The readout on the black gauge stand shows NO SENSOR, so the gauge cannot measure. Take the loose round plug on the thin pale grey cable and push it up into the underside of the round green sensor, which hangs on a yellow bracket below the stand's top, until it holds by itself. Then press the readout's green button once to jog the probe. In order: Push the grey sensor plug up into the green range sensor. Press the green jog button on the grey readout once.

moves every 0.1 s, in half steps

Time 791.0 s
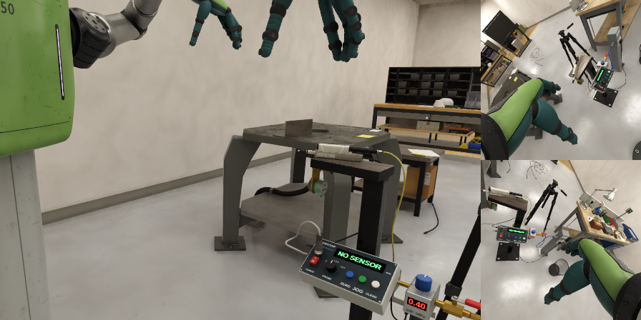C512 R520489380500600500595500530096t515488623i521606624m504606625r487607622l472604602e459475304 L481476487500600500404500470096t515512623i521394624m504394625r487393622l472396602e411458545

hold
Le513514502
Le535536505
Le547546503
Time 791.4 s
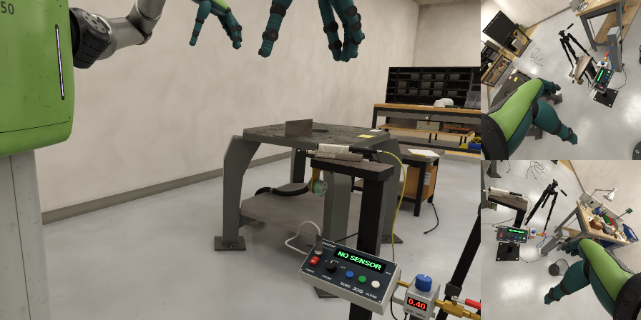C512 R520489380500600500595500530096t515488623i521606624m504606625r487607622l472604602e459475304 L481476487500600500404500470096t515512623i521394624m504394625r487393622l472396602e414462546

Le545542502
Le535532499
Le527524498
Lt500499500i500501500m500501500r500501500l500501500e518516498
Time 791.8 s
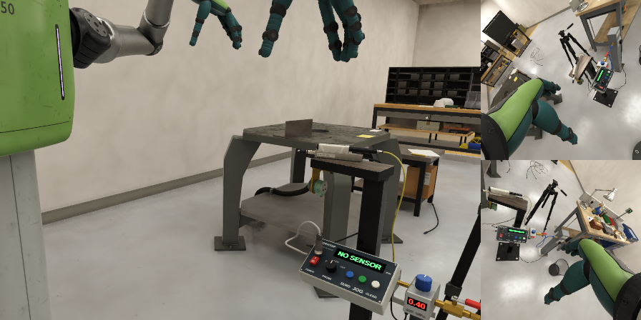C512 R520489380500600500595500530096t515488623i521606624m504606625r487607622l472604602e459475304 L481476487500600500405500470096t515512623i521394624m504394625r487393622l472396602e423470546

L503510497503508503500t500494501i500506501m500507500r500507500l500505503
L508524493504520507500t500489501i500511501m500512500r500512500l500508504
L513540487505532509500t500485501i500514501m500512500r500512500
L517554482506542511500t500487500i500512500m500512500r500512500l501507503e534562493
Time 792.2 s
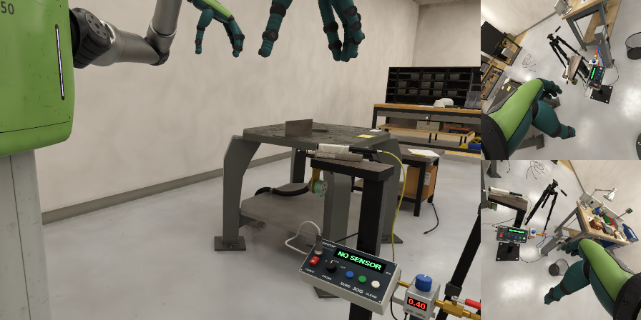C512 R520489380500600500595500530096t515488623i521606624m504606625r487607622l472604602e459475304 L483483485495600503401496488077t515499624i521408626m504406625r488406622l472404606e428478545

L520562479508548512500t500488500i500511500m500512500r500512500l501506503e521556493
L521560480508550510500t500488500i500511500m500512500r500512500l500510503e514556491
L523562482504552507500t500494500i500505500m500506500r500506500l500509502e522578484
L526566483502550506500t500496500i500505500m500505500r500505500l500505500e520590479
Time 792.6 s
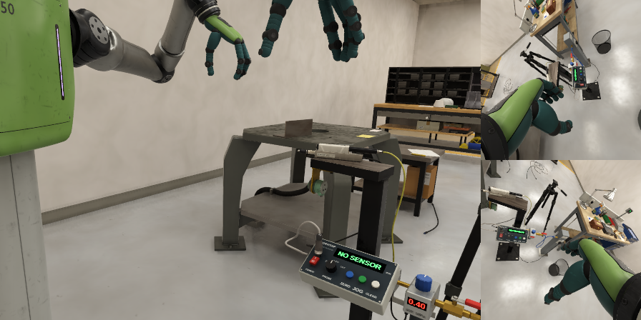C512 R520489380500600500595500530096t515488623i521606624m504606625r487607622l472604602e459475304 L488497481491599511404488526054t515487624i521419626m504418625r488418622l473417611e432492543

L525570481501550502500t499500500i500501500m500501500r500503500l500501499e511590475
L525572481499552498500t500491499i500506499m500503499r500503500l499501498
L525574481498552494500t500498500i500502500m500502500l499494498
L527576481496552489500t501493500i500504500m500503500l499500498
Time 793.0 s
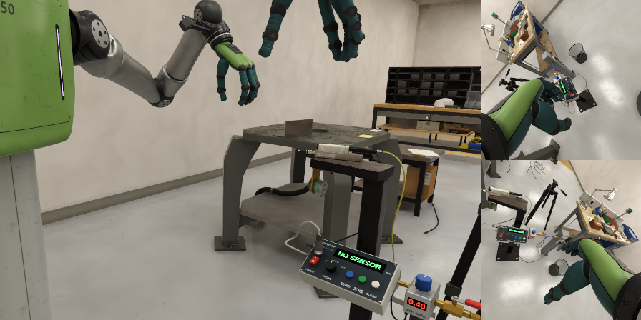C512 R520489380500600500595500530096t515488623i521606624m504606625r487607622l472604602e459475304 L494513477497599512421490561046t515482624i521423625m504421625r488421622l473416610e433511537

L530578482494550483500t500503500i500499500m500501500l500501499
L530580482493546479500i500499500
L532584483491542473500
L535588484491538467500
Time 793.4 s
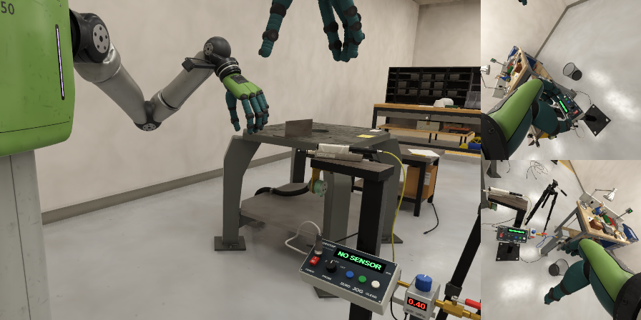C512 R520489380500600500595500530096t515488623i521606624m504606625r487607622l472604602e459475304 L502531473518598504446506584048t515485624i521422625m504422625r488421622l473419609e425529530

L537594486489532461500
L537598486488526456500
L539596483490514451500
L540592481491504448500
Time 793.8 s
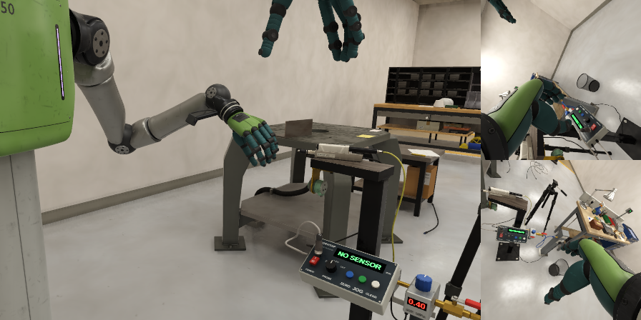C512 R520489380500600500595500530096t515488623i521606624m504606625r487607622l472604602e459475304 L512552468550586492466528590048t515485624i521422625m504422625r488421622l473419609e409546517

L537588479492494450500e432564409
L538586481495484451500
L537586479501476453500
L535582480507470456500
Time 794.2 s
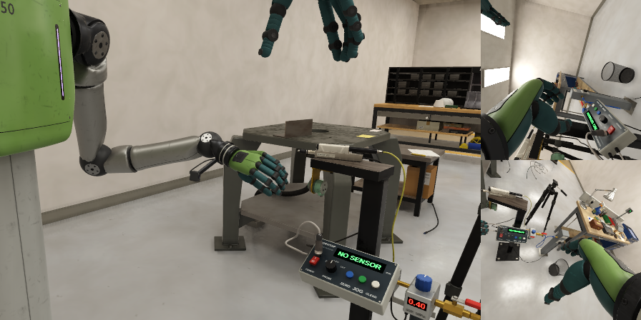C512 R520489380500600500595500530096t515488623i521606624m504606625r487607622l472604602e459475304 L521570465577564499467541585048t515485624i521422625m504422625r488421622l473419609e396558497

L537578479512466460500e475532405
L539574479517464467500e495526420
L541570476523462474500e512518441
L541566478529462478500e534510481
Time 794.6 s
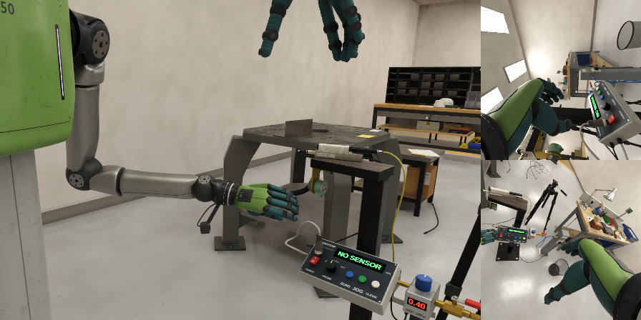C512 R520489380500600500595500530096t515488623i521606624m504606625r487607622l472604602e459475304 L529584462586545526455540580048t515485624i521422625m504422625r488421622l473419609e394563480

L538562481532462483500e546508487
L536560488536464488500e553512462
L536556488538466494500e555514436
L534550489539468496500e556510427
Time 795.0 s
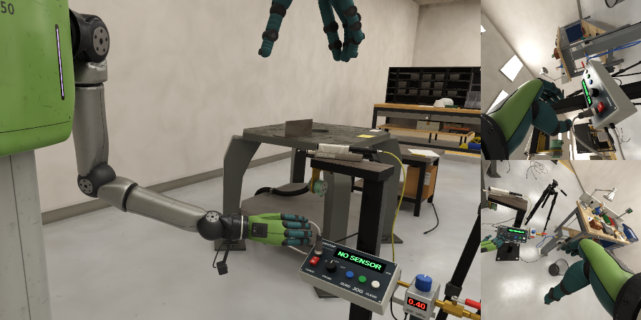C512 R520489380500600500595500530096t515488623i521606624m504606625r487607622l472604602e459475304 L537598460576523561435521573048t515485624i521422625m504422625r488421622l473419609e405565473

L528540491533474498500
L520528491523482499500
L513516496513490500500
L506506498
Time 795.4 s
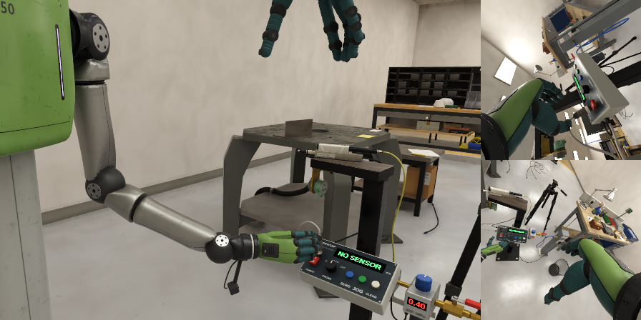C512 R520489380500600500595500530096t515488623i521606624m504606625r487607622l472604602e459475304 L541603460568512572427511567048t515485624i521422625m504422625r488421622l473419609e414566463

hold
L500500500500500500500
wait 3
L514506518
L531512538
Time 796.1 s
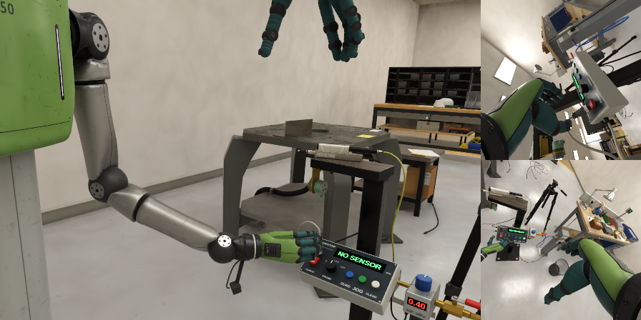C512 R520489380500600500595500530096t515488623i521606624m504606625r487607622l472604602e459475304 L543604462568511573427511567048t515485624i521422625m504422625r488421622l473419609e416566464

L541516548
L540516544
L533512536
L523508526501500502500
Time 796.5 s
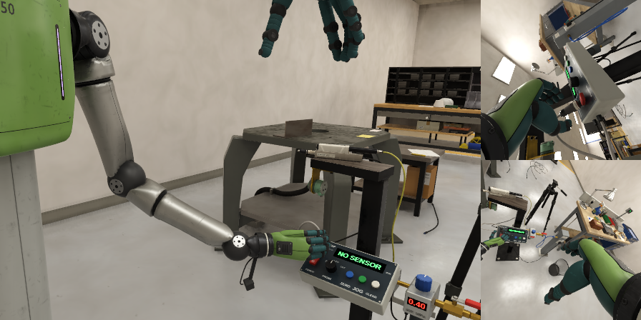C512 R520489380500600500595500530096t515488623i521606624m504606625r487607622l472604602e459475304 L551607471568511573427511567048t515485624i521422625m504422625r488421622l473419609e426564469

L520506521
L519504519500500500500
L513502513
hold
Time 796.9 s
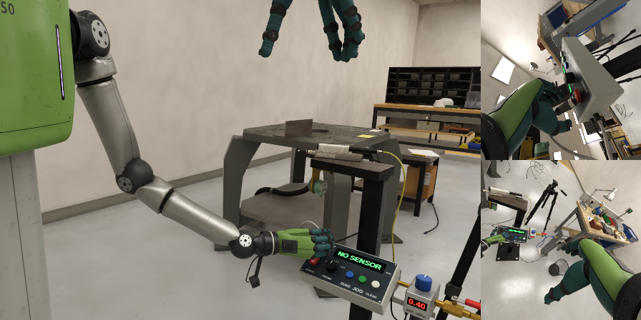C512 R520489380500600500595500530096t515488623i521606624m504606625r487607622l472604602e459475304 L554608474568511573426511567048t515485624i521422625m504422625r488421622l473419609e430562471

hold
L497500499t500497500i500503500m500502500r500503500l500502500
L497496499498500501500t500495500i500505500m500504500r500505500l500505500
L493480498483498499500i500505500m500504500r500505500
L490464501465494497500t500496500i500505500m500504500r500505500l500505500
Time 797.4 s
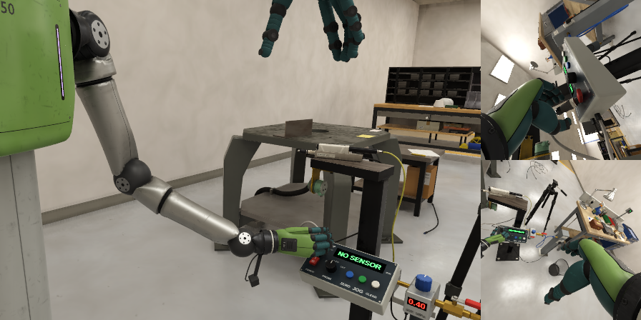C512 R520489380500600500595500530096t515488623i521606624m504606625r487607622l472604602e459475304 L553606474567515572426514566041t515481624i521426625m504425625r488425622l473423609e428563471

L490462508450492495500t500497500i500505500m500504500r500505500l500505500e465508495
L494472513441490492500t500497500i500505500m500504500r500505500l500505500
L495480516436488492500t500497500i500505500m500504500r500505500l500505500
L494486519434488490500t500497500i500505500m500504500r500505500l500505500
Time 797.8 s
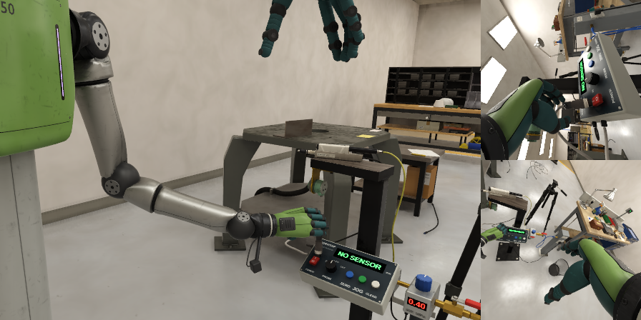C512 R520489380500600500595500530096t515488623i521606624m504606625r487607622l472604602e459475304 L551601476564542565423543547032t515478624i521432625m504430625r488431622l473429609e421565469

L492490521435488488500t500496500i500505500m500504500r500505500l500505500e486502509
L495492523437488487500t500496500i500505500m500504500r500505500l500505500e494496538
L494494521437488487500t500496500i500505500m500504500r500505500l500505500e497492556
L494494521436486485500t500496500i500505500m500504500r500505500l500505500e494492546
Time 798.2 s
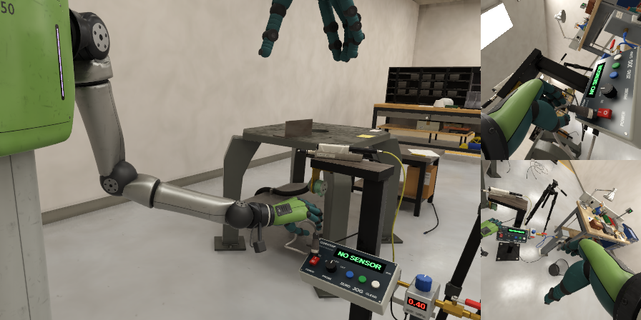C512 R520489380500600500595500530096t515488623i521606624m504606625r487607622l472604602e459475304 L550600480564564543426566512022t515474624i521438626m504435625r488437622l472435609e419564475

L494496521436486483500t500496500i500505500m500504500r500505500l500505500e492496521
L496496520437486481500t500496500i500506500m500504500r500505500l500505500e492500507
L495498523438486478500t500496500i500506500m500504500r500505500l500505500
L498498526439486476500t500501500i500507499m500504500r500505500l500505500
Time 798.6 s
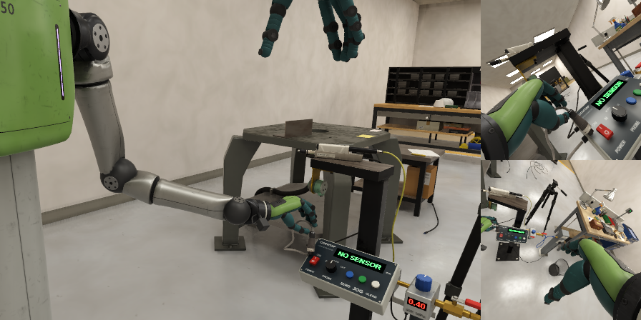C512 R520489380500600500595500530096t515488623i521606624m504606625r487607622l472604602e459475304 L549599484571569518437572470014t515470624i521443626m504440625r488443622l472442609e417564478

L500502525439486474500t500501500i500507499m500504500r500505500l500505500e501500502
L504504526439486474500i500507499m500504500r500506500l500505500
L504504526440488471500i500506499m500504500r500506500l500506500
L504504526441488469500i500506498m500504500r500505500
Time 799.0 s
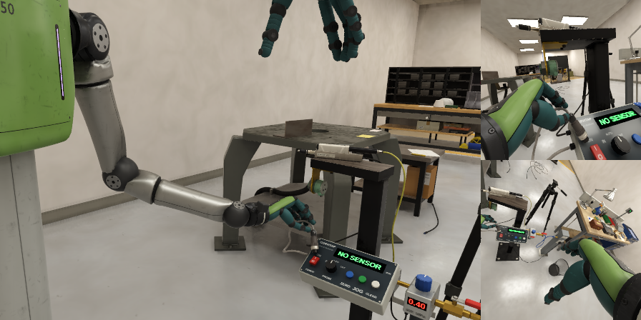C512 R520489380500600500595500530096t515488623i521606624m504606625r487607622l472604602e459475304 L550599489583555496456560433011t514472625i522448626m504445625r487450622l472448609e419563481

L506504525441490467500m500504500
L508504525441490467500m500504500
L511504526442492464500i499503499m500504500
L514504525444492466500m500505500
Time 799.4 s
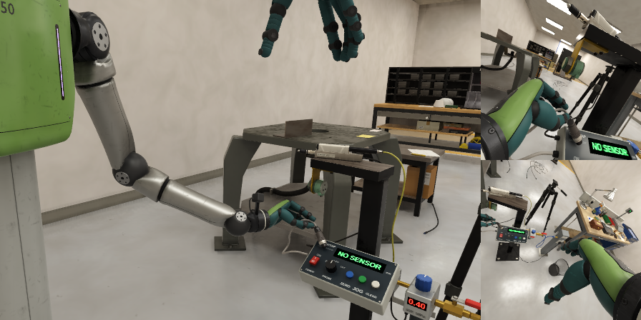C512 R520489380500600500595500530096t515488623i521606624m504606625r487607622l472604602e459475304 L552599494595527483474534410006t514472624i522452625m504449625r488453622l472451609e425561485

L524498528452494469500t501496500i499499500m500499500
L530492526463496476500t501489498i499503499m500501499
L525488519475496483500t501489498
L514488510487498492500t501491498
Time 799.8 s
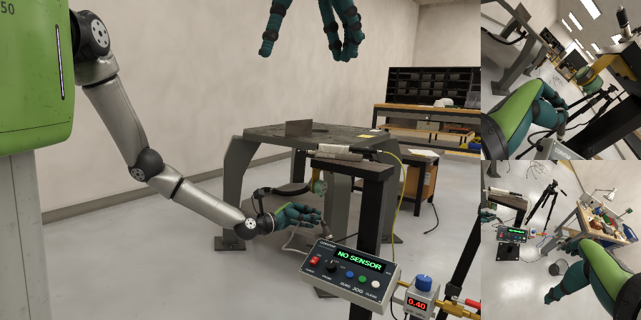C512 R520489380500600500595500530096t515488623i521606624m504606625r487607622l472604602e459475304 L558596499598503482482511402000t515466624i521451625m504451625r487453622l472451609e435558485

L506490504i500504499m500501500r500501499
Lt501492498i500505498m500502500
L500500500t501490498i500506498r500501499
Lt501489497m500502499
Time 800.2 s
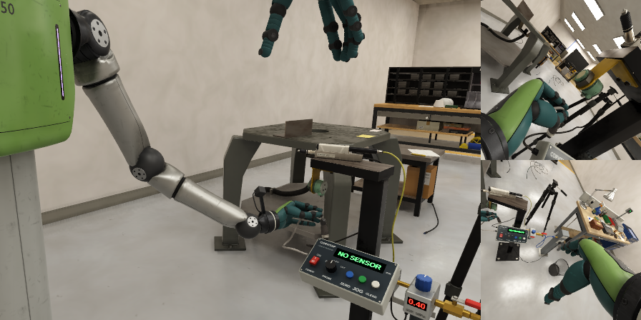C512 R520489380500600500595500530096t515488623i521606624m504606625r487607622l472604602e459475304 L558595500598502482482509402000t515466624i521452625m504452625r487454621l472451609e435558485

Lt501488497i499507497m500503499
Lt501487496i498509497m500504499
Lt501486495i498509496m500504498
Lt502485495i499510496m501504498r500501500
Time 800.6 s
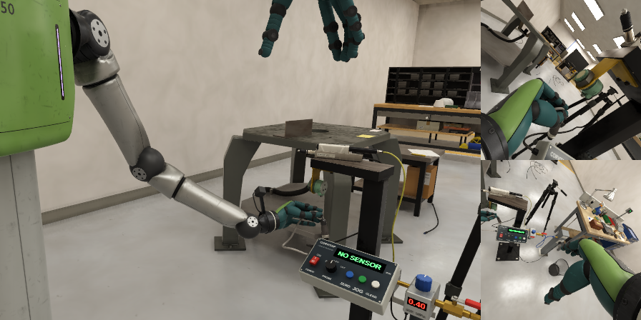C512 R520489380500600500595500530096t515488623i521606624m504606625r487607622l472604602e459475304 L558595500598502482482509402000t515465624i521452625m504452625r488454621l472451609e435558485

Lt502483494i499510496m501504498
Lt502482494m501505498
Lt502481493i498510495
Lt502480493i499511495
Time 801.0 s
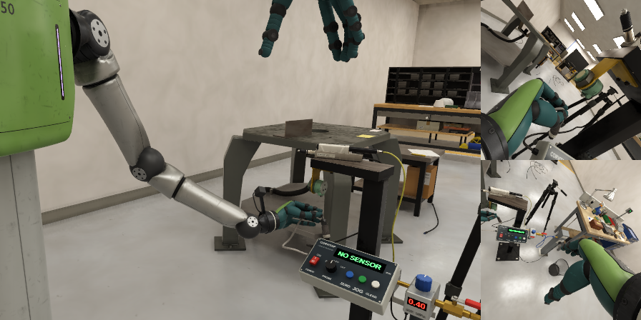C512 R520489380500600500595500530096t515488623i521606624m504606625r487607622l472604602e459475304 L558595500598502482482509402000t515464624i519452625m504452625r487455621l472451609e435558485

Lt502479492i500512495m500506497
Lt503479492i502513495
Lt503478491r501501499
Lt504477491i502514494
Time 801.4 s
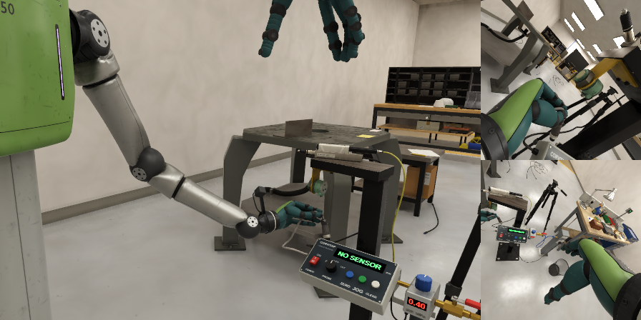C512 R520489380500600500595500530096t515488623i521606624m504606625r487607622l472604602e459475304 L558595500598502482482509402000t514464624i518452625m504453625r488455621l472451609e435558485

Lt504476490m501507496
Lt504475489i500515493
Lt503474489i499515493m501507496
Lt503473488i498515492m501507496
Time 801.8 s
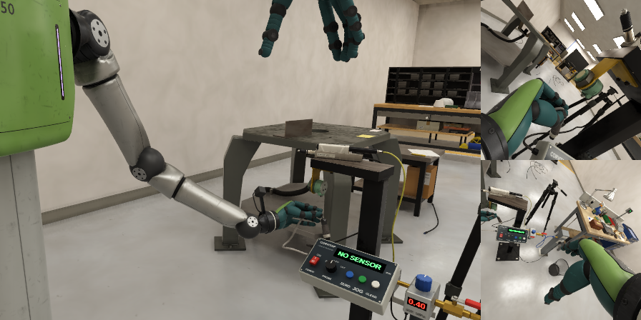C512 R520489380500600500595500530096t515488623i521606624m504606625r487607622l472604602e459475304 L558595500598502482482509402000t515463624i522453624m504453625r488456620l472451609e435558485

Lt503472487i497515492m501508496
Lt503471487i497516492
Lt503471486
Lt503470486i497517492m499509495
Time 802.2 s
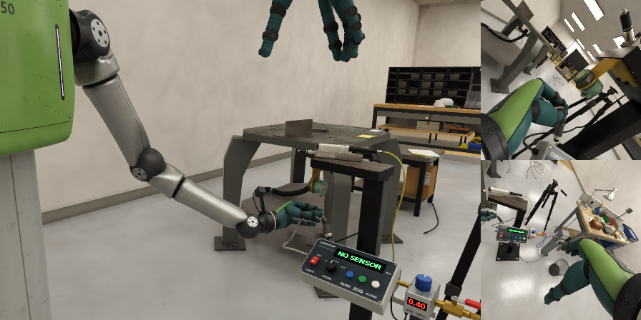C512 R520489380500600500595500530096t515488623i521606624m504606625r487607622l472604602e459475304 L558595500598502482482509402000t516461624i522453625m506453625r488456620l472451609e435558485

Lt503470485i497518491
hold
hold
hold
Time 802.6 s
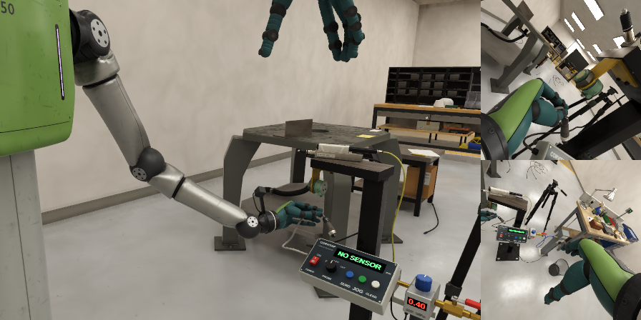C512 R520489380500600500595500530096t515488623i521606624m504606625r487607622l472604602e459475304 L558595500598502482482509402000t516461623i521452625m507454626r488456620l472451609e435558485

hold
hold
R503524503508500499500t500503501i500497501m500496500r500496500l500497502 L492490501500502500500
R507554508516500497500t500509501i500491501m500491500r500491500l500493504 L484482503498504501500
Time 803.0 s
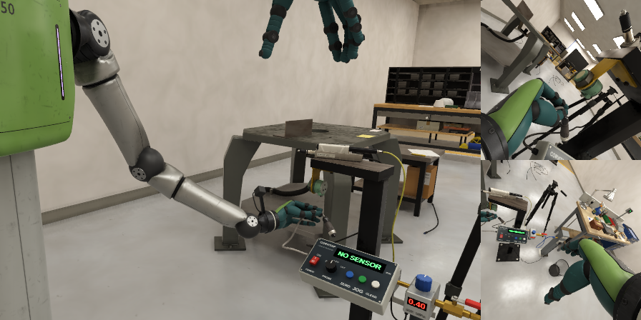C512 R521490381500600502595499530096t515488623i521605624m504606625r487606622l472604603e459476303 L558594500598502482482509402000t516461623i521452625m507454626r488456620l472451609e434558486

R508580512524500496500t500512501i500489501m500488500r500488500l500491504 L478480503498506501500
R511594515529500499500t500512500i500488500m500488500r500488500l501491504 L477484499498510501500
R510602518534502500500t500511500i500489500m500488500r500488500l501492503 L473488494497514503500
R509598520535506499500t500512500i500489500m500488500r500488500l500491502 L472488490495516504500e458494539
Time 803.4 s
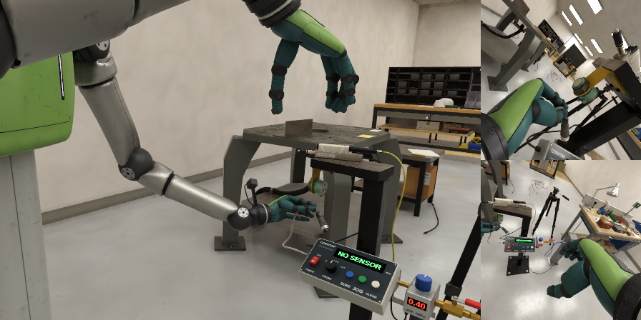C512 R523510385501597523596492528072t515503624i521590625m504591625r488591622l473593608e454494299 L553591499597503475475507404000t516461623i521452625m507454626r488456620l472451609e424559491

R507594523534508501500t500503500i500494500m500493500r500493500l500492502 L467490483495520504500
R508588525534510501500t500510500i500497500m500499500r500496500e470574497 L465494478495524504500
R504586526534512501500t500501500i500499500m500498500r500498500l500498500 L468496473493528504500
R502584527533512504500t500504500i500495500m500495500r500496500l500496500 L473494469493528504500
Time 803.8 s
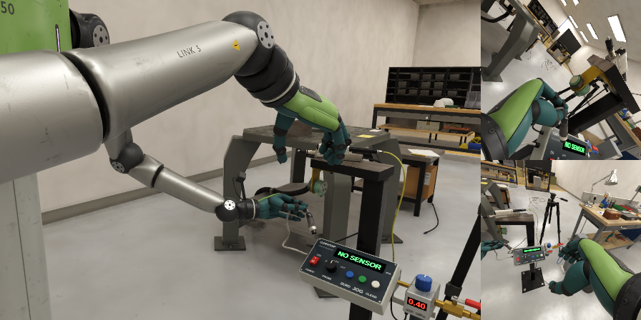C512 R524530391503588547597487518057t515512625i521584626m504584625r488583622l472585610e447512299 L545589494591505458458501409000t516461623i521452625m507454626r488456620l472451609e416556501

R504584532532514506500t500505500i500496500m500498500 L478494465493526504500
R505580534531516505500t501519497i500490499m500495499l500498500 L483496461493526504500
R503576535531516505500t500501500i500499500m500499500 L489498455493526504500
R501574535530516507500 L493500452493526504500
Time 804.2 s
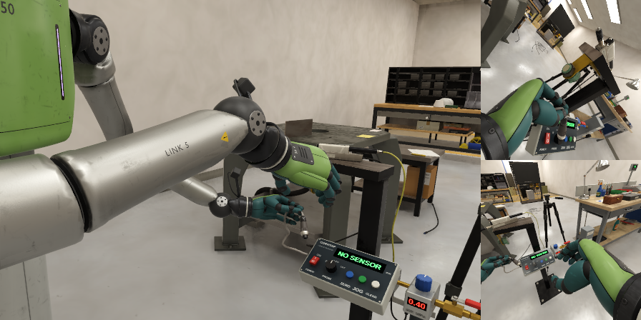C512 R525547400505574567599489505039t516523623i521576625m504579625r488580622l472582609e440529304 L541588484580505441441495419000t516461623i521452625m507453626r488456620l472451609e414551509

R501574535528518508500 L495498451493528504500
R500574538528520508500 L495498451493528504500
R501574542528522510500e463566561 L495498451493526504500
R502574546527522510500 L495500451493526504500
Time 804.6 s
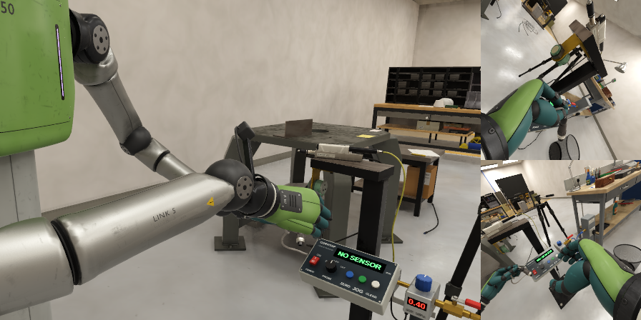C512 R526563409512559580599496488050t515514624i521579626m504580625r488580622l472582609e432544316 L539588473567504426426489433000t516461623i521452625m507453626r488456620l472451609e420545516

R502574550525522511500 L496498455495526504500
R500576552525522511500 L494498458496524506500
R501574554523524511500 L495498466495518504500
R500572552521524512500 L496500476497514503500
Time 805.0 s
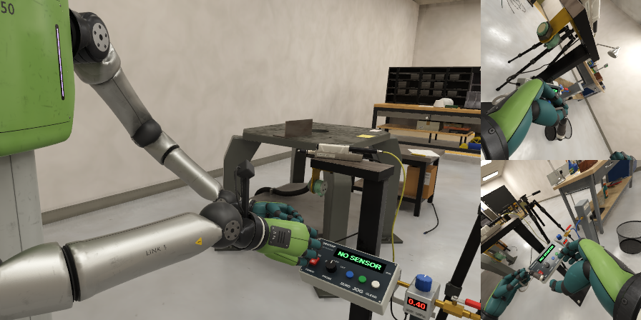C512 R526578420521544587596509473050t515514624i521579626m504580625r488580622l472582609e423556335 L538588463553502415417484447000t516461623i521452625m507453626r488456620l472451609e427540519

R499562547516518511500 L498500486
R499542536511514509500e484510560
R500522519e494504532
R500506506501502502500
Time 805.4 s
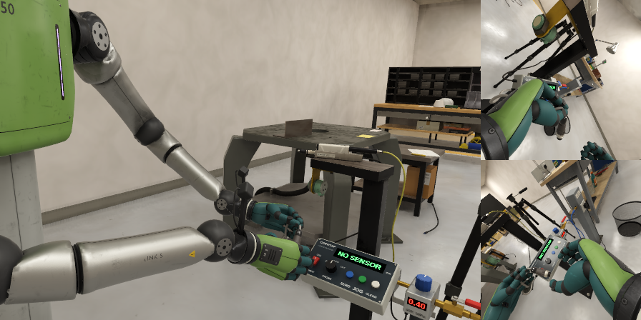C512 R526588428527537589592518464050t515514624i521579626m504580625r488580622l472582609e419559349 L537588462550503414415483450000t515461623i521452625m507453626r488456620l472451609e428539520

hold
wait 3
L500500500498500501500
hold
hold
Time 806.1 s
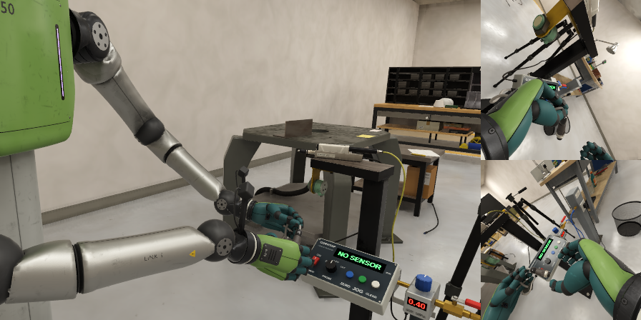C512 R526588428527538588592518464050t515514624i521579626m504580625r488580622l472582609e419559349 L537588462550502413415482450000t515461623i521452625m507453626r488456620l472451609e428539520

R507512515507494502500t500503500i500497500m500497500r500497500l500498500
R515522527514488504500t500504500i500498500m500499500r500496500l500496500
R519524527516488505500t501514498i500493499m500496499
R517522526516488505500t500501500i500499500m500499500
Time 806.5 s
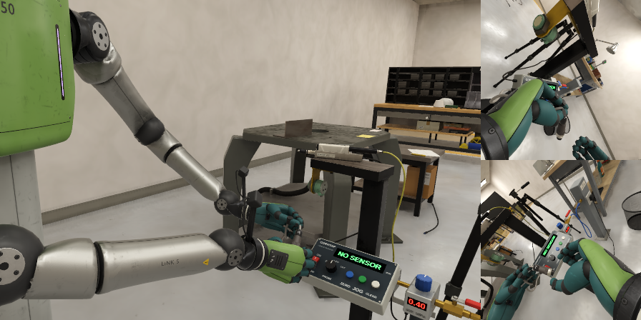C512 R529592433520531593593523472042t515519624i521576625m504578625r488576622l472578609e429554347 L537588462550502413415482450000t515461623i521452625m507453626r488456620l472451609e428539520

R515522527516488505500t500509498i500494499m500496499
R516524524514488504500t499495501i500501501m500499501
R518524523510490505500i500501500
R518518523508492504500
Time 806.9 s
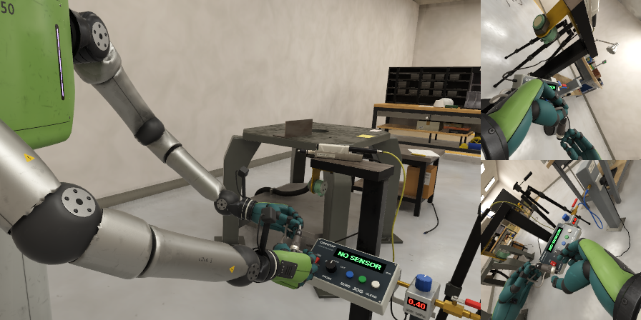C512 R532596439511520597594529483039t515521624i521574626m504575625r488576622l472578609e447540349 L537588462550502414415482450000t516461623i521452625m507453626r488456620l472451609e428539520

R511510526504494501500
R505506528
R502506527
R501506521
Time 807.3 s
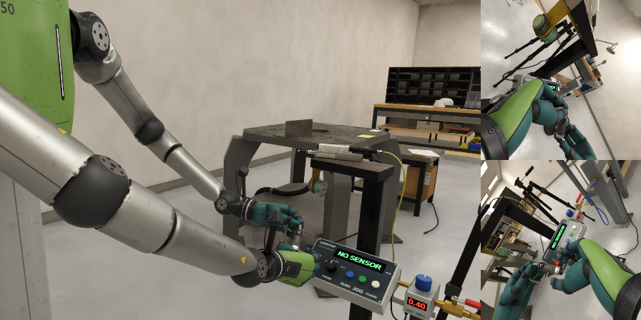C512 R534598445509518598595529486042t514519625i521575625m504575626r488576622l472578609e450535361 L537588462550502413415482450000t516461623i521452625m507453626r488456620l472451609e428539520

R499504511
hold
hold
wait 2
R500500500t501506500i500495500m500494500r500495500l500496500
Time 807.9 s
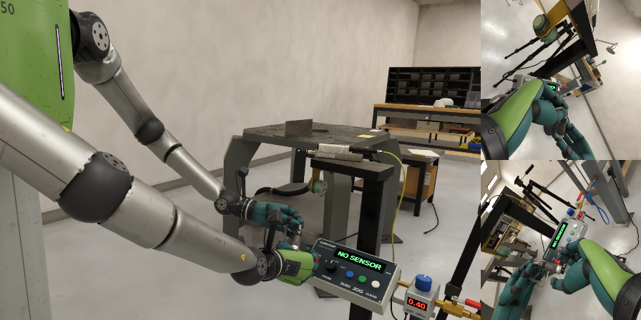C512 R534598446509519598595529486041t514519625i521575625m504575626r488576622l472578609e450535363 L537588462550502413415482450000t516461623i521452625m507453626r488456620l472451609e428539520

hold
Rm500494499r500495500l500496500
Rt500505499i500496500m500494499r500495500l500496500
Rt500505500i500496500m500494500r500495500l500495500
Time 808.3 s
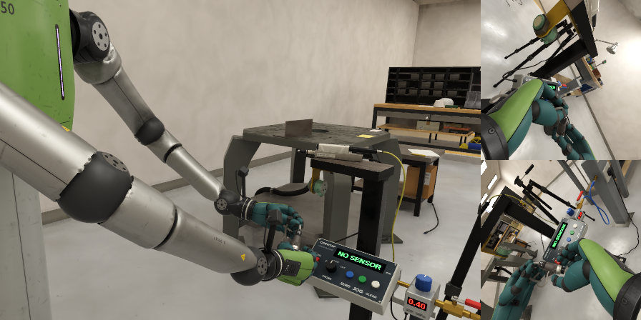C512 R534598446509519598595529486027t515526624i521569625m504567625r488569622l472572609e450535363 L537588462550502413415482450000t516461623i521452625m507453626r488456620l472451609e428539520

Ri500496500r500495500l500495500
Rt500503500i500495500m500495500r500495500l500495500
Rt500504500i500496500m500495500r500495500l500495500
Rt500504500i500495500m500495500r500495500l500494500
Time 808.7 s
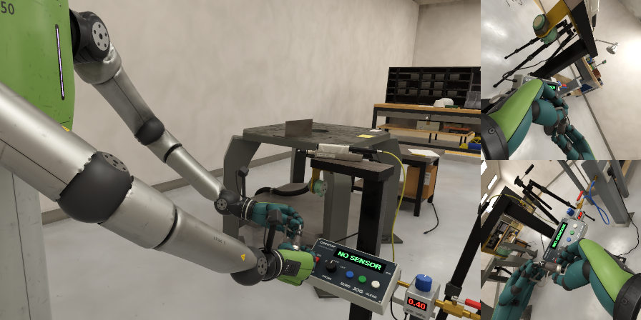C512 R534598446509519598595529486019t515529624i521564625m504562625r488563622l472567609e450535363 L537588462550502413415482450000t516461623i521452625m507453626r488456620l472451609e428539520

Rt500499500i500495500m500499500r500495500l500494500
Ri500495500r500495500l501494500
Rt500509498i500497499m500497499r500496500l501495500
Rt501520495i500495498m500495498r500497500
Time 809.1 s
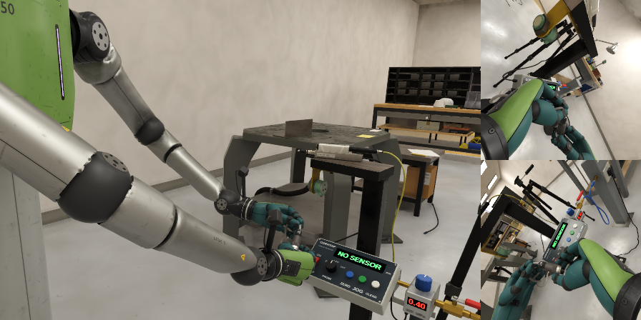C512 R534598446509519598595529486017t515529625i521561626m504560626r488557622l473559609e450535363 L537588462550502413415482450000t516461623i521452625m507453626r488456620l472451609e428539520

hold
Rt502516495i499493498m500495498
Ri499491497m500492497r500499500l500499500
hold
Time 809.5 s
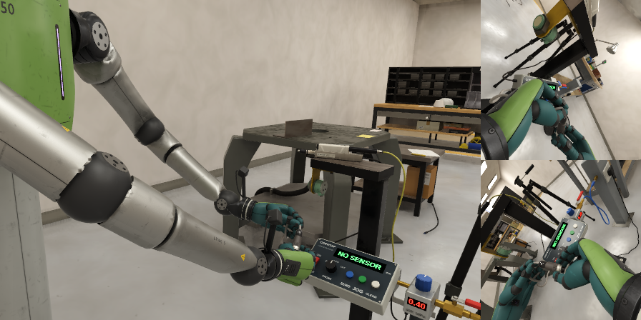C512 R534598446509519598595529486015t515532624i521563626m503561626r488556622l473557609e450535363 L537588462550502413415482450000t515461623i521452625m507453626r488456620l472451609e428539520

Rm501492497
hold
hold
hold
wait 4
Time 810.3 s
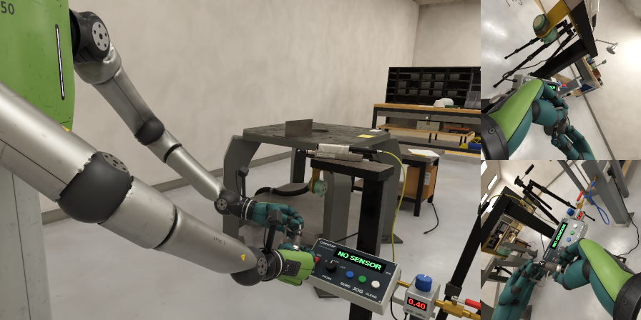C512 R534598446509519598595529486015t515531624i521562625m504561626r488555622l473557609e450535363 L537588462550502413415482450000t515461623i521452625m507453626r488456620l472451609e428539520

hold
hold
hold
hold
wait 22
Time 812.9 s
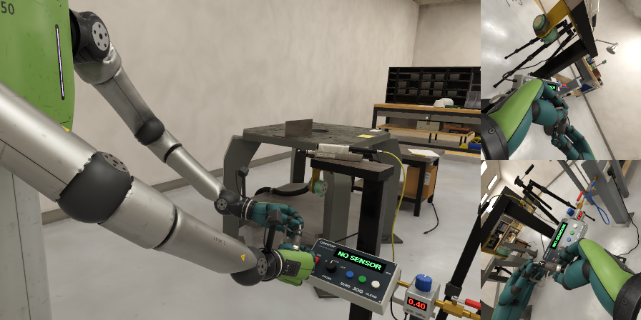C512 R534598446509519598595529486015t515532624i521562625m504561626r488555622l473557609e450535363 L537588462550502413415482450000t515461623i521452625m507453626r488456620l472451609e428539520

hold
hold
Rt501514496m500492496
hold
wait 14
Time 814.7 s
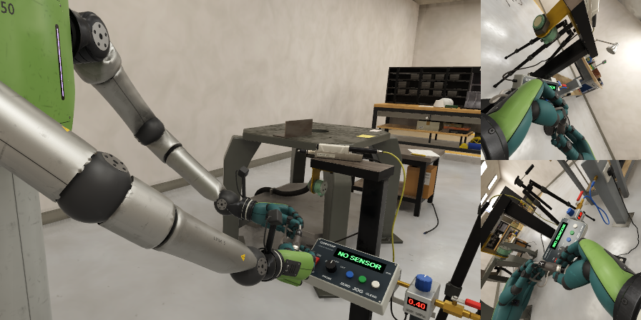C512 R534598446509519598595529486015t515531624i521562625m503560625r488555622l473557609e450535363 L537588462550502413415482450000t515461623i521452625m507453626r488456620l472451609e428539520

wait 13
Rt501516495m501492496
Ri500491497
hold
Rt502517495
hold
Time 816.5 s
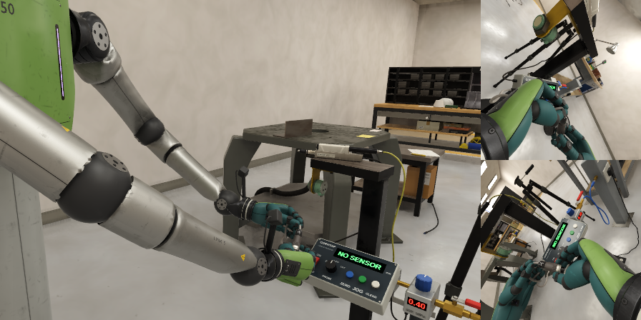C512 R534598446509519598595529486014t515531624i521561625m504560625r488555622l473557609e450535363 L537588462550502413415482450000t515461623i521452625m507453626r488456620l472451609e428539520

Lt503470486
Lt502479491i498510495m497503496r499494501l498495501
Lt500502499i500489501m497486500r499483503l497482502
Lt500523501i501470501m499471500r498466503l500469500
Lt501529501i502470500m499471500r499473501l501473499
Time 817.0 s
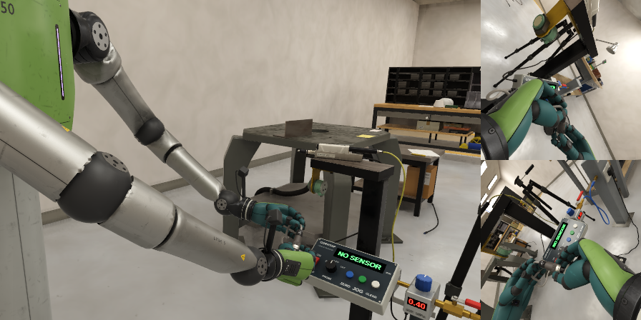C512 R534598446509518598595529486014t516531624i521562625m504560625r488555622l473557609e450535363 L537588462550502413415482450000t515461623i520446626m504447625r487445622l469440611e428539520

Rt500515495m501493497 Lt500526501i501476499m500479499r501484499l503480497
Lt500512500m499489499r501491498l504486497
Lt500503500i500497500l504490497
Lr500495500
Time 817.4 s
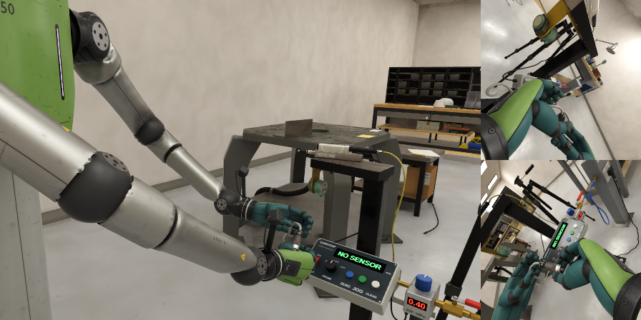C512 R534598446509519598595529486015t516531624i521562625m505560625r488555622l473557609e450535363 L537588462550502413415482450056t515489624i521418625m504419625r488420621l474410608e428539520

Ll502499499
Ll501500500
Ll500501500
Ll499501501
L496500512l499502501
L488502529l499503501
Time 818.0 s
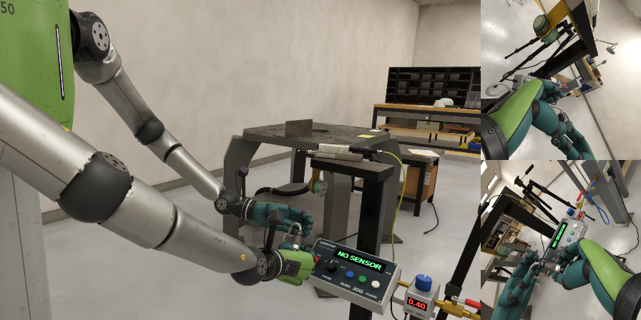C512 R534598446509519598595529486015t516531624i521562625m505560625r488555622l473557609e450535363 L537588462550502413415482450056t515488624i521418626m504418625r488417622l474409607e428539520

L483502539502500499500l500506501
L480502540504500499500l499505501
R500498500496496495500 L477500533508502499500
R500496500489492487500 L473502521516502499500
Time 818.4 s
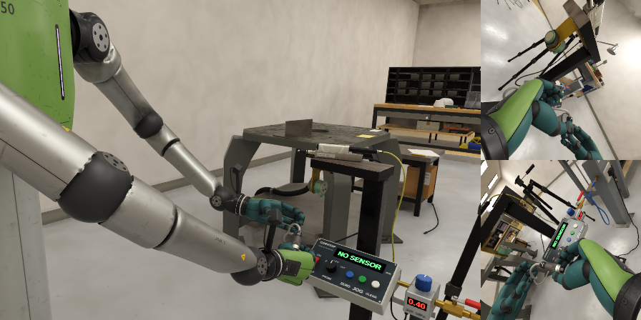C512 R533598446508520598595528487015t516531624i521562625m505560625r488555622l473557609e450535363 L532588471550505413415484450056t515488624i521418626m504418625r488417622l473415609e426534525

R501492502482488478500 L473500507522502497500
R499492504476484472500 L473502496524504496500
R499490504472482467500 L476502491524504496500
R499490504470480466500 L477504489524504496500
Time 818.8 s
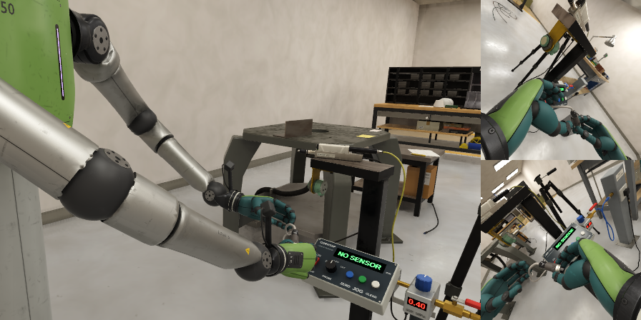C512 R533597447503535594600506495015t516531624i521562625m505560625r488555622l473557609e452534361 L527589471548519414413495450056t515488624i521418626m504418625r488417622l472416609e420533528

R499490504469480464500 L480502490520504498500
R500490506471480463500 L485502494515502499500
R499490504472480465500 L491502497508500499500
R499490504472480465500
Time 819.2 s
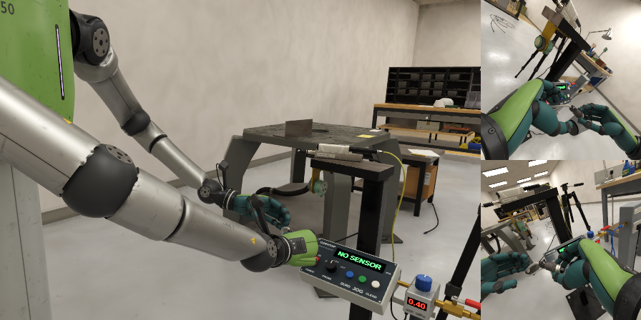C512 R533596448502555583597479512015t516531624i521561625m505560625r488555622l473557609e453532360 L523590469547529417413502452056t515488624i521418626m504418625r488417622l472416609e415534528

R499490504471480463500
R497490505471482463500
R496490506473482463500
R494492506473480463500
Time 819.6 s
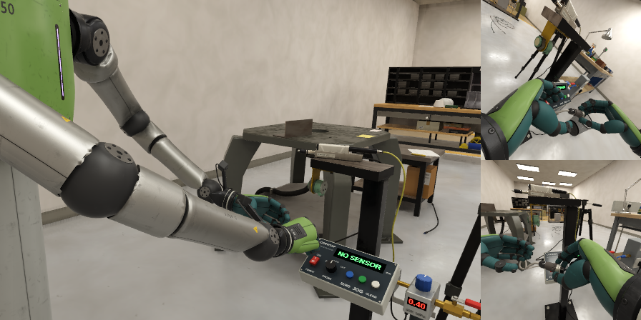C512 R533594448509571570585458532015t516531624i521561625m505560625r488555622l473557609e454531357 L523590469547529417413502451056t515488624i521418626m504418625r488417622l472416609e415534528

R496494506473480463500
R497494505473480463500
R496494506473480463500
R496492506473482463500
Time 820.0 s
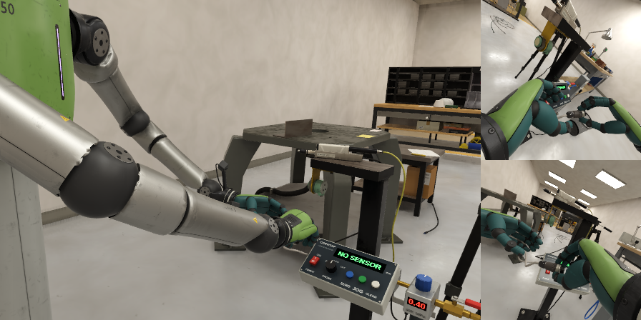C512 R533593449521580556563445555015t516531624i521561625m505560625r488555622l473557609e455531356 L523590469547529417413502451056t515488624i521418626m504418625r488417622l472416609e415534528

R496494506473482463500
R494494506475480462500
R494494506475480462500
R496494506475482462500t499515496i499492498m500494498
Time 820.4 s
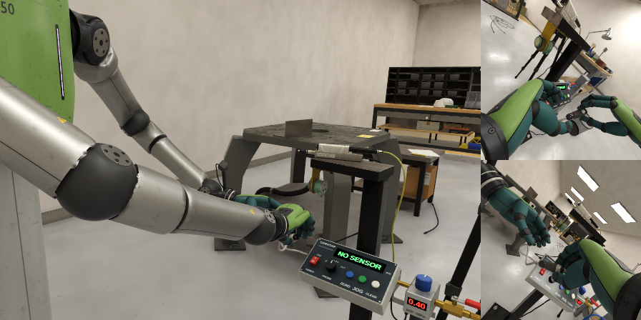C512 R532592450538581544537443573015t516531624i521561625m505560625r488555622l473557609e455531354 L523590469547529417413502451056t515488624i521418626m504418625r488417622l472416609e415534528

R496494506474482460500
R495496504474482460500
R493498504477482461500
R495498504477480461500
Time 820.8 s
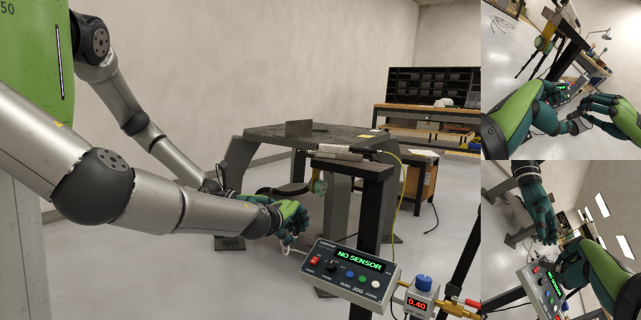C512 R532590451557574536509451587015t515531625i521562625m504560626r488555622l473557609e454532354 L523590469547529417413502451056t515488624i521418626m504418625r488417622l472416609e415534528

R495496504477482461500
R497496503478484465500
R496498501482486472500
R498498501487490481500
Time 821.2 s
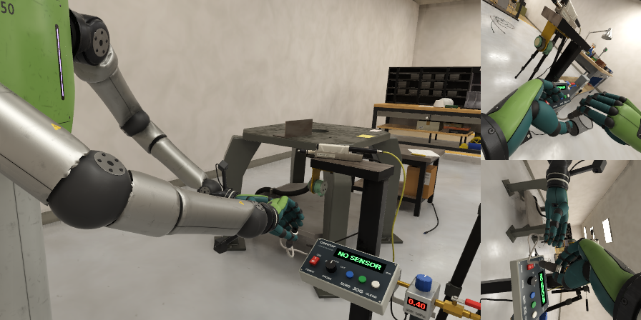C512 R531589451571563533487466593015t515531625i521562625m504560626r488555622l473557609e453533353 L523590469547529417413502451056t515488624i521418626m504418625r488417622l472416609e415534528

R500500500494496489500
hold
R500500500500500500500
hold
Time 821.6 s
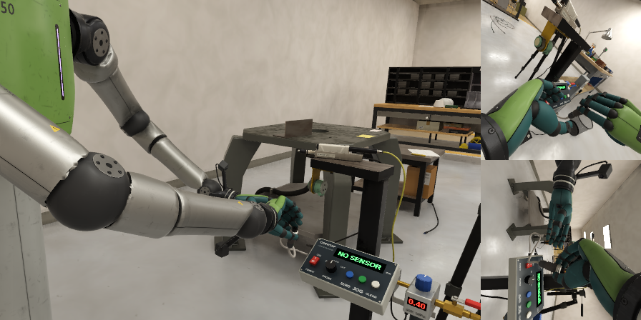C512 R531589451573560533483469594015t515531625i521562625m504560626r488555622l473557609e453533353 L523590469547529417413502451056t515488624i521418626m504418625r488417622l472416609e415534528

hold
hold
Rt501515495m500493497
hold
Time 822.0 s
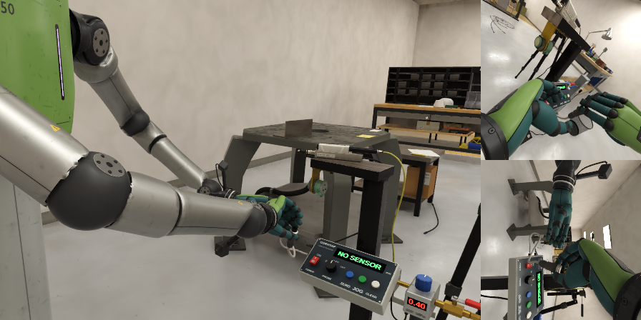C512 R531589451573560533483469594015t515531625i521562625m504560625r488555622l473557609e453533353 L523590469547529417413502451056t515488624i521418626m504418625r488417622l472416609e415534528

hold
hold
hold
hold
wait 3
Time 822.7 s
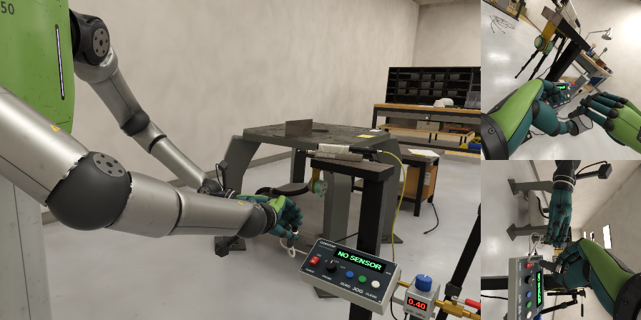C512 R531589451573560533483469594015t515531624i521562625m504560625r488555622l473557609e453533353 L523590469547529417413502451056t515488624i521418626m504418625r488417622l472416609e415534528

hold
hold
hold
hold
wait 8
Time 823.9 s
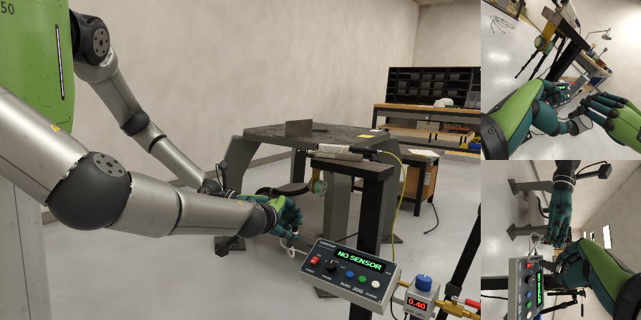C512 R531589451573560533483469594015t515531624i521562625m504560625r488555622l473557609e453533353 L523590469547529417413502451056t515488624i521418626m504418625r488417622l472416609e415534528

hold
hold
hold
hold
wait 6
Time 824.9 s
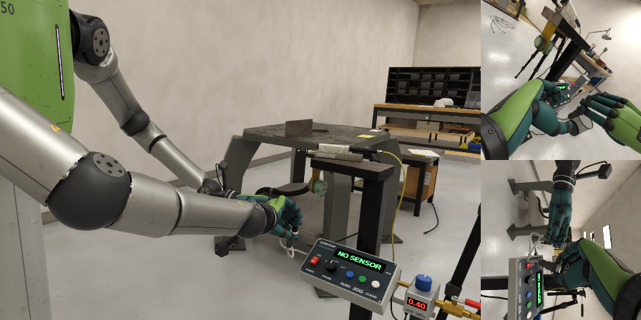C512 R531589451573560533483469594015t515531624i521562625m504560625r488555622l473557609e453533353 L523590469547529417413502451056t515488624i521418626m504418625r488417622l472416609e415534528

hold
hold
hold
hold
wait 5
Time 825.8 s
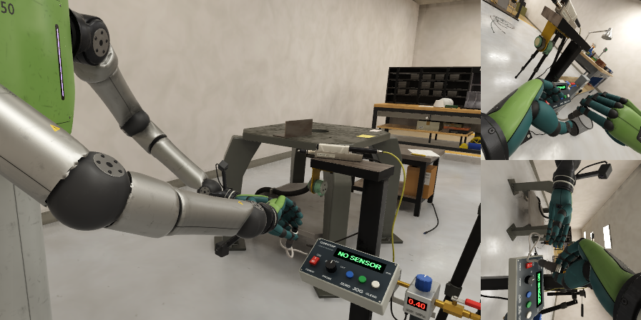C512 R531589451573560533483469594015t515531624i521562625m504560625r488555622l473557609e453533353 L523590469547529417413502451056t515488624i521418626m504418625r488417622l472416609e415534528

hold
hold
hold
Rt500514496i499491497
hold
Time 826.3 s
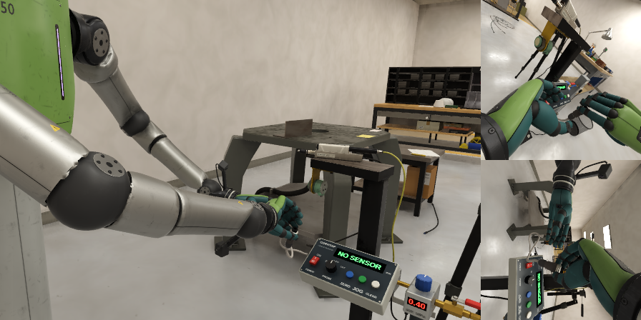C512 R531589451573560533483469594015t515531624i521562625m504560625r488555622l473557609e453533353 L523590469547529417413502451056t515488624i521418626m504418625r488417622l472416609e415534528

hold
hold
hold
hold
hold
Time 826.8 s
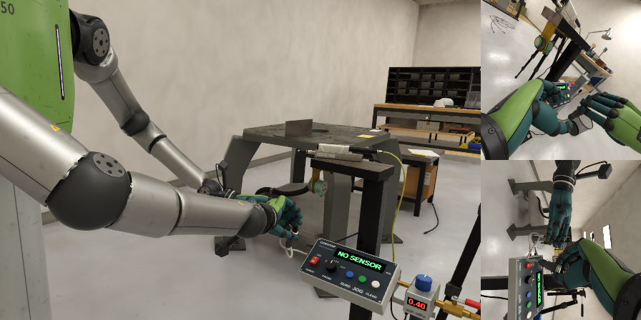C512 R531589451573560533483469594015t515531625i520562625m504559625r488555622l473557609e453533353 L523590469547529417413502451056t515488624i521418626m504418625r488417622l472416609e415534528

hold
hold
hold
hold
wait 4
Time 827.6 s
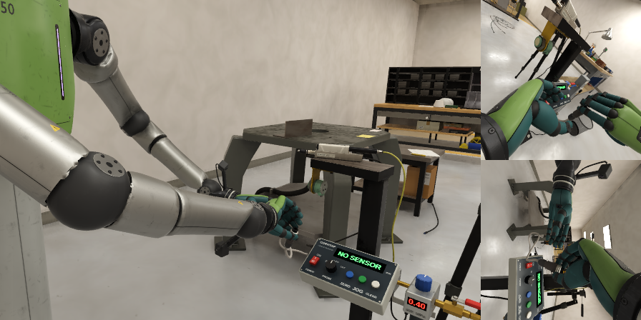C512 R531589451573560533483469594015t515531625i520562625m504559625r488555622l473557609e453533353 L523590469547529417413502451056t515488624i521418626m504418625r488417622l472416609e415534528

hold
hold
hold
hold
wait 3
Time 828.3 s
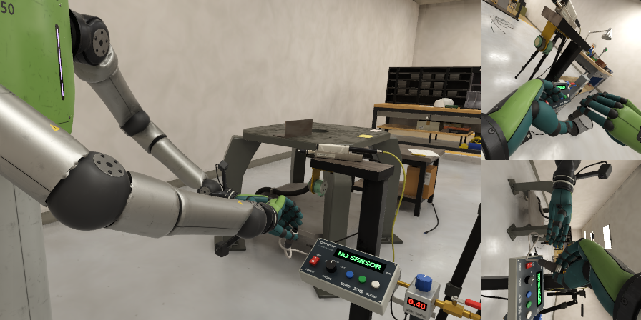C512 R531589451573560533483469594015t515531625i520562625m504559625r488555622l473557609e453533353 L523590469547529417413502451056t515488624i521418626m504418625r488417622l472416609e415534528

hold
hold
Rt499516495
hold
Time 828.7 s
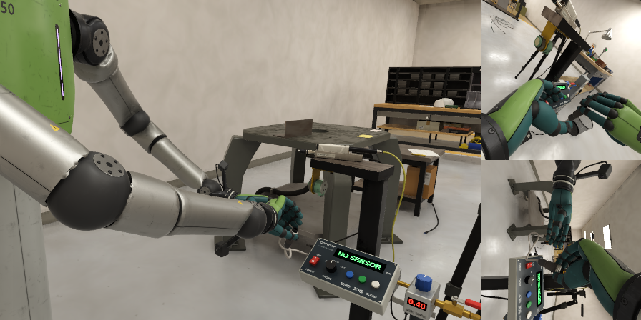C512 R531589451573560533483469594015t515531625i520562625m504559625r488555622l473557609e453533353 L523590469547529417413502451056t515488624i521418626m504418625r488417622l472416609e415534528

Ri500490496
hold
Rt501517495m501493497
hold
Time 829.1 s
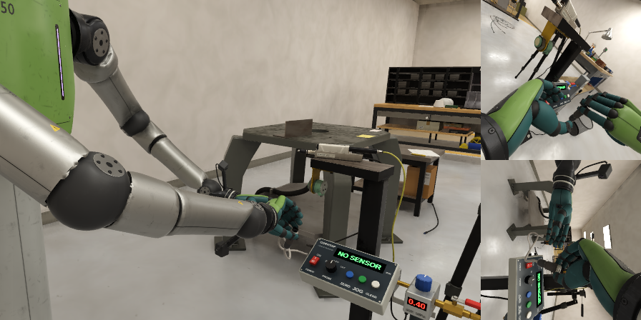C512 R531589451573560533483469594014t514531624i521561625m504559625r488555622l473557609e453533353 L523590469547529417413502451056t515488624i521418626m504418625r488417622l472416609e415534528

Rt502518495
Rt502519494i499490497m500493497
hold
hold
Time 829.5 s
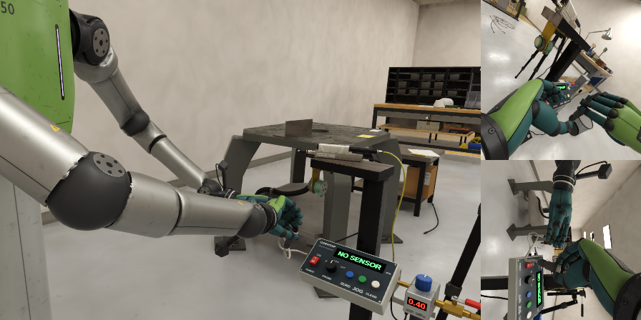C512 R531589451573560533483469594014t514531625i521562625m504559625r488555622l473557609e453533353 L523590469547529417413502451056t515488624i521418626m504418625r488417622l472416609e415534528

Rt502519494i500489497
Ri500488496
Rt502520494m501492497
Rt502520493
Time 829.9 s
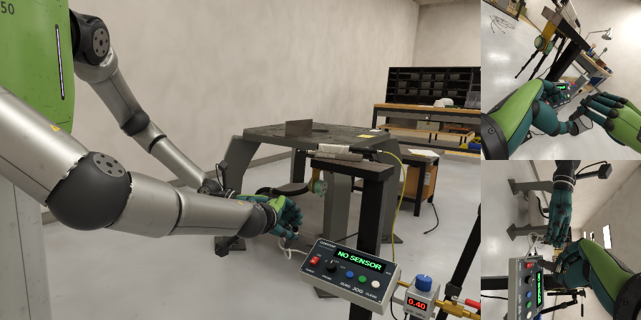C512 R531589451573560533483469594014t515531625i521562625m504559625r488555622l473557609e453533353 L523590469547529417413502451056t515488624i521418626m504418625r488417622l472416609e415534528

hold
hold
hold
hold
hold
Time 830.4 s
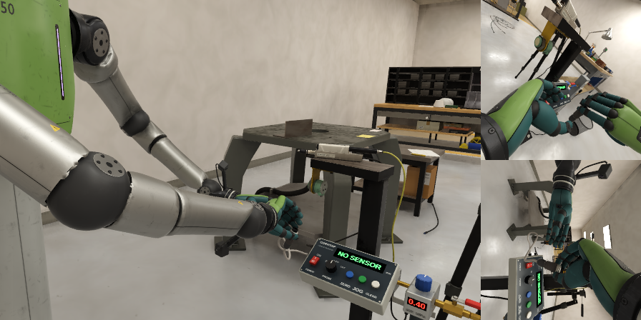C512 R531589451573560533483469594014t515532624i521562625m504559625r488555622l473557609e453533353 L523590469547529417413502451056t515488624i521418626m504418625r488417622l472416609e415534528

hold
hold
hold
hold
hold
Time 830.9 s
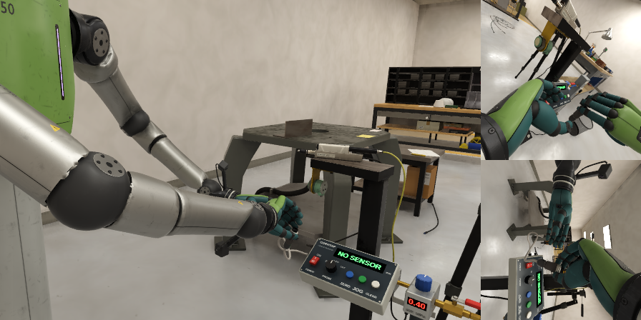C512 R531589451573560533483469594014t515532624i521562625m504559625r488555622l473557609e453533353 L523590469547529417413502451056t515488624i521418626m504418625r488417622l472416609e415534528

hold
hold
Rt503520493m500492496
hold
hold
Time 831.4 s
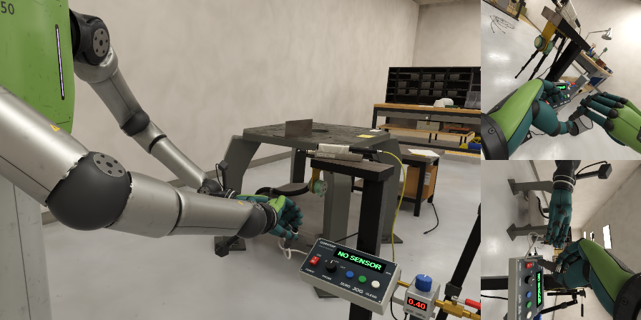C512 R531589451573560533483469594013t515532624i521562625m504559625r488555622l473557609e453533353 L523590469547529417413502451056t515488624i521418626m504418625r488417622l472416609e415534528

hold
Rt501515495i499490496m501494497
Rt501513496i499490497m501495498
hold
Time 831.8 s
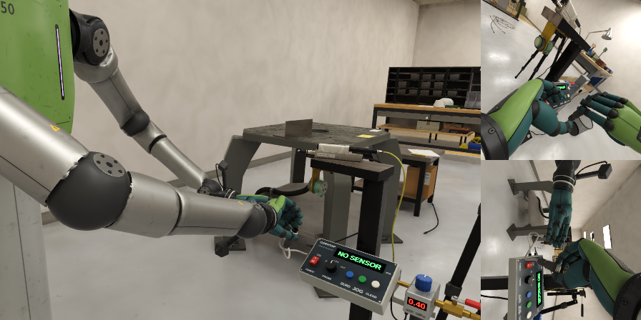C512 R531589451573560533483469594014t516531625i521562625m504558625r488555622l473557609e453533353 L523590469547529417413502451056t515488624i521418626m504418625r488417622l472416609e415534528

Rt501514496
hold
hold
Rt500516496
Rt500516495
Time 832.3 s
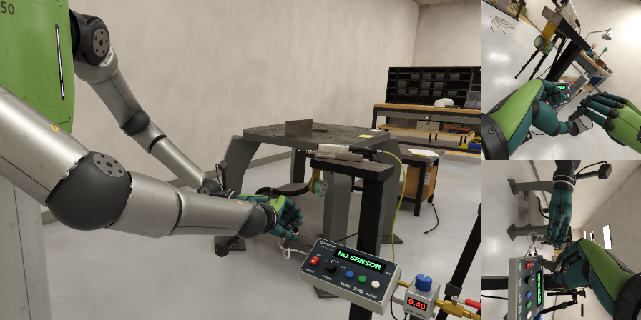C512 R531589451573560533483469594014t516531625i521562625m504558625r488555622l473557609e453533353 L523590469547529417413502451056t515488624i521418626m504418625r488417622l472416609e415534528

hold
Rt501517494i499489496
Rm500494497
hold
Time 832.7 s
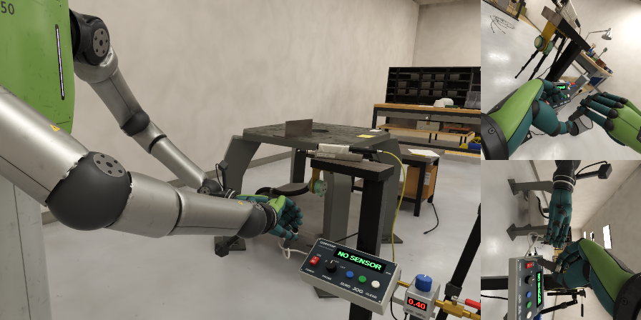C512 R531589451573560533483469594014t516531625i521562625m504558625r488555622l473557609e453533353 L523590469547529417413502451056t515488624i521418626m504418625r488417622l472416609e415534528

hold
Rt501518495
L501500497t500498500i500502500m500501500r500502500l500503500
L509506482503500501500t500495500i500505500m500505500r500505500l500505500
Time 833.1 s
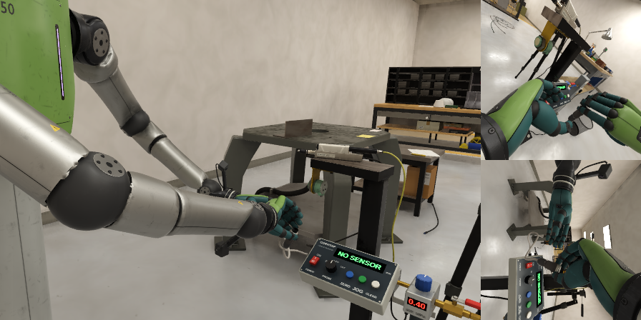C512 R531589451573560533483469594014t516531625i521562625m504558625r488555622l473557609e453533353 L523590469547529417413502452055t515488624i521418626m504418625r488418622l472416609e415534528

L520512464508500504500
R500500500 L522514459508500506500t500499500i500501500m500501500r500504500
L521510462506500504500t500494500i500503500m500501500
L519510468505500503500t500499500i500501500
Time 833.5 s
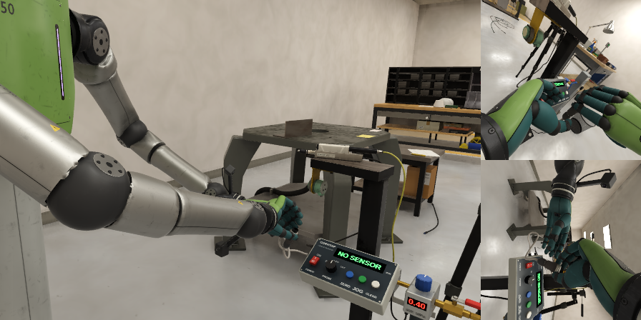C512 R531589451573560533483469594014t516531625i521562625m504558625r488555622l473557609e453533353 L527593461546534418412502452048t515484624i521422626m504421625r488423622l472421609e415543520

L515510474t500497500i500503500
L511512477t500501500i499500500m500502500
L512510479m500501500
L508506487i500499500
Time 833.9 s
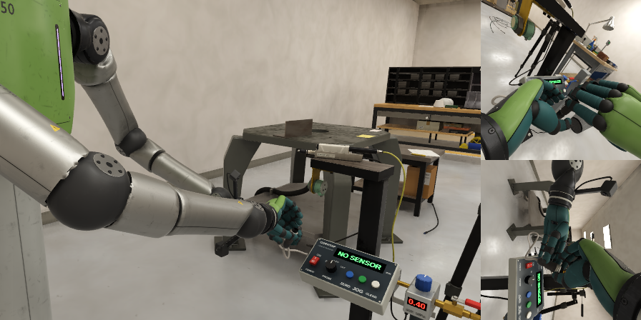C512 R531589451573560533483469594014t516531625i521562625m504558625r488555622l473557609e453533353 L531595456546535418412502452044t515482624i521424626m504424625r488423622l472421609e416548514

L503504495501500502500
hold
Rt500518494 L500500500
hold
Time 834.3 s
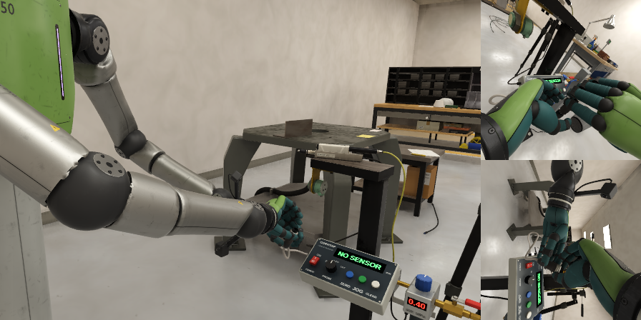C512 R531589451573560533483469594014t516531625i521562625m504558625r488555622l473557609e453533353 L531596455545536419412502452044t515483624i521423626m504424625r488423622l472421609e416548513

hold
L501498497502498506500t500496500i500505500m500504500r500505500l500506500
L499498498504496513500t500495500i500506500e446556419
Li500506500m500505500r500506500l500506500e456546430
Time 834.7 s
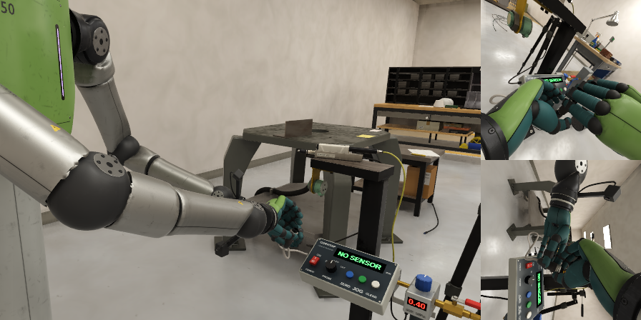C512 R531589451573560533483469594014t516531625i521562625m504558625r488555622l473557609e453533353 L531595455545539420413498451039t515480624i521427626m504426625r488427622l472425609e410554504

L497502503503500503500t500496500i500506500m500504500r500506500l500506500
Lt500496500i500506500m500504500r500506500l500506500
Lt500496500i500506500m500504500r500506500l500505500
Lt500496500i500506500m500504500r500506500l500505500
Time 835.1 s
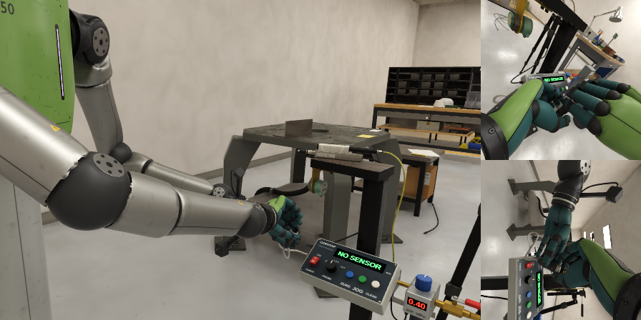C512 R531589451573560533483469594014t516531625i521562625m504558625r488555622l473557609e453533353 L531596455544541420413498451028t515475624i521434626m504431625r488434622l472432609e408556501

Lt500495500i500506500m500504500r500506500l500505500
L500500500t500495500i500506500m500504500r500506500l500505500
Lt500495500i500506500m500505500r500506500l500505500
Rt500518494m500495498 Lt500500499i500501499m500505500r500506500l500505500
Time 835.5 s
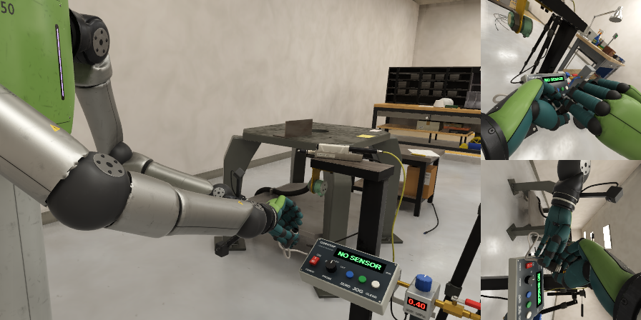C512 R531589451573560533483469594014t516531625i521562625m504558625r488555622l473557609e453533353 L531596455544541420413498451019t515472625i521439626m504436625r488441622l472438609e408556501

Lt500501499i500501499m500505500r500506500l500505500
Lm500505500r500506500l500505500
Lm500505500l500505500
Rt500514495i500490497m501496498 Lm500505500r500500499l500505500
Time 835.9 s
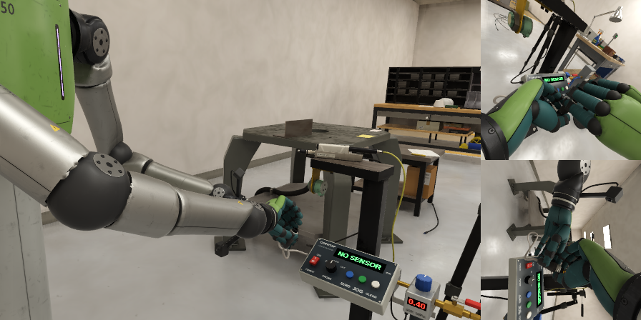C512 R531589451573560533483469594014t515531625i521562625m503558625r488555622l473557609e453533353 L531596455544541420413498451018t516474624i521439626m504442625r488447622l472443609e408556501

Lm500505500
Lt499497500i500501500m500500499r500500499l501500500
Lt501485497i499507498m500503498r500501499
Lt502473491i499514495m501506496r500503499
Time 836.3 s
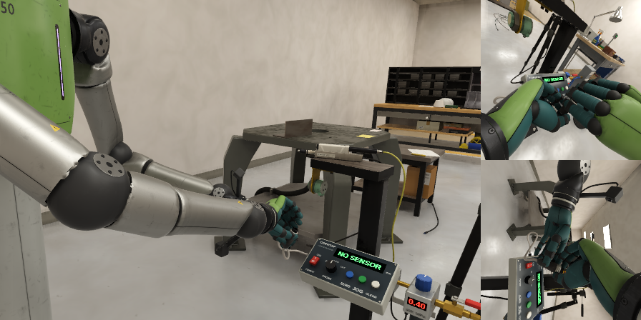C512 R531589451573560533483469594014t515531624i522562625m504559625r488555622l473557609e453533353 L531596455544541420413498451016t516473624i521440626m504444625r487447621l473446609e408556501

Lt503466486i499518492m501509495r501504498l500499500
Rt500511497i499493498m500497499 Lt502471489i499516494m501509496
Rt500504499i500497499m500499499 Lt501477493i499514495m500508497r501503499l500501500
Rt500499500i500501500m500501500r500501500l500501500 Lr500502499
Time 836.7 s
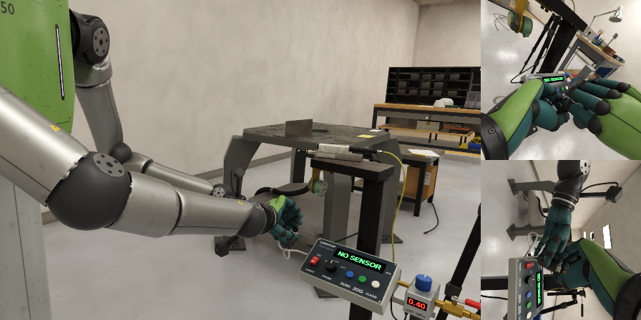C512 R531589451573560533483469594015t515531624i521562625m504559625r488555622l473557609e453533353 L531596455544541420413498451014t516471624i521441625m504444625r488447621l473445609e408556501

Rt500499500i500501500m500501500r500502500l500502500 Lt501477492
Rt500498500i500502500m500502500r500503500l500503500 Lt501476492
Rt500498500i500502500m500503500r500503500l500503500
Rt500495500i500506500m500508500r500507500l500507500
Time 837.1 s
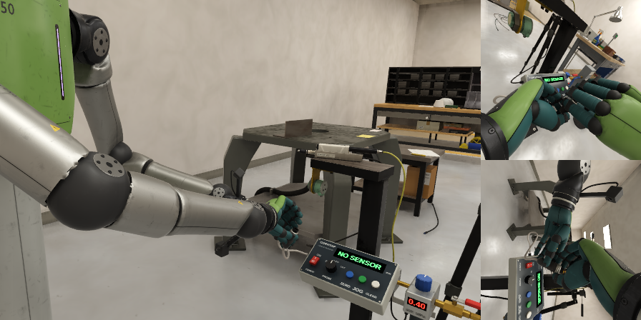C512 R531589451573560533483469594019t515529624i522565625m504562625r488558622l473560609e453533353 L531596455544541420413498451014t516471624i521441626m504444625r488447621l473447609e408556501

Rt500490500i500511500m500513500r500517500l500512500
Rt500486500i500514500m500514500r500515500l500518500
Ri499509500m500511500l500515500
Rt500494500r500508500l500511499
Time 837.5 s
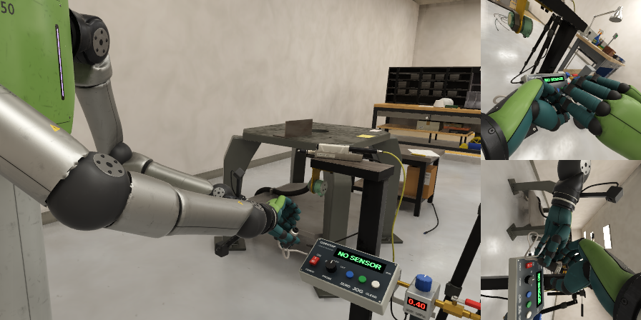C512 R531589451573560533483470594046t515516625i521578625m504576625r488574622l473577610e453533353 L531596455544541420413498451014t516471624i521441626m504444625r488447621l473447609e408556501

Rr500506500
Rl500502500
hold
hold
hold
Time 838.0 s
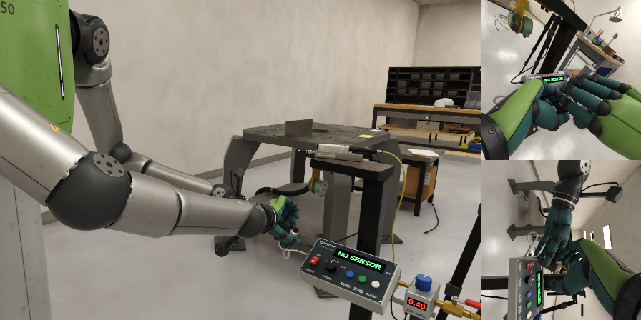C512 R531589451573560533483469594050t515514625i521579625m504579625r488580622l472582609e453533353 L531596455544541420413498451014t516471624i521441626m504444625r488447621l473447609e408556501

R497498499
R485484492
R470470485
R463462476
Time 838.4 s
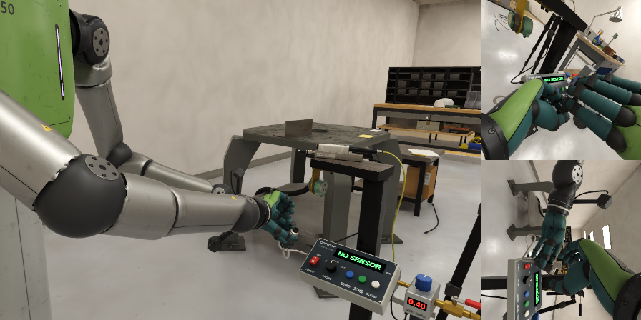C512 R527585449573560532483469594050t515514625i521579625m504579625r488580622l473582609e453533346 L531596455544541420413498451014t516471624i521441626m504444625r488447621l473447609e408556501

R463458470499498498500 L501500502500498500500
R466452454500494500500 L502500514499492496500
R468444435500492500500 L506502525498486492500
R471440423500490500500 L511502541496478489500
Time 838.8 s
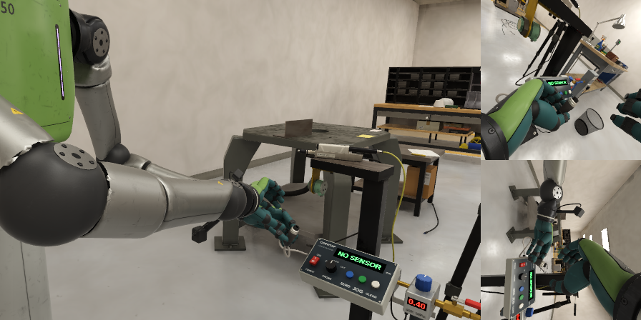C512 R519573437572560535479470593050t515514625i521579625m504579625r488580622l473582609e455526329 L532596459552538424417500444014t516471624i521441626m504444625r488447621l473447609e407557499

R471438417500490500500 L512502551497472484500
R473438416501490502500 L514502556497468484500t500475491i500515494m501508496r500501500
R475438418501490502500 L516502560496464482500t500472489i500516494m501509496
R479448431500490500500 L521504558496464482500t501469487i499518492m501510495r500502499
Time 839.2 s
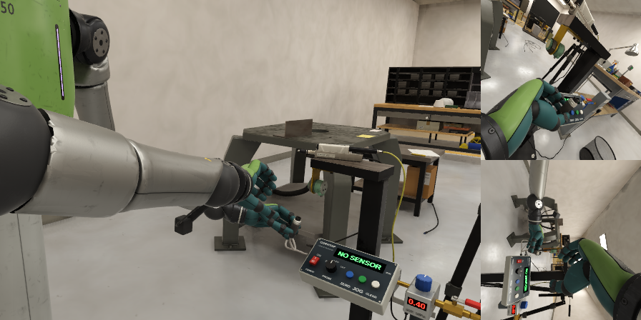C512 R513560420569560541473470591050t515514625i521579625m504579625r488580622l473582609e454512308 L536596473573528438434508425013t516471624i522441626m504444625r487447621l473447609e405560493

R486464452498492501500 L528506558496466482500t501467486r501503499
R494482475 L535508560496466482500t501470488i498517493
R498494492 L540506556496466482500t500476491i499515494m500509496r501502499
L543506555496466482500t500472489i500516493
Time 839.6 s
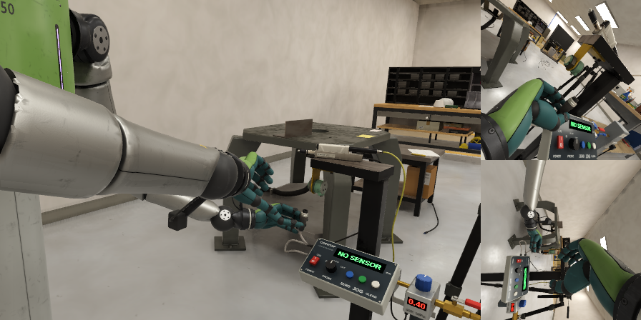C512 R511556415568560542470470591050t515514625i521579625m504579625r488580622l473582609e453505301 L545597487590516459457513411013t516471624i520441625m504444625r488447621l473447609e412562488

R502500499 L545506553496466482500t501469488i500518493m501510495r500503499
L540506544496472487500t500472489i499516493r500502499
L539502536496476489500t501469487i498518493
L537498530498482492500t500471488i498517493m500510495r500503499
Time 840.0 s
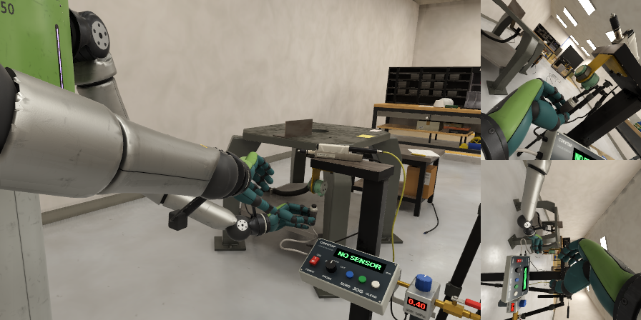C512 R511556415568560542470470591050t515514625i521579625m504579625r488580622l473582609e453504301 L554597497597505477477514404013t516471624i521441625m505444625r488447621l473447609e427561482

L535496522498488494500t499477492i500514495m500508496r500501500
L524492515499492496500
L514490510r501502499
L506494504500498500500
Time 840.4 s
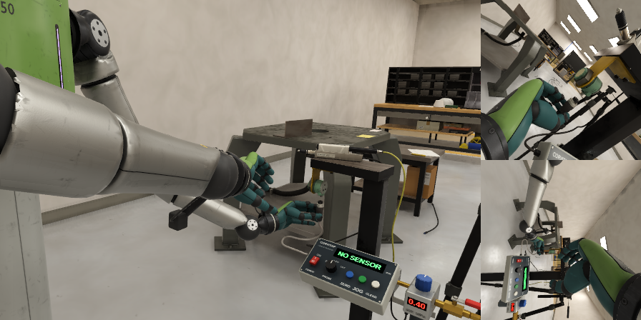C512 R511556415568560542470470591050t515514625i521579625m504579625r488580622l473582609e453504301 L558595500598502482482514403014t516471624i522441626m505444626r488447621l473447609e435559480

hold
hold
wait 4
L500494500501500502500
L503488501501500504500
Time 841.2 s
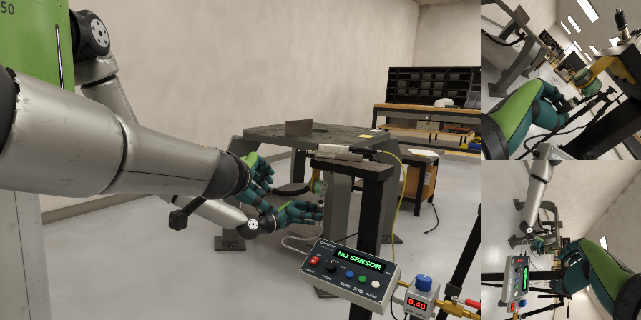C512 R511556415568560542470470591050t515514625i521579625m504579625r488580622l473582609e453504301 L559595500598503483482514403014t516471624i522441625m505444625r488447621l473447609e434559479

L503490501t500475491m500509496r500502499
L501494502t501472489i498516494m500510495
L500496500t501469487i498517493m500511495r500503499
Lt500476492i498514495m500509496r500502499
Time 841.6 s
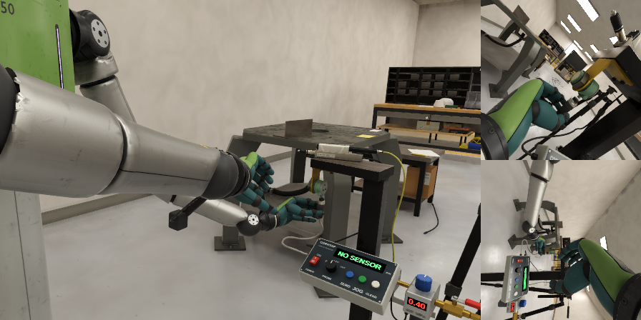C512 R511556415568560542470470591050t515514625i521579625m504579625r488580622l473582609e453504301 L559593500598504483482514403013t516471624i522441626m504444625r488447621l473447609e433560479

Lt500477492
hold
Lr500501500
hold
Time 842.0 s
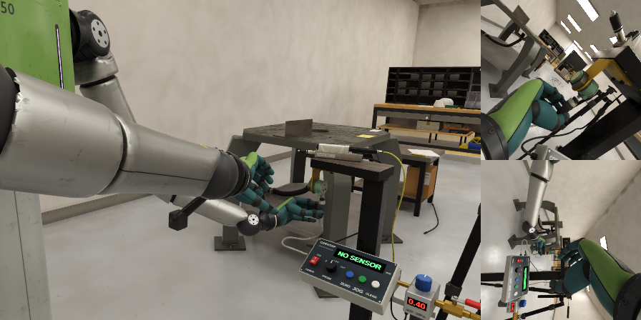C512 R511556415568560542470470591050t515514625i521579625m504579625r488580622l473582609e453504301 L559593500598504483482514403013t516471624i521441626m504444625r488447621l473447609e433560479

hold
L498500501503500497500
L498498501504500492500
L498498501503500495500
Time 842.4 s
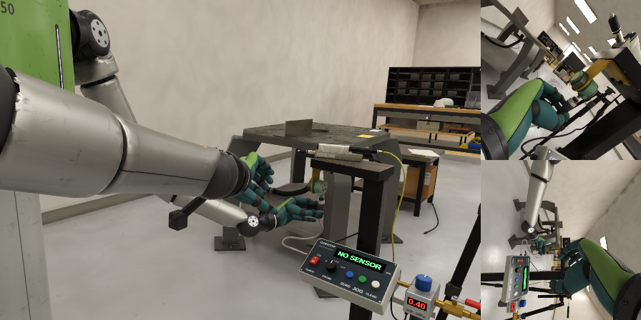C512 R511556415568560542470470591050t515514625i521579625m504579625r488580622l473582609e453504301 L559593500598502483483516403013t516471624i521441626m504444626r487447621l473447609e434559480

hold
hold
hold
hold
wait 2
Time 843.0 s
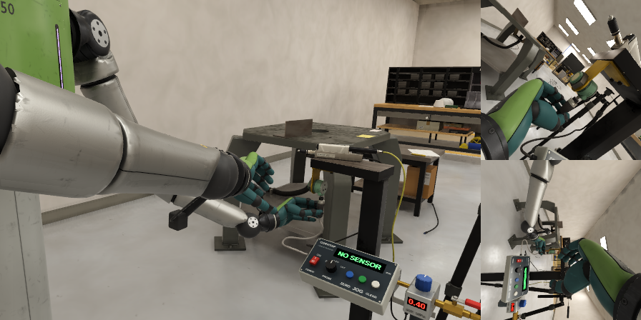C512 R511556415568560542470470591050t515514625i521579625m504579625r488580622l473582609e453504301 L559593500598501483483516403013t516471624i521441626m504444626r487447621l473447609e434559480

hold
hold
hold
Lt499477492r500502499
L500498500
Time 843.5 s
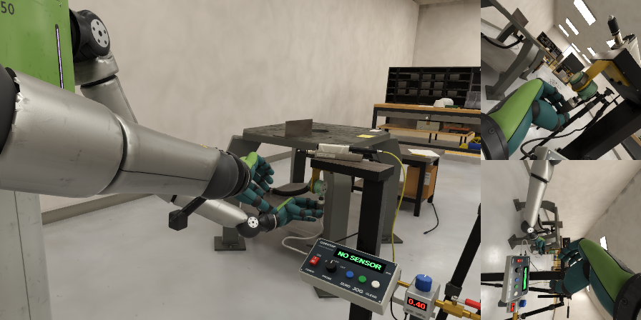C512 R511556415568560542470470591050t515514625i521579625m504579625r488580622l473582609e453504301 L559593500598501483483516403013t516471624i521441626m504444626r487447621l473447609e434559480

L500494500
L498490501
L499488503
L501484502t499474490i499516494m501509495
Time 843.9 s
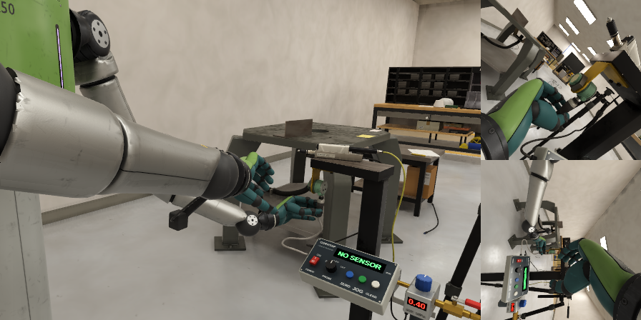C512 R512556415568560542470470591050t515514625i521579625m504579625r488580622l473582609e453504301 L558592500598502483482516403014t515471624i521441626m504444626r487447621l473447609e433560480

L503482501t501470489i499517493m501510495
L502480499t502467486i500518492m501511494r501503499
L501478497
Lt505467486m501510495
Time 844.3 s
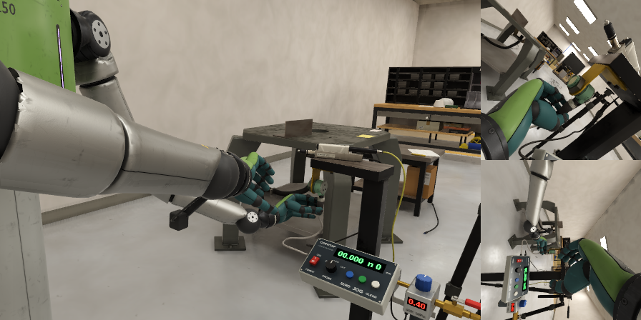C512 R512556415568560542470470591050t515514625i521579625m504579625r488580622l473582609e453504301 L558590501598503483482516403013t514471624i522442626m504444626r487446621l473447609e432560480

hold
L501492497
L500498500
L500502500
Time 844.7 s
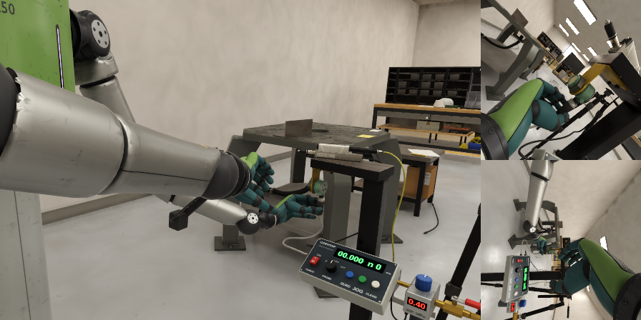C512 R511556415568560542470470591050t515514625i521579625m504579625r488580622l473582609e453504301 L558591501598502483483516403013t515471624i523442626m504444626r487446621l473447609e432560480

L499506498
L499508498
hold
Lt501470488i497517493m501509496
Lt501469487i497518492
Lt501467486i497519492m500510495
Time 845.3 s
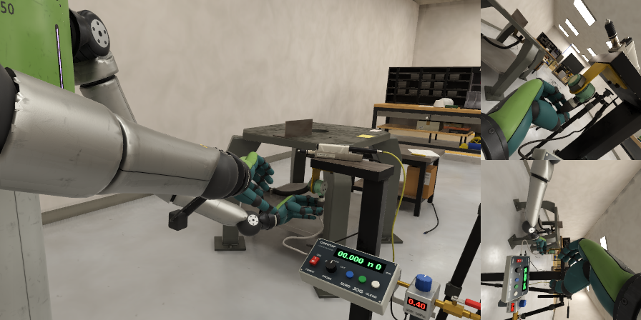C512 R511556415568560542470470591050t515514625i521579625m504579625r488580622l473582609e453504301 L559591500598501483483517403013t516470624i523441626m505444626r487447621l473447609e433560480

hold
hold
Le502496514
Le504492526
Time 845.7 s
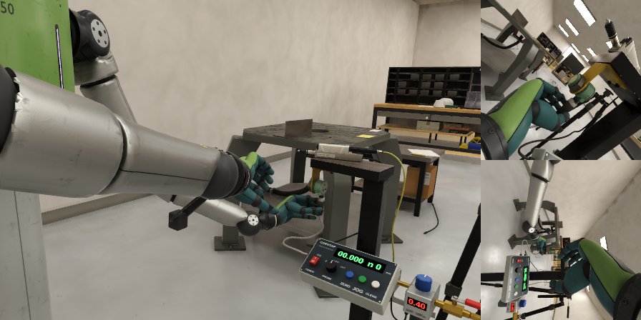C512 R511556415568560542470470591050t515514625i521579625m504579625r488580622l473582609e453504301 L559591500599501483483516403013t516470624i523441626m503444626r487447621l473447609e434559481

Le505490528
Le507490527
Lt500483495i498510497m501505498r500502499
L498504501t500501500i500501500m500501500r500501500
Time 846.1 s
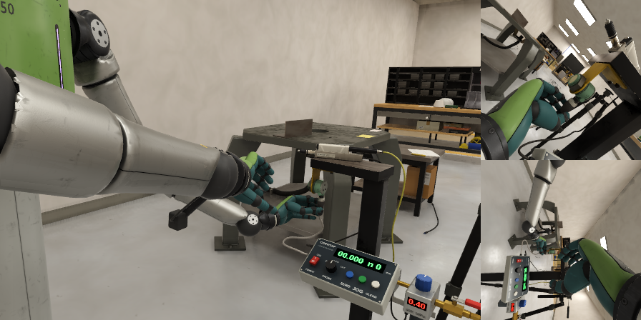C512 R511556415568560542470470591050t515514625i521579625m504579625r488580622l473582609e453504301 L559591500599501483483516403013t516471624i523441626m503444626r487447621l473447609e435558486

L496504501i500499500m500499500r500499500l500499500
L494504502t500501500i500499500m500498500r500498500l500498500
L482502504t499501499i500498499m500497499r500496500l500497500e481502513
L461502509t499502500i500497500m500497500r500496500l500496500e459506522
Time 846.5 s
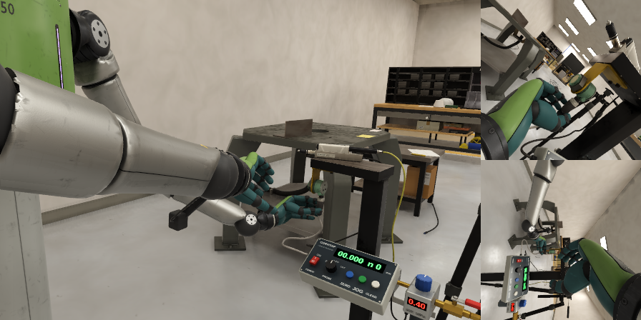C512 R511556415568560542470470591050t515514625i521579625m504579625r488580622l473582609e453504301 L557591501598501483483516403018t517473624i523439626m503442626r487445621l473445609e432558487

L448504500506502506500t499506500i500492500m500489500r500489500l500492500
L445506480514504516500t499510500i499488500m500485500r500484500l499485501
L458508457523506526500t499513500i498485499m501487499r500481500l499483501
L476508439532510534500t499508500m500488499r500486500l499484500
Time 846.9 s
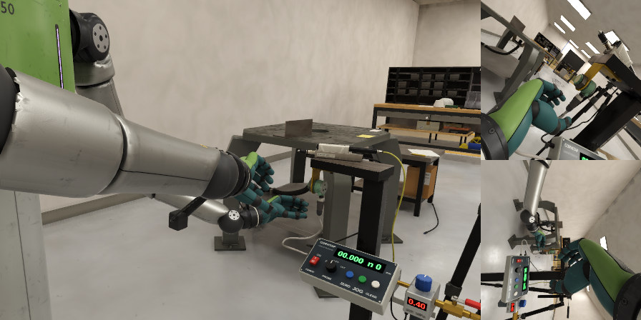C512 R511556415568560542470470591050t515514625i521579625m504579625r488580622l473582609e453504301 L546593496597515481478524406040t516482624i522427626m504428625r487429621l472430610e418561489

L487508428535510537500i499494500m500492500r500491500l501488499e459518459
L489508428534510539500e469514458
L491512427537510541500e479512461
L495512428537512541500t500499500l500499500e496506476
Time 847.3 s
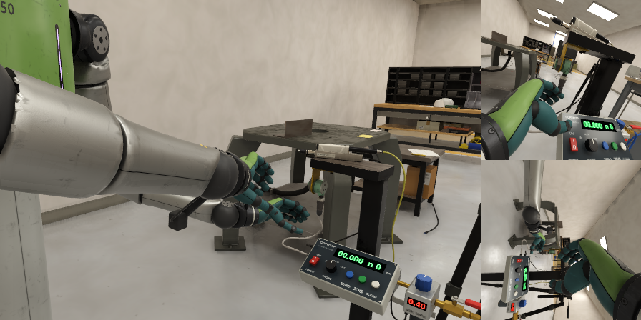C512 R511556415568560542470470591050t515514625i521579625m504579625r488580622l473582609e453504301 L543596482588544481464537414051t515486624i521421626m504421625r487420621l473419609e411564480

L502516423537512541500e517502488
L516522419539512542500e545498496
L530532419537512543500e569494486
L545540418537512543500e587492465
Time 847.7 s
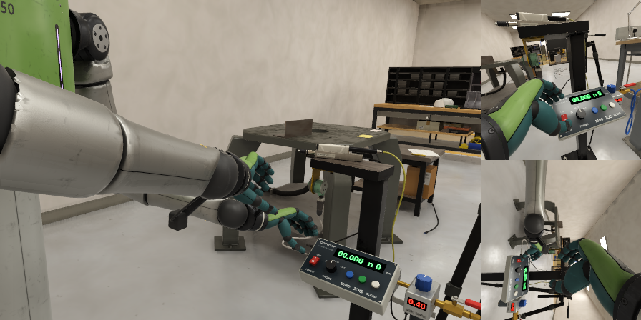C512 R511556415568560542470470591050t515514625i521579625m504579625r488580622l473582609e453504301 L544602465568573491444544430050t515486624i521421626m504420625r487420621l473418609e419564477

L550544416537510543500e606482459
L556544414537510543500e614472444
L550538427533510537500e601468431
L539528439526508529500
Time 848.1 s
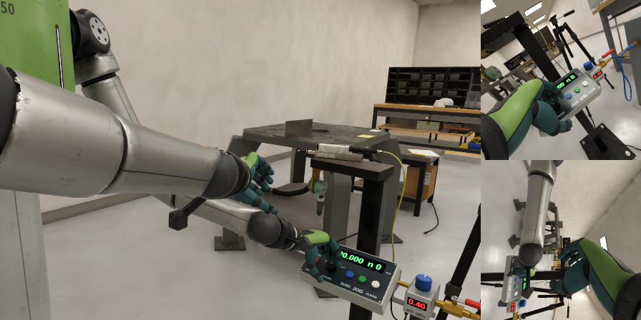C512 R511556415568560542470470591050t515514625i521579625m504579625r488580622l473582609e453504301 L556613446539591512424540449050t515486624i521421626m504420625r487420621l473418609e443558464

L525518460517506520500
L513508481
hold
L500500500500500500500
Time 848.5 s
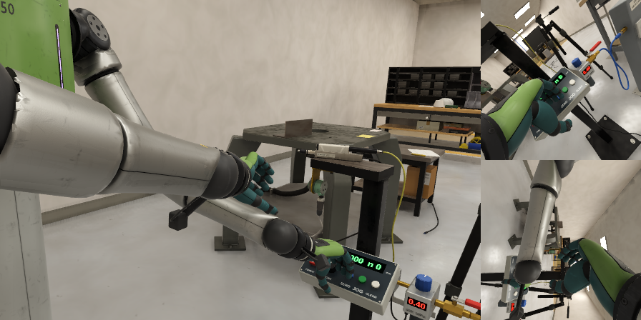C512 R511556415568560542470470591050t515514625i521579625m504579625r488580622l473582609e453504301 L559616441531593518419536454050t515486624i521421626m504420625r487420621l473418609e450555458

hold
hold
Lt503499501i500497500
Lt525487500i501485499m500491502r500496501l500499500
L500500500t548464488i502461491m500467501r499484500l497492498
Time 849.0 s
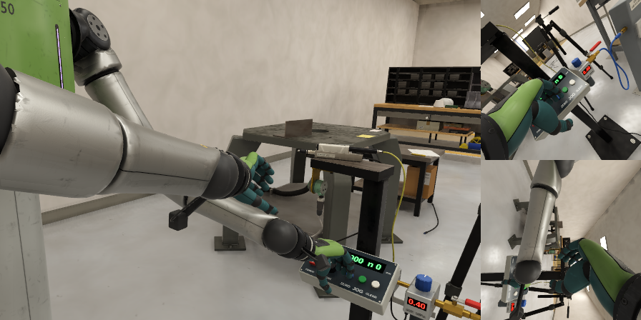C512 R511556415568560542470470591050t515514625i521579625m504579625r488580622l473582609e453504301 L559616441531593518419536454051t522483625i522416626m504418626r487419622l473418609e450555458

Lt550442471i504450481m501445491r498462496l493480493
Lt526432457i504455476m501446482r496450485l491473487
Lt493441459i503477484m501465482r497458481l491471482
Lt483465475i501491492m500485489
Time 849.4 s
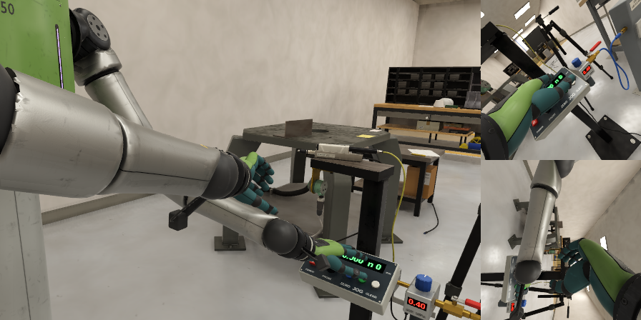C512 R511556415568560542470470591050t515514625i521579625m504579625r488580622l473582609e453504301 L559616441531593518419536454037t571412585i526362603m504358612r484369610l463390597e450555458

Lt492489492i501497497m500492492r499490491l498492493
Lt498503505i501504504m500516510r500501501l499496496
Lt494511513i502512510m500571516r502545518l501516510
Lt483516516i502522517m501604482r506592500l510560511
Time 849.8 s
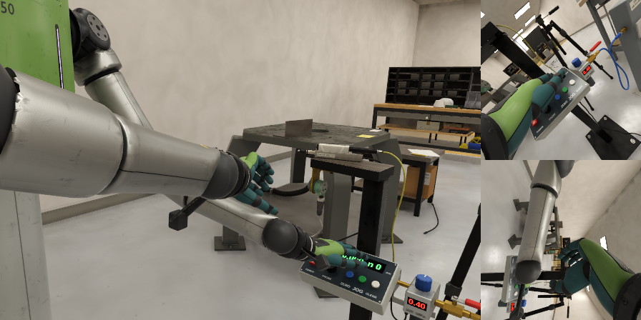C512 R511556415568560542470470591050t515514625i521579625m504579625r488580622l473582609e453504301 L559616441531593518419536454017t558403582i527365606m504376622r484370611l461383591e450555458

Lt476518513i502520513m501584446r506593460l516581481
Lt482512506m501539445r504555438l514561455
Lt489507503i500510504m500506473l509524458
Lt496502500i500506503m500500493
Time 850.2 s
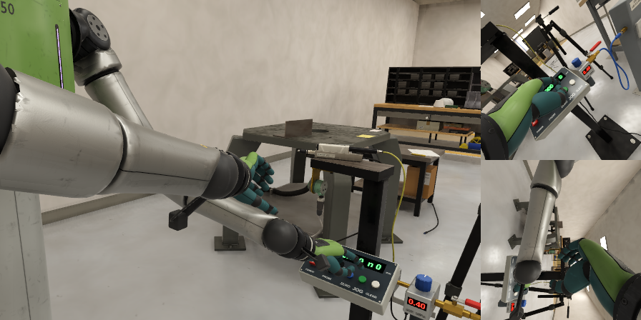C512 R511556415568560542470470591050t515514625i521579625m504579625r488580622l473582609e453504301 L559616441531593518419536454000t534420595i529386619m505461569r490462563l478464561e450555458

Lt499502501m500499495l501500494
L503506501t500502500l500499496
L508522506t500502500m500500497l501500498
L513532508t500501499l500499499
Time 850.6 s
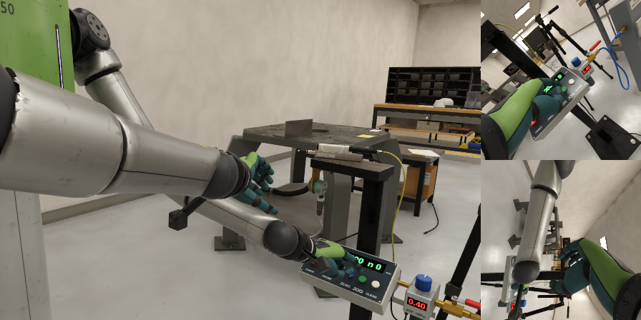C512 R511556415568560542470470591050t515514625i521579625m504579625r488580622l473582609e453504301 L560618442531593519419536454000t533422595i529390622m505460565r490462559l478463555e451554457

L511528509l500499499
L509520508l500499499
L506518506
L506512504
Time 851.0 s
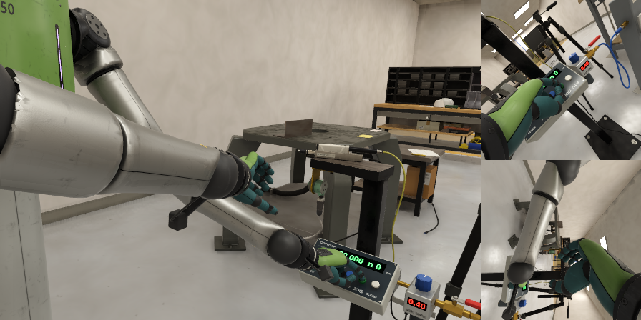C512 R511556415568560542470470591050t515514625i521579625m504579625r488580622l473582609e453504301 L562623443531593518419536454000t533422594i529390622m505460564r490462559l478462555e455551455

L501506504i500499499
hold
Li499500500
Li499501500
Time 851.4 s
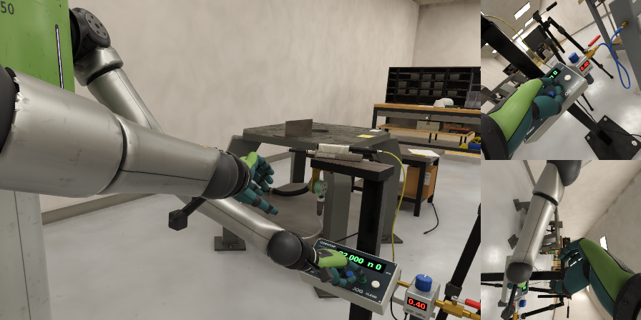C512 R511556415568560542470470591050t515514625i521579625m504579625r488580622l473582609e453504301 L562623443532593518419537454000t533422594i529389621m505460564r490462559l478462555e456551454

hold
hold
L494488496i499501501
L487470492i499502501
L479462499i500501501
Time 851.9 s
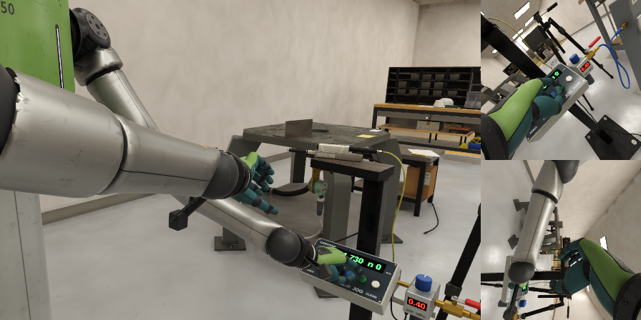C512 R511556415568560542470470591050t515514625i521579625m504579625r488580622l473582609e453504301 L561621443531593519419536454000t533422594i528390621m505460564r490462559l478462555e453553456

L471460514
L462464538
L455468555e443524565
L450472561e445518569
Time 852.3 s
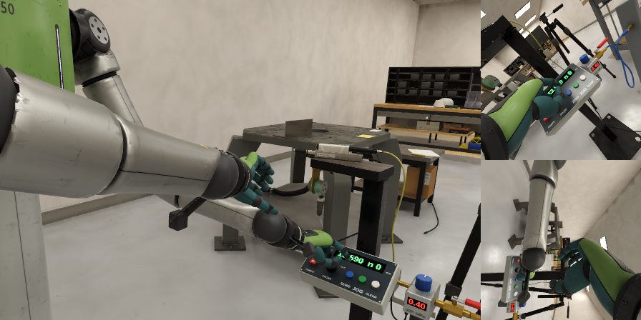C512 R511556415568560542470470591050t515514625i521579625m504579625r488580622l473582609e453504301 L552612450531593518419536454000t533422594i529391622m505460564r490462559l478462555e441559467

L454474557
L463478548
L473484534
L485492518
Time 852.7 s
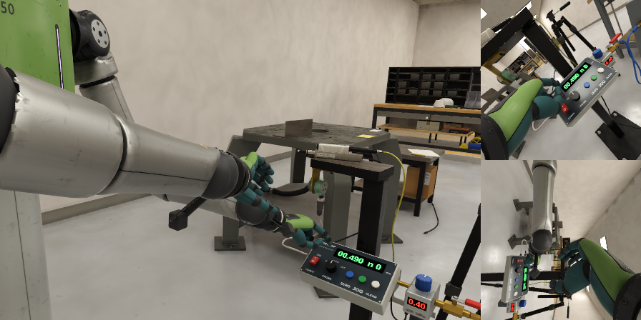C512 R511556415568560542470470591050t515514625i521579625m504579625r488580622l473582609e453505301 L544607460531593518419536454000t533422594i529391622m505460564r490462559l478462555e431561478

hold
hold
hold
hold
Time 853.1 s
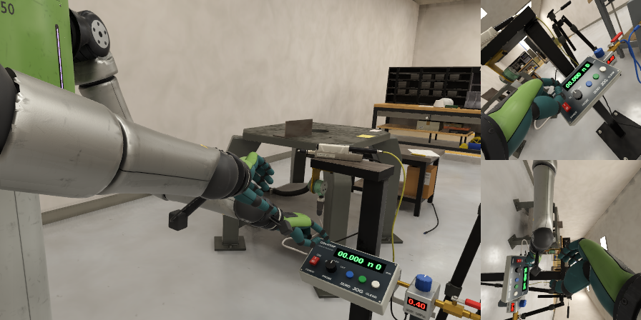C512 R511556415568560542470470591050t515514625i521579625m504579625r488580622l473582609e453504301 L543607461531593518419536454000t533422594i529391622m505460564r490462559l478462555e431561478

hold
hold
hold
hold
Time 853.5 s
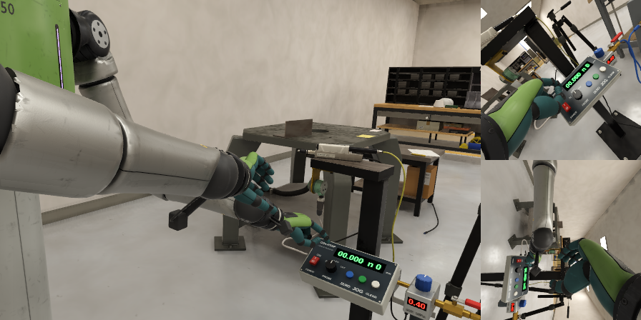C512 R511556415568560542470470591050t515514625i521579625m504579625r488580622l473582609e453504301 L543607461531593518419536454000t533422594i529391622m505460564r490462559l478462555e431561478

done
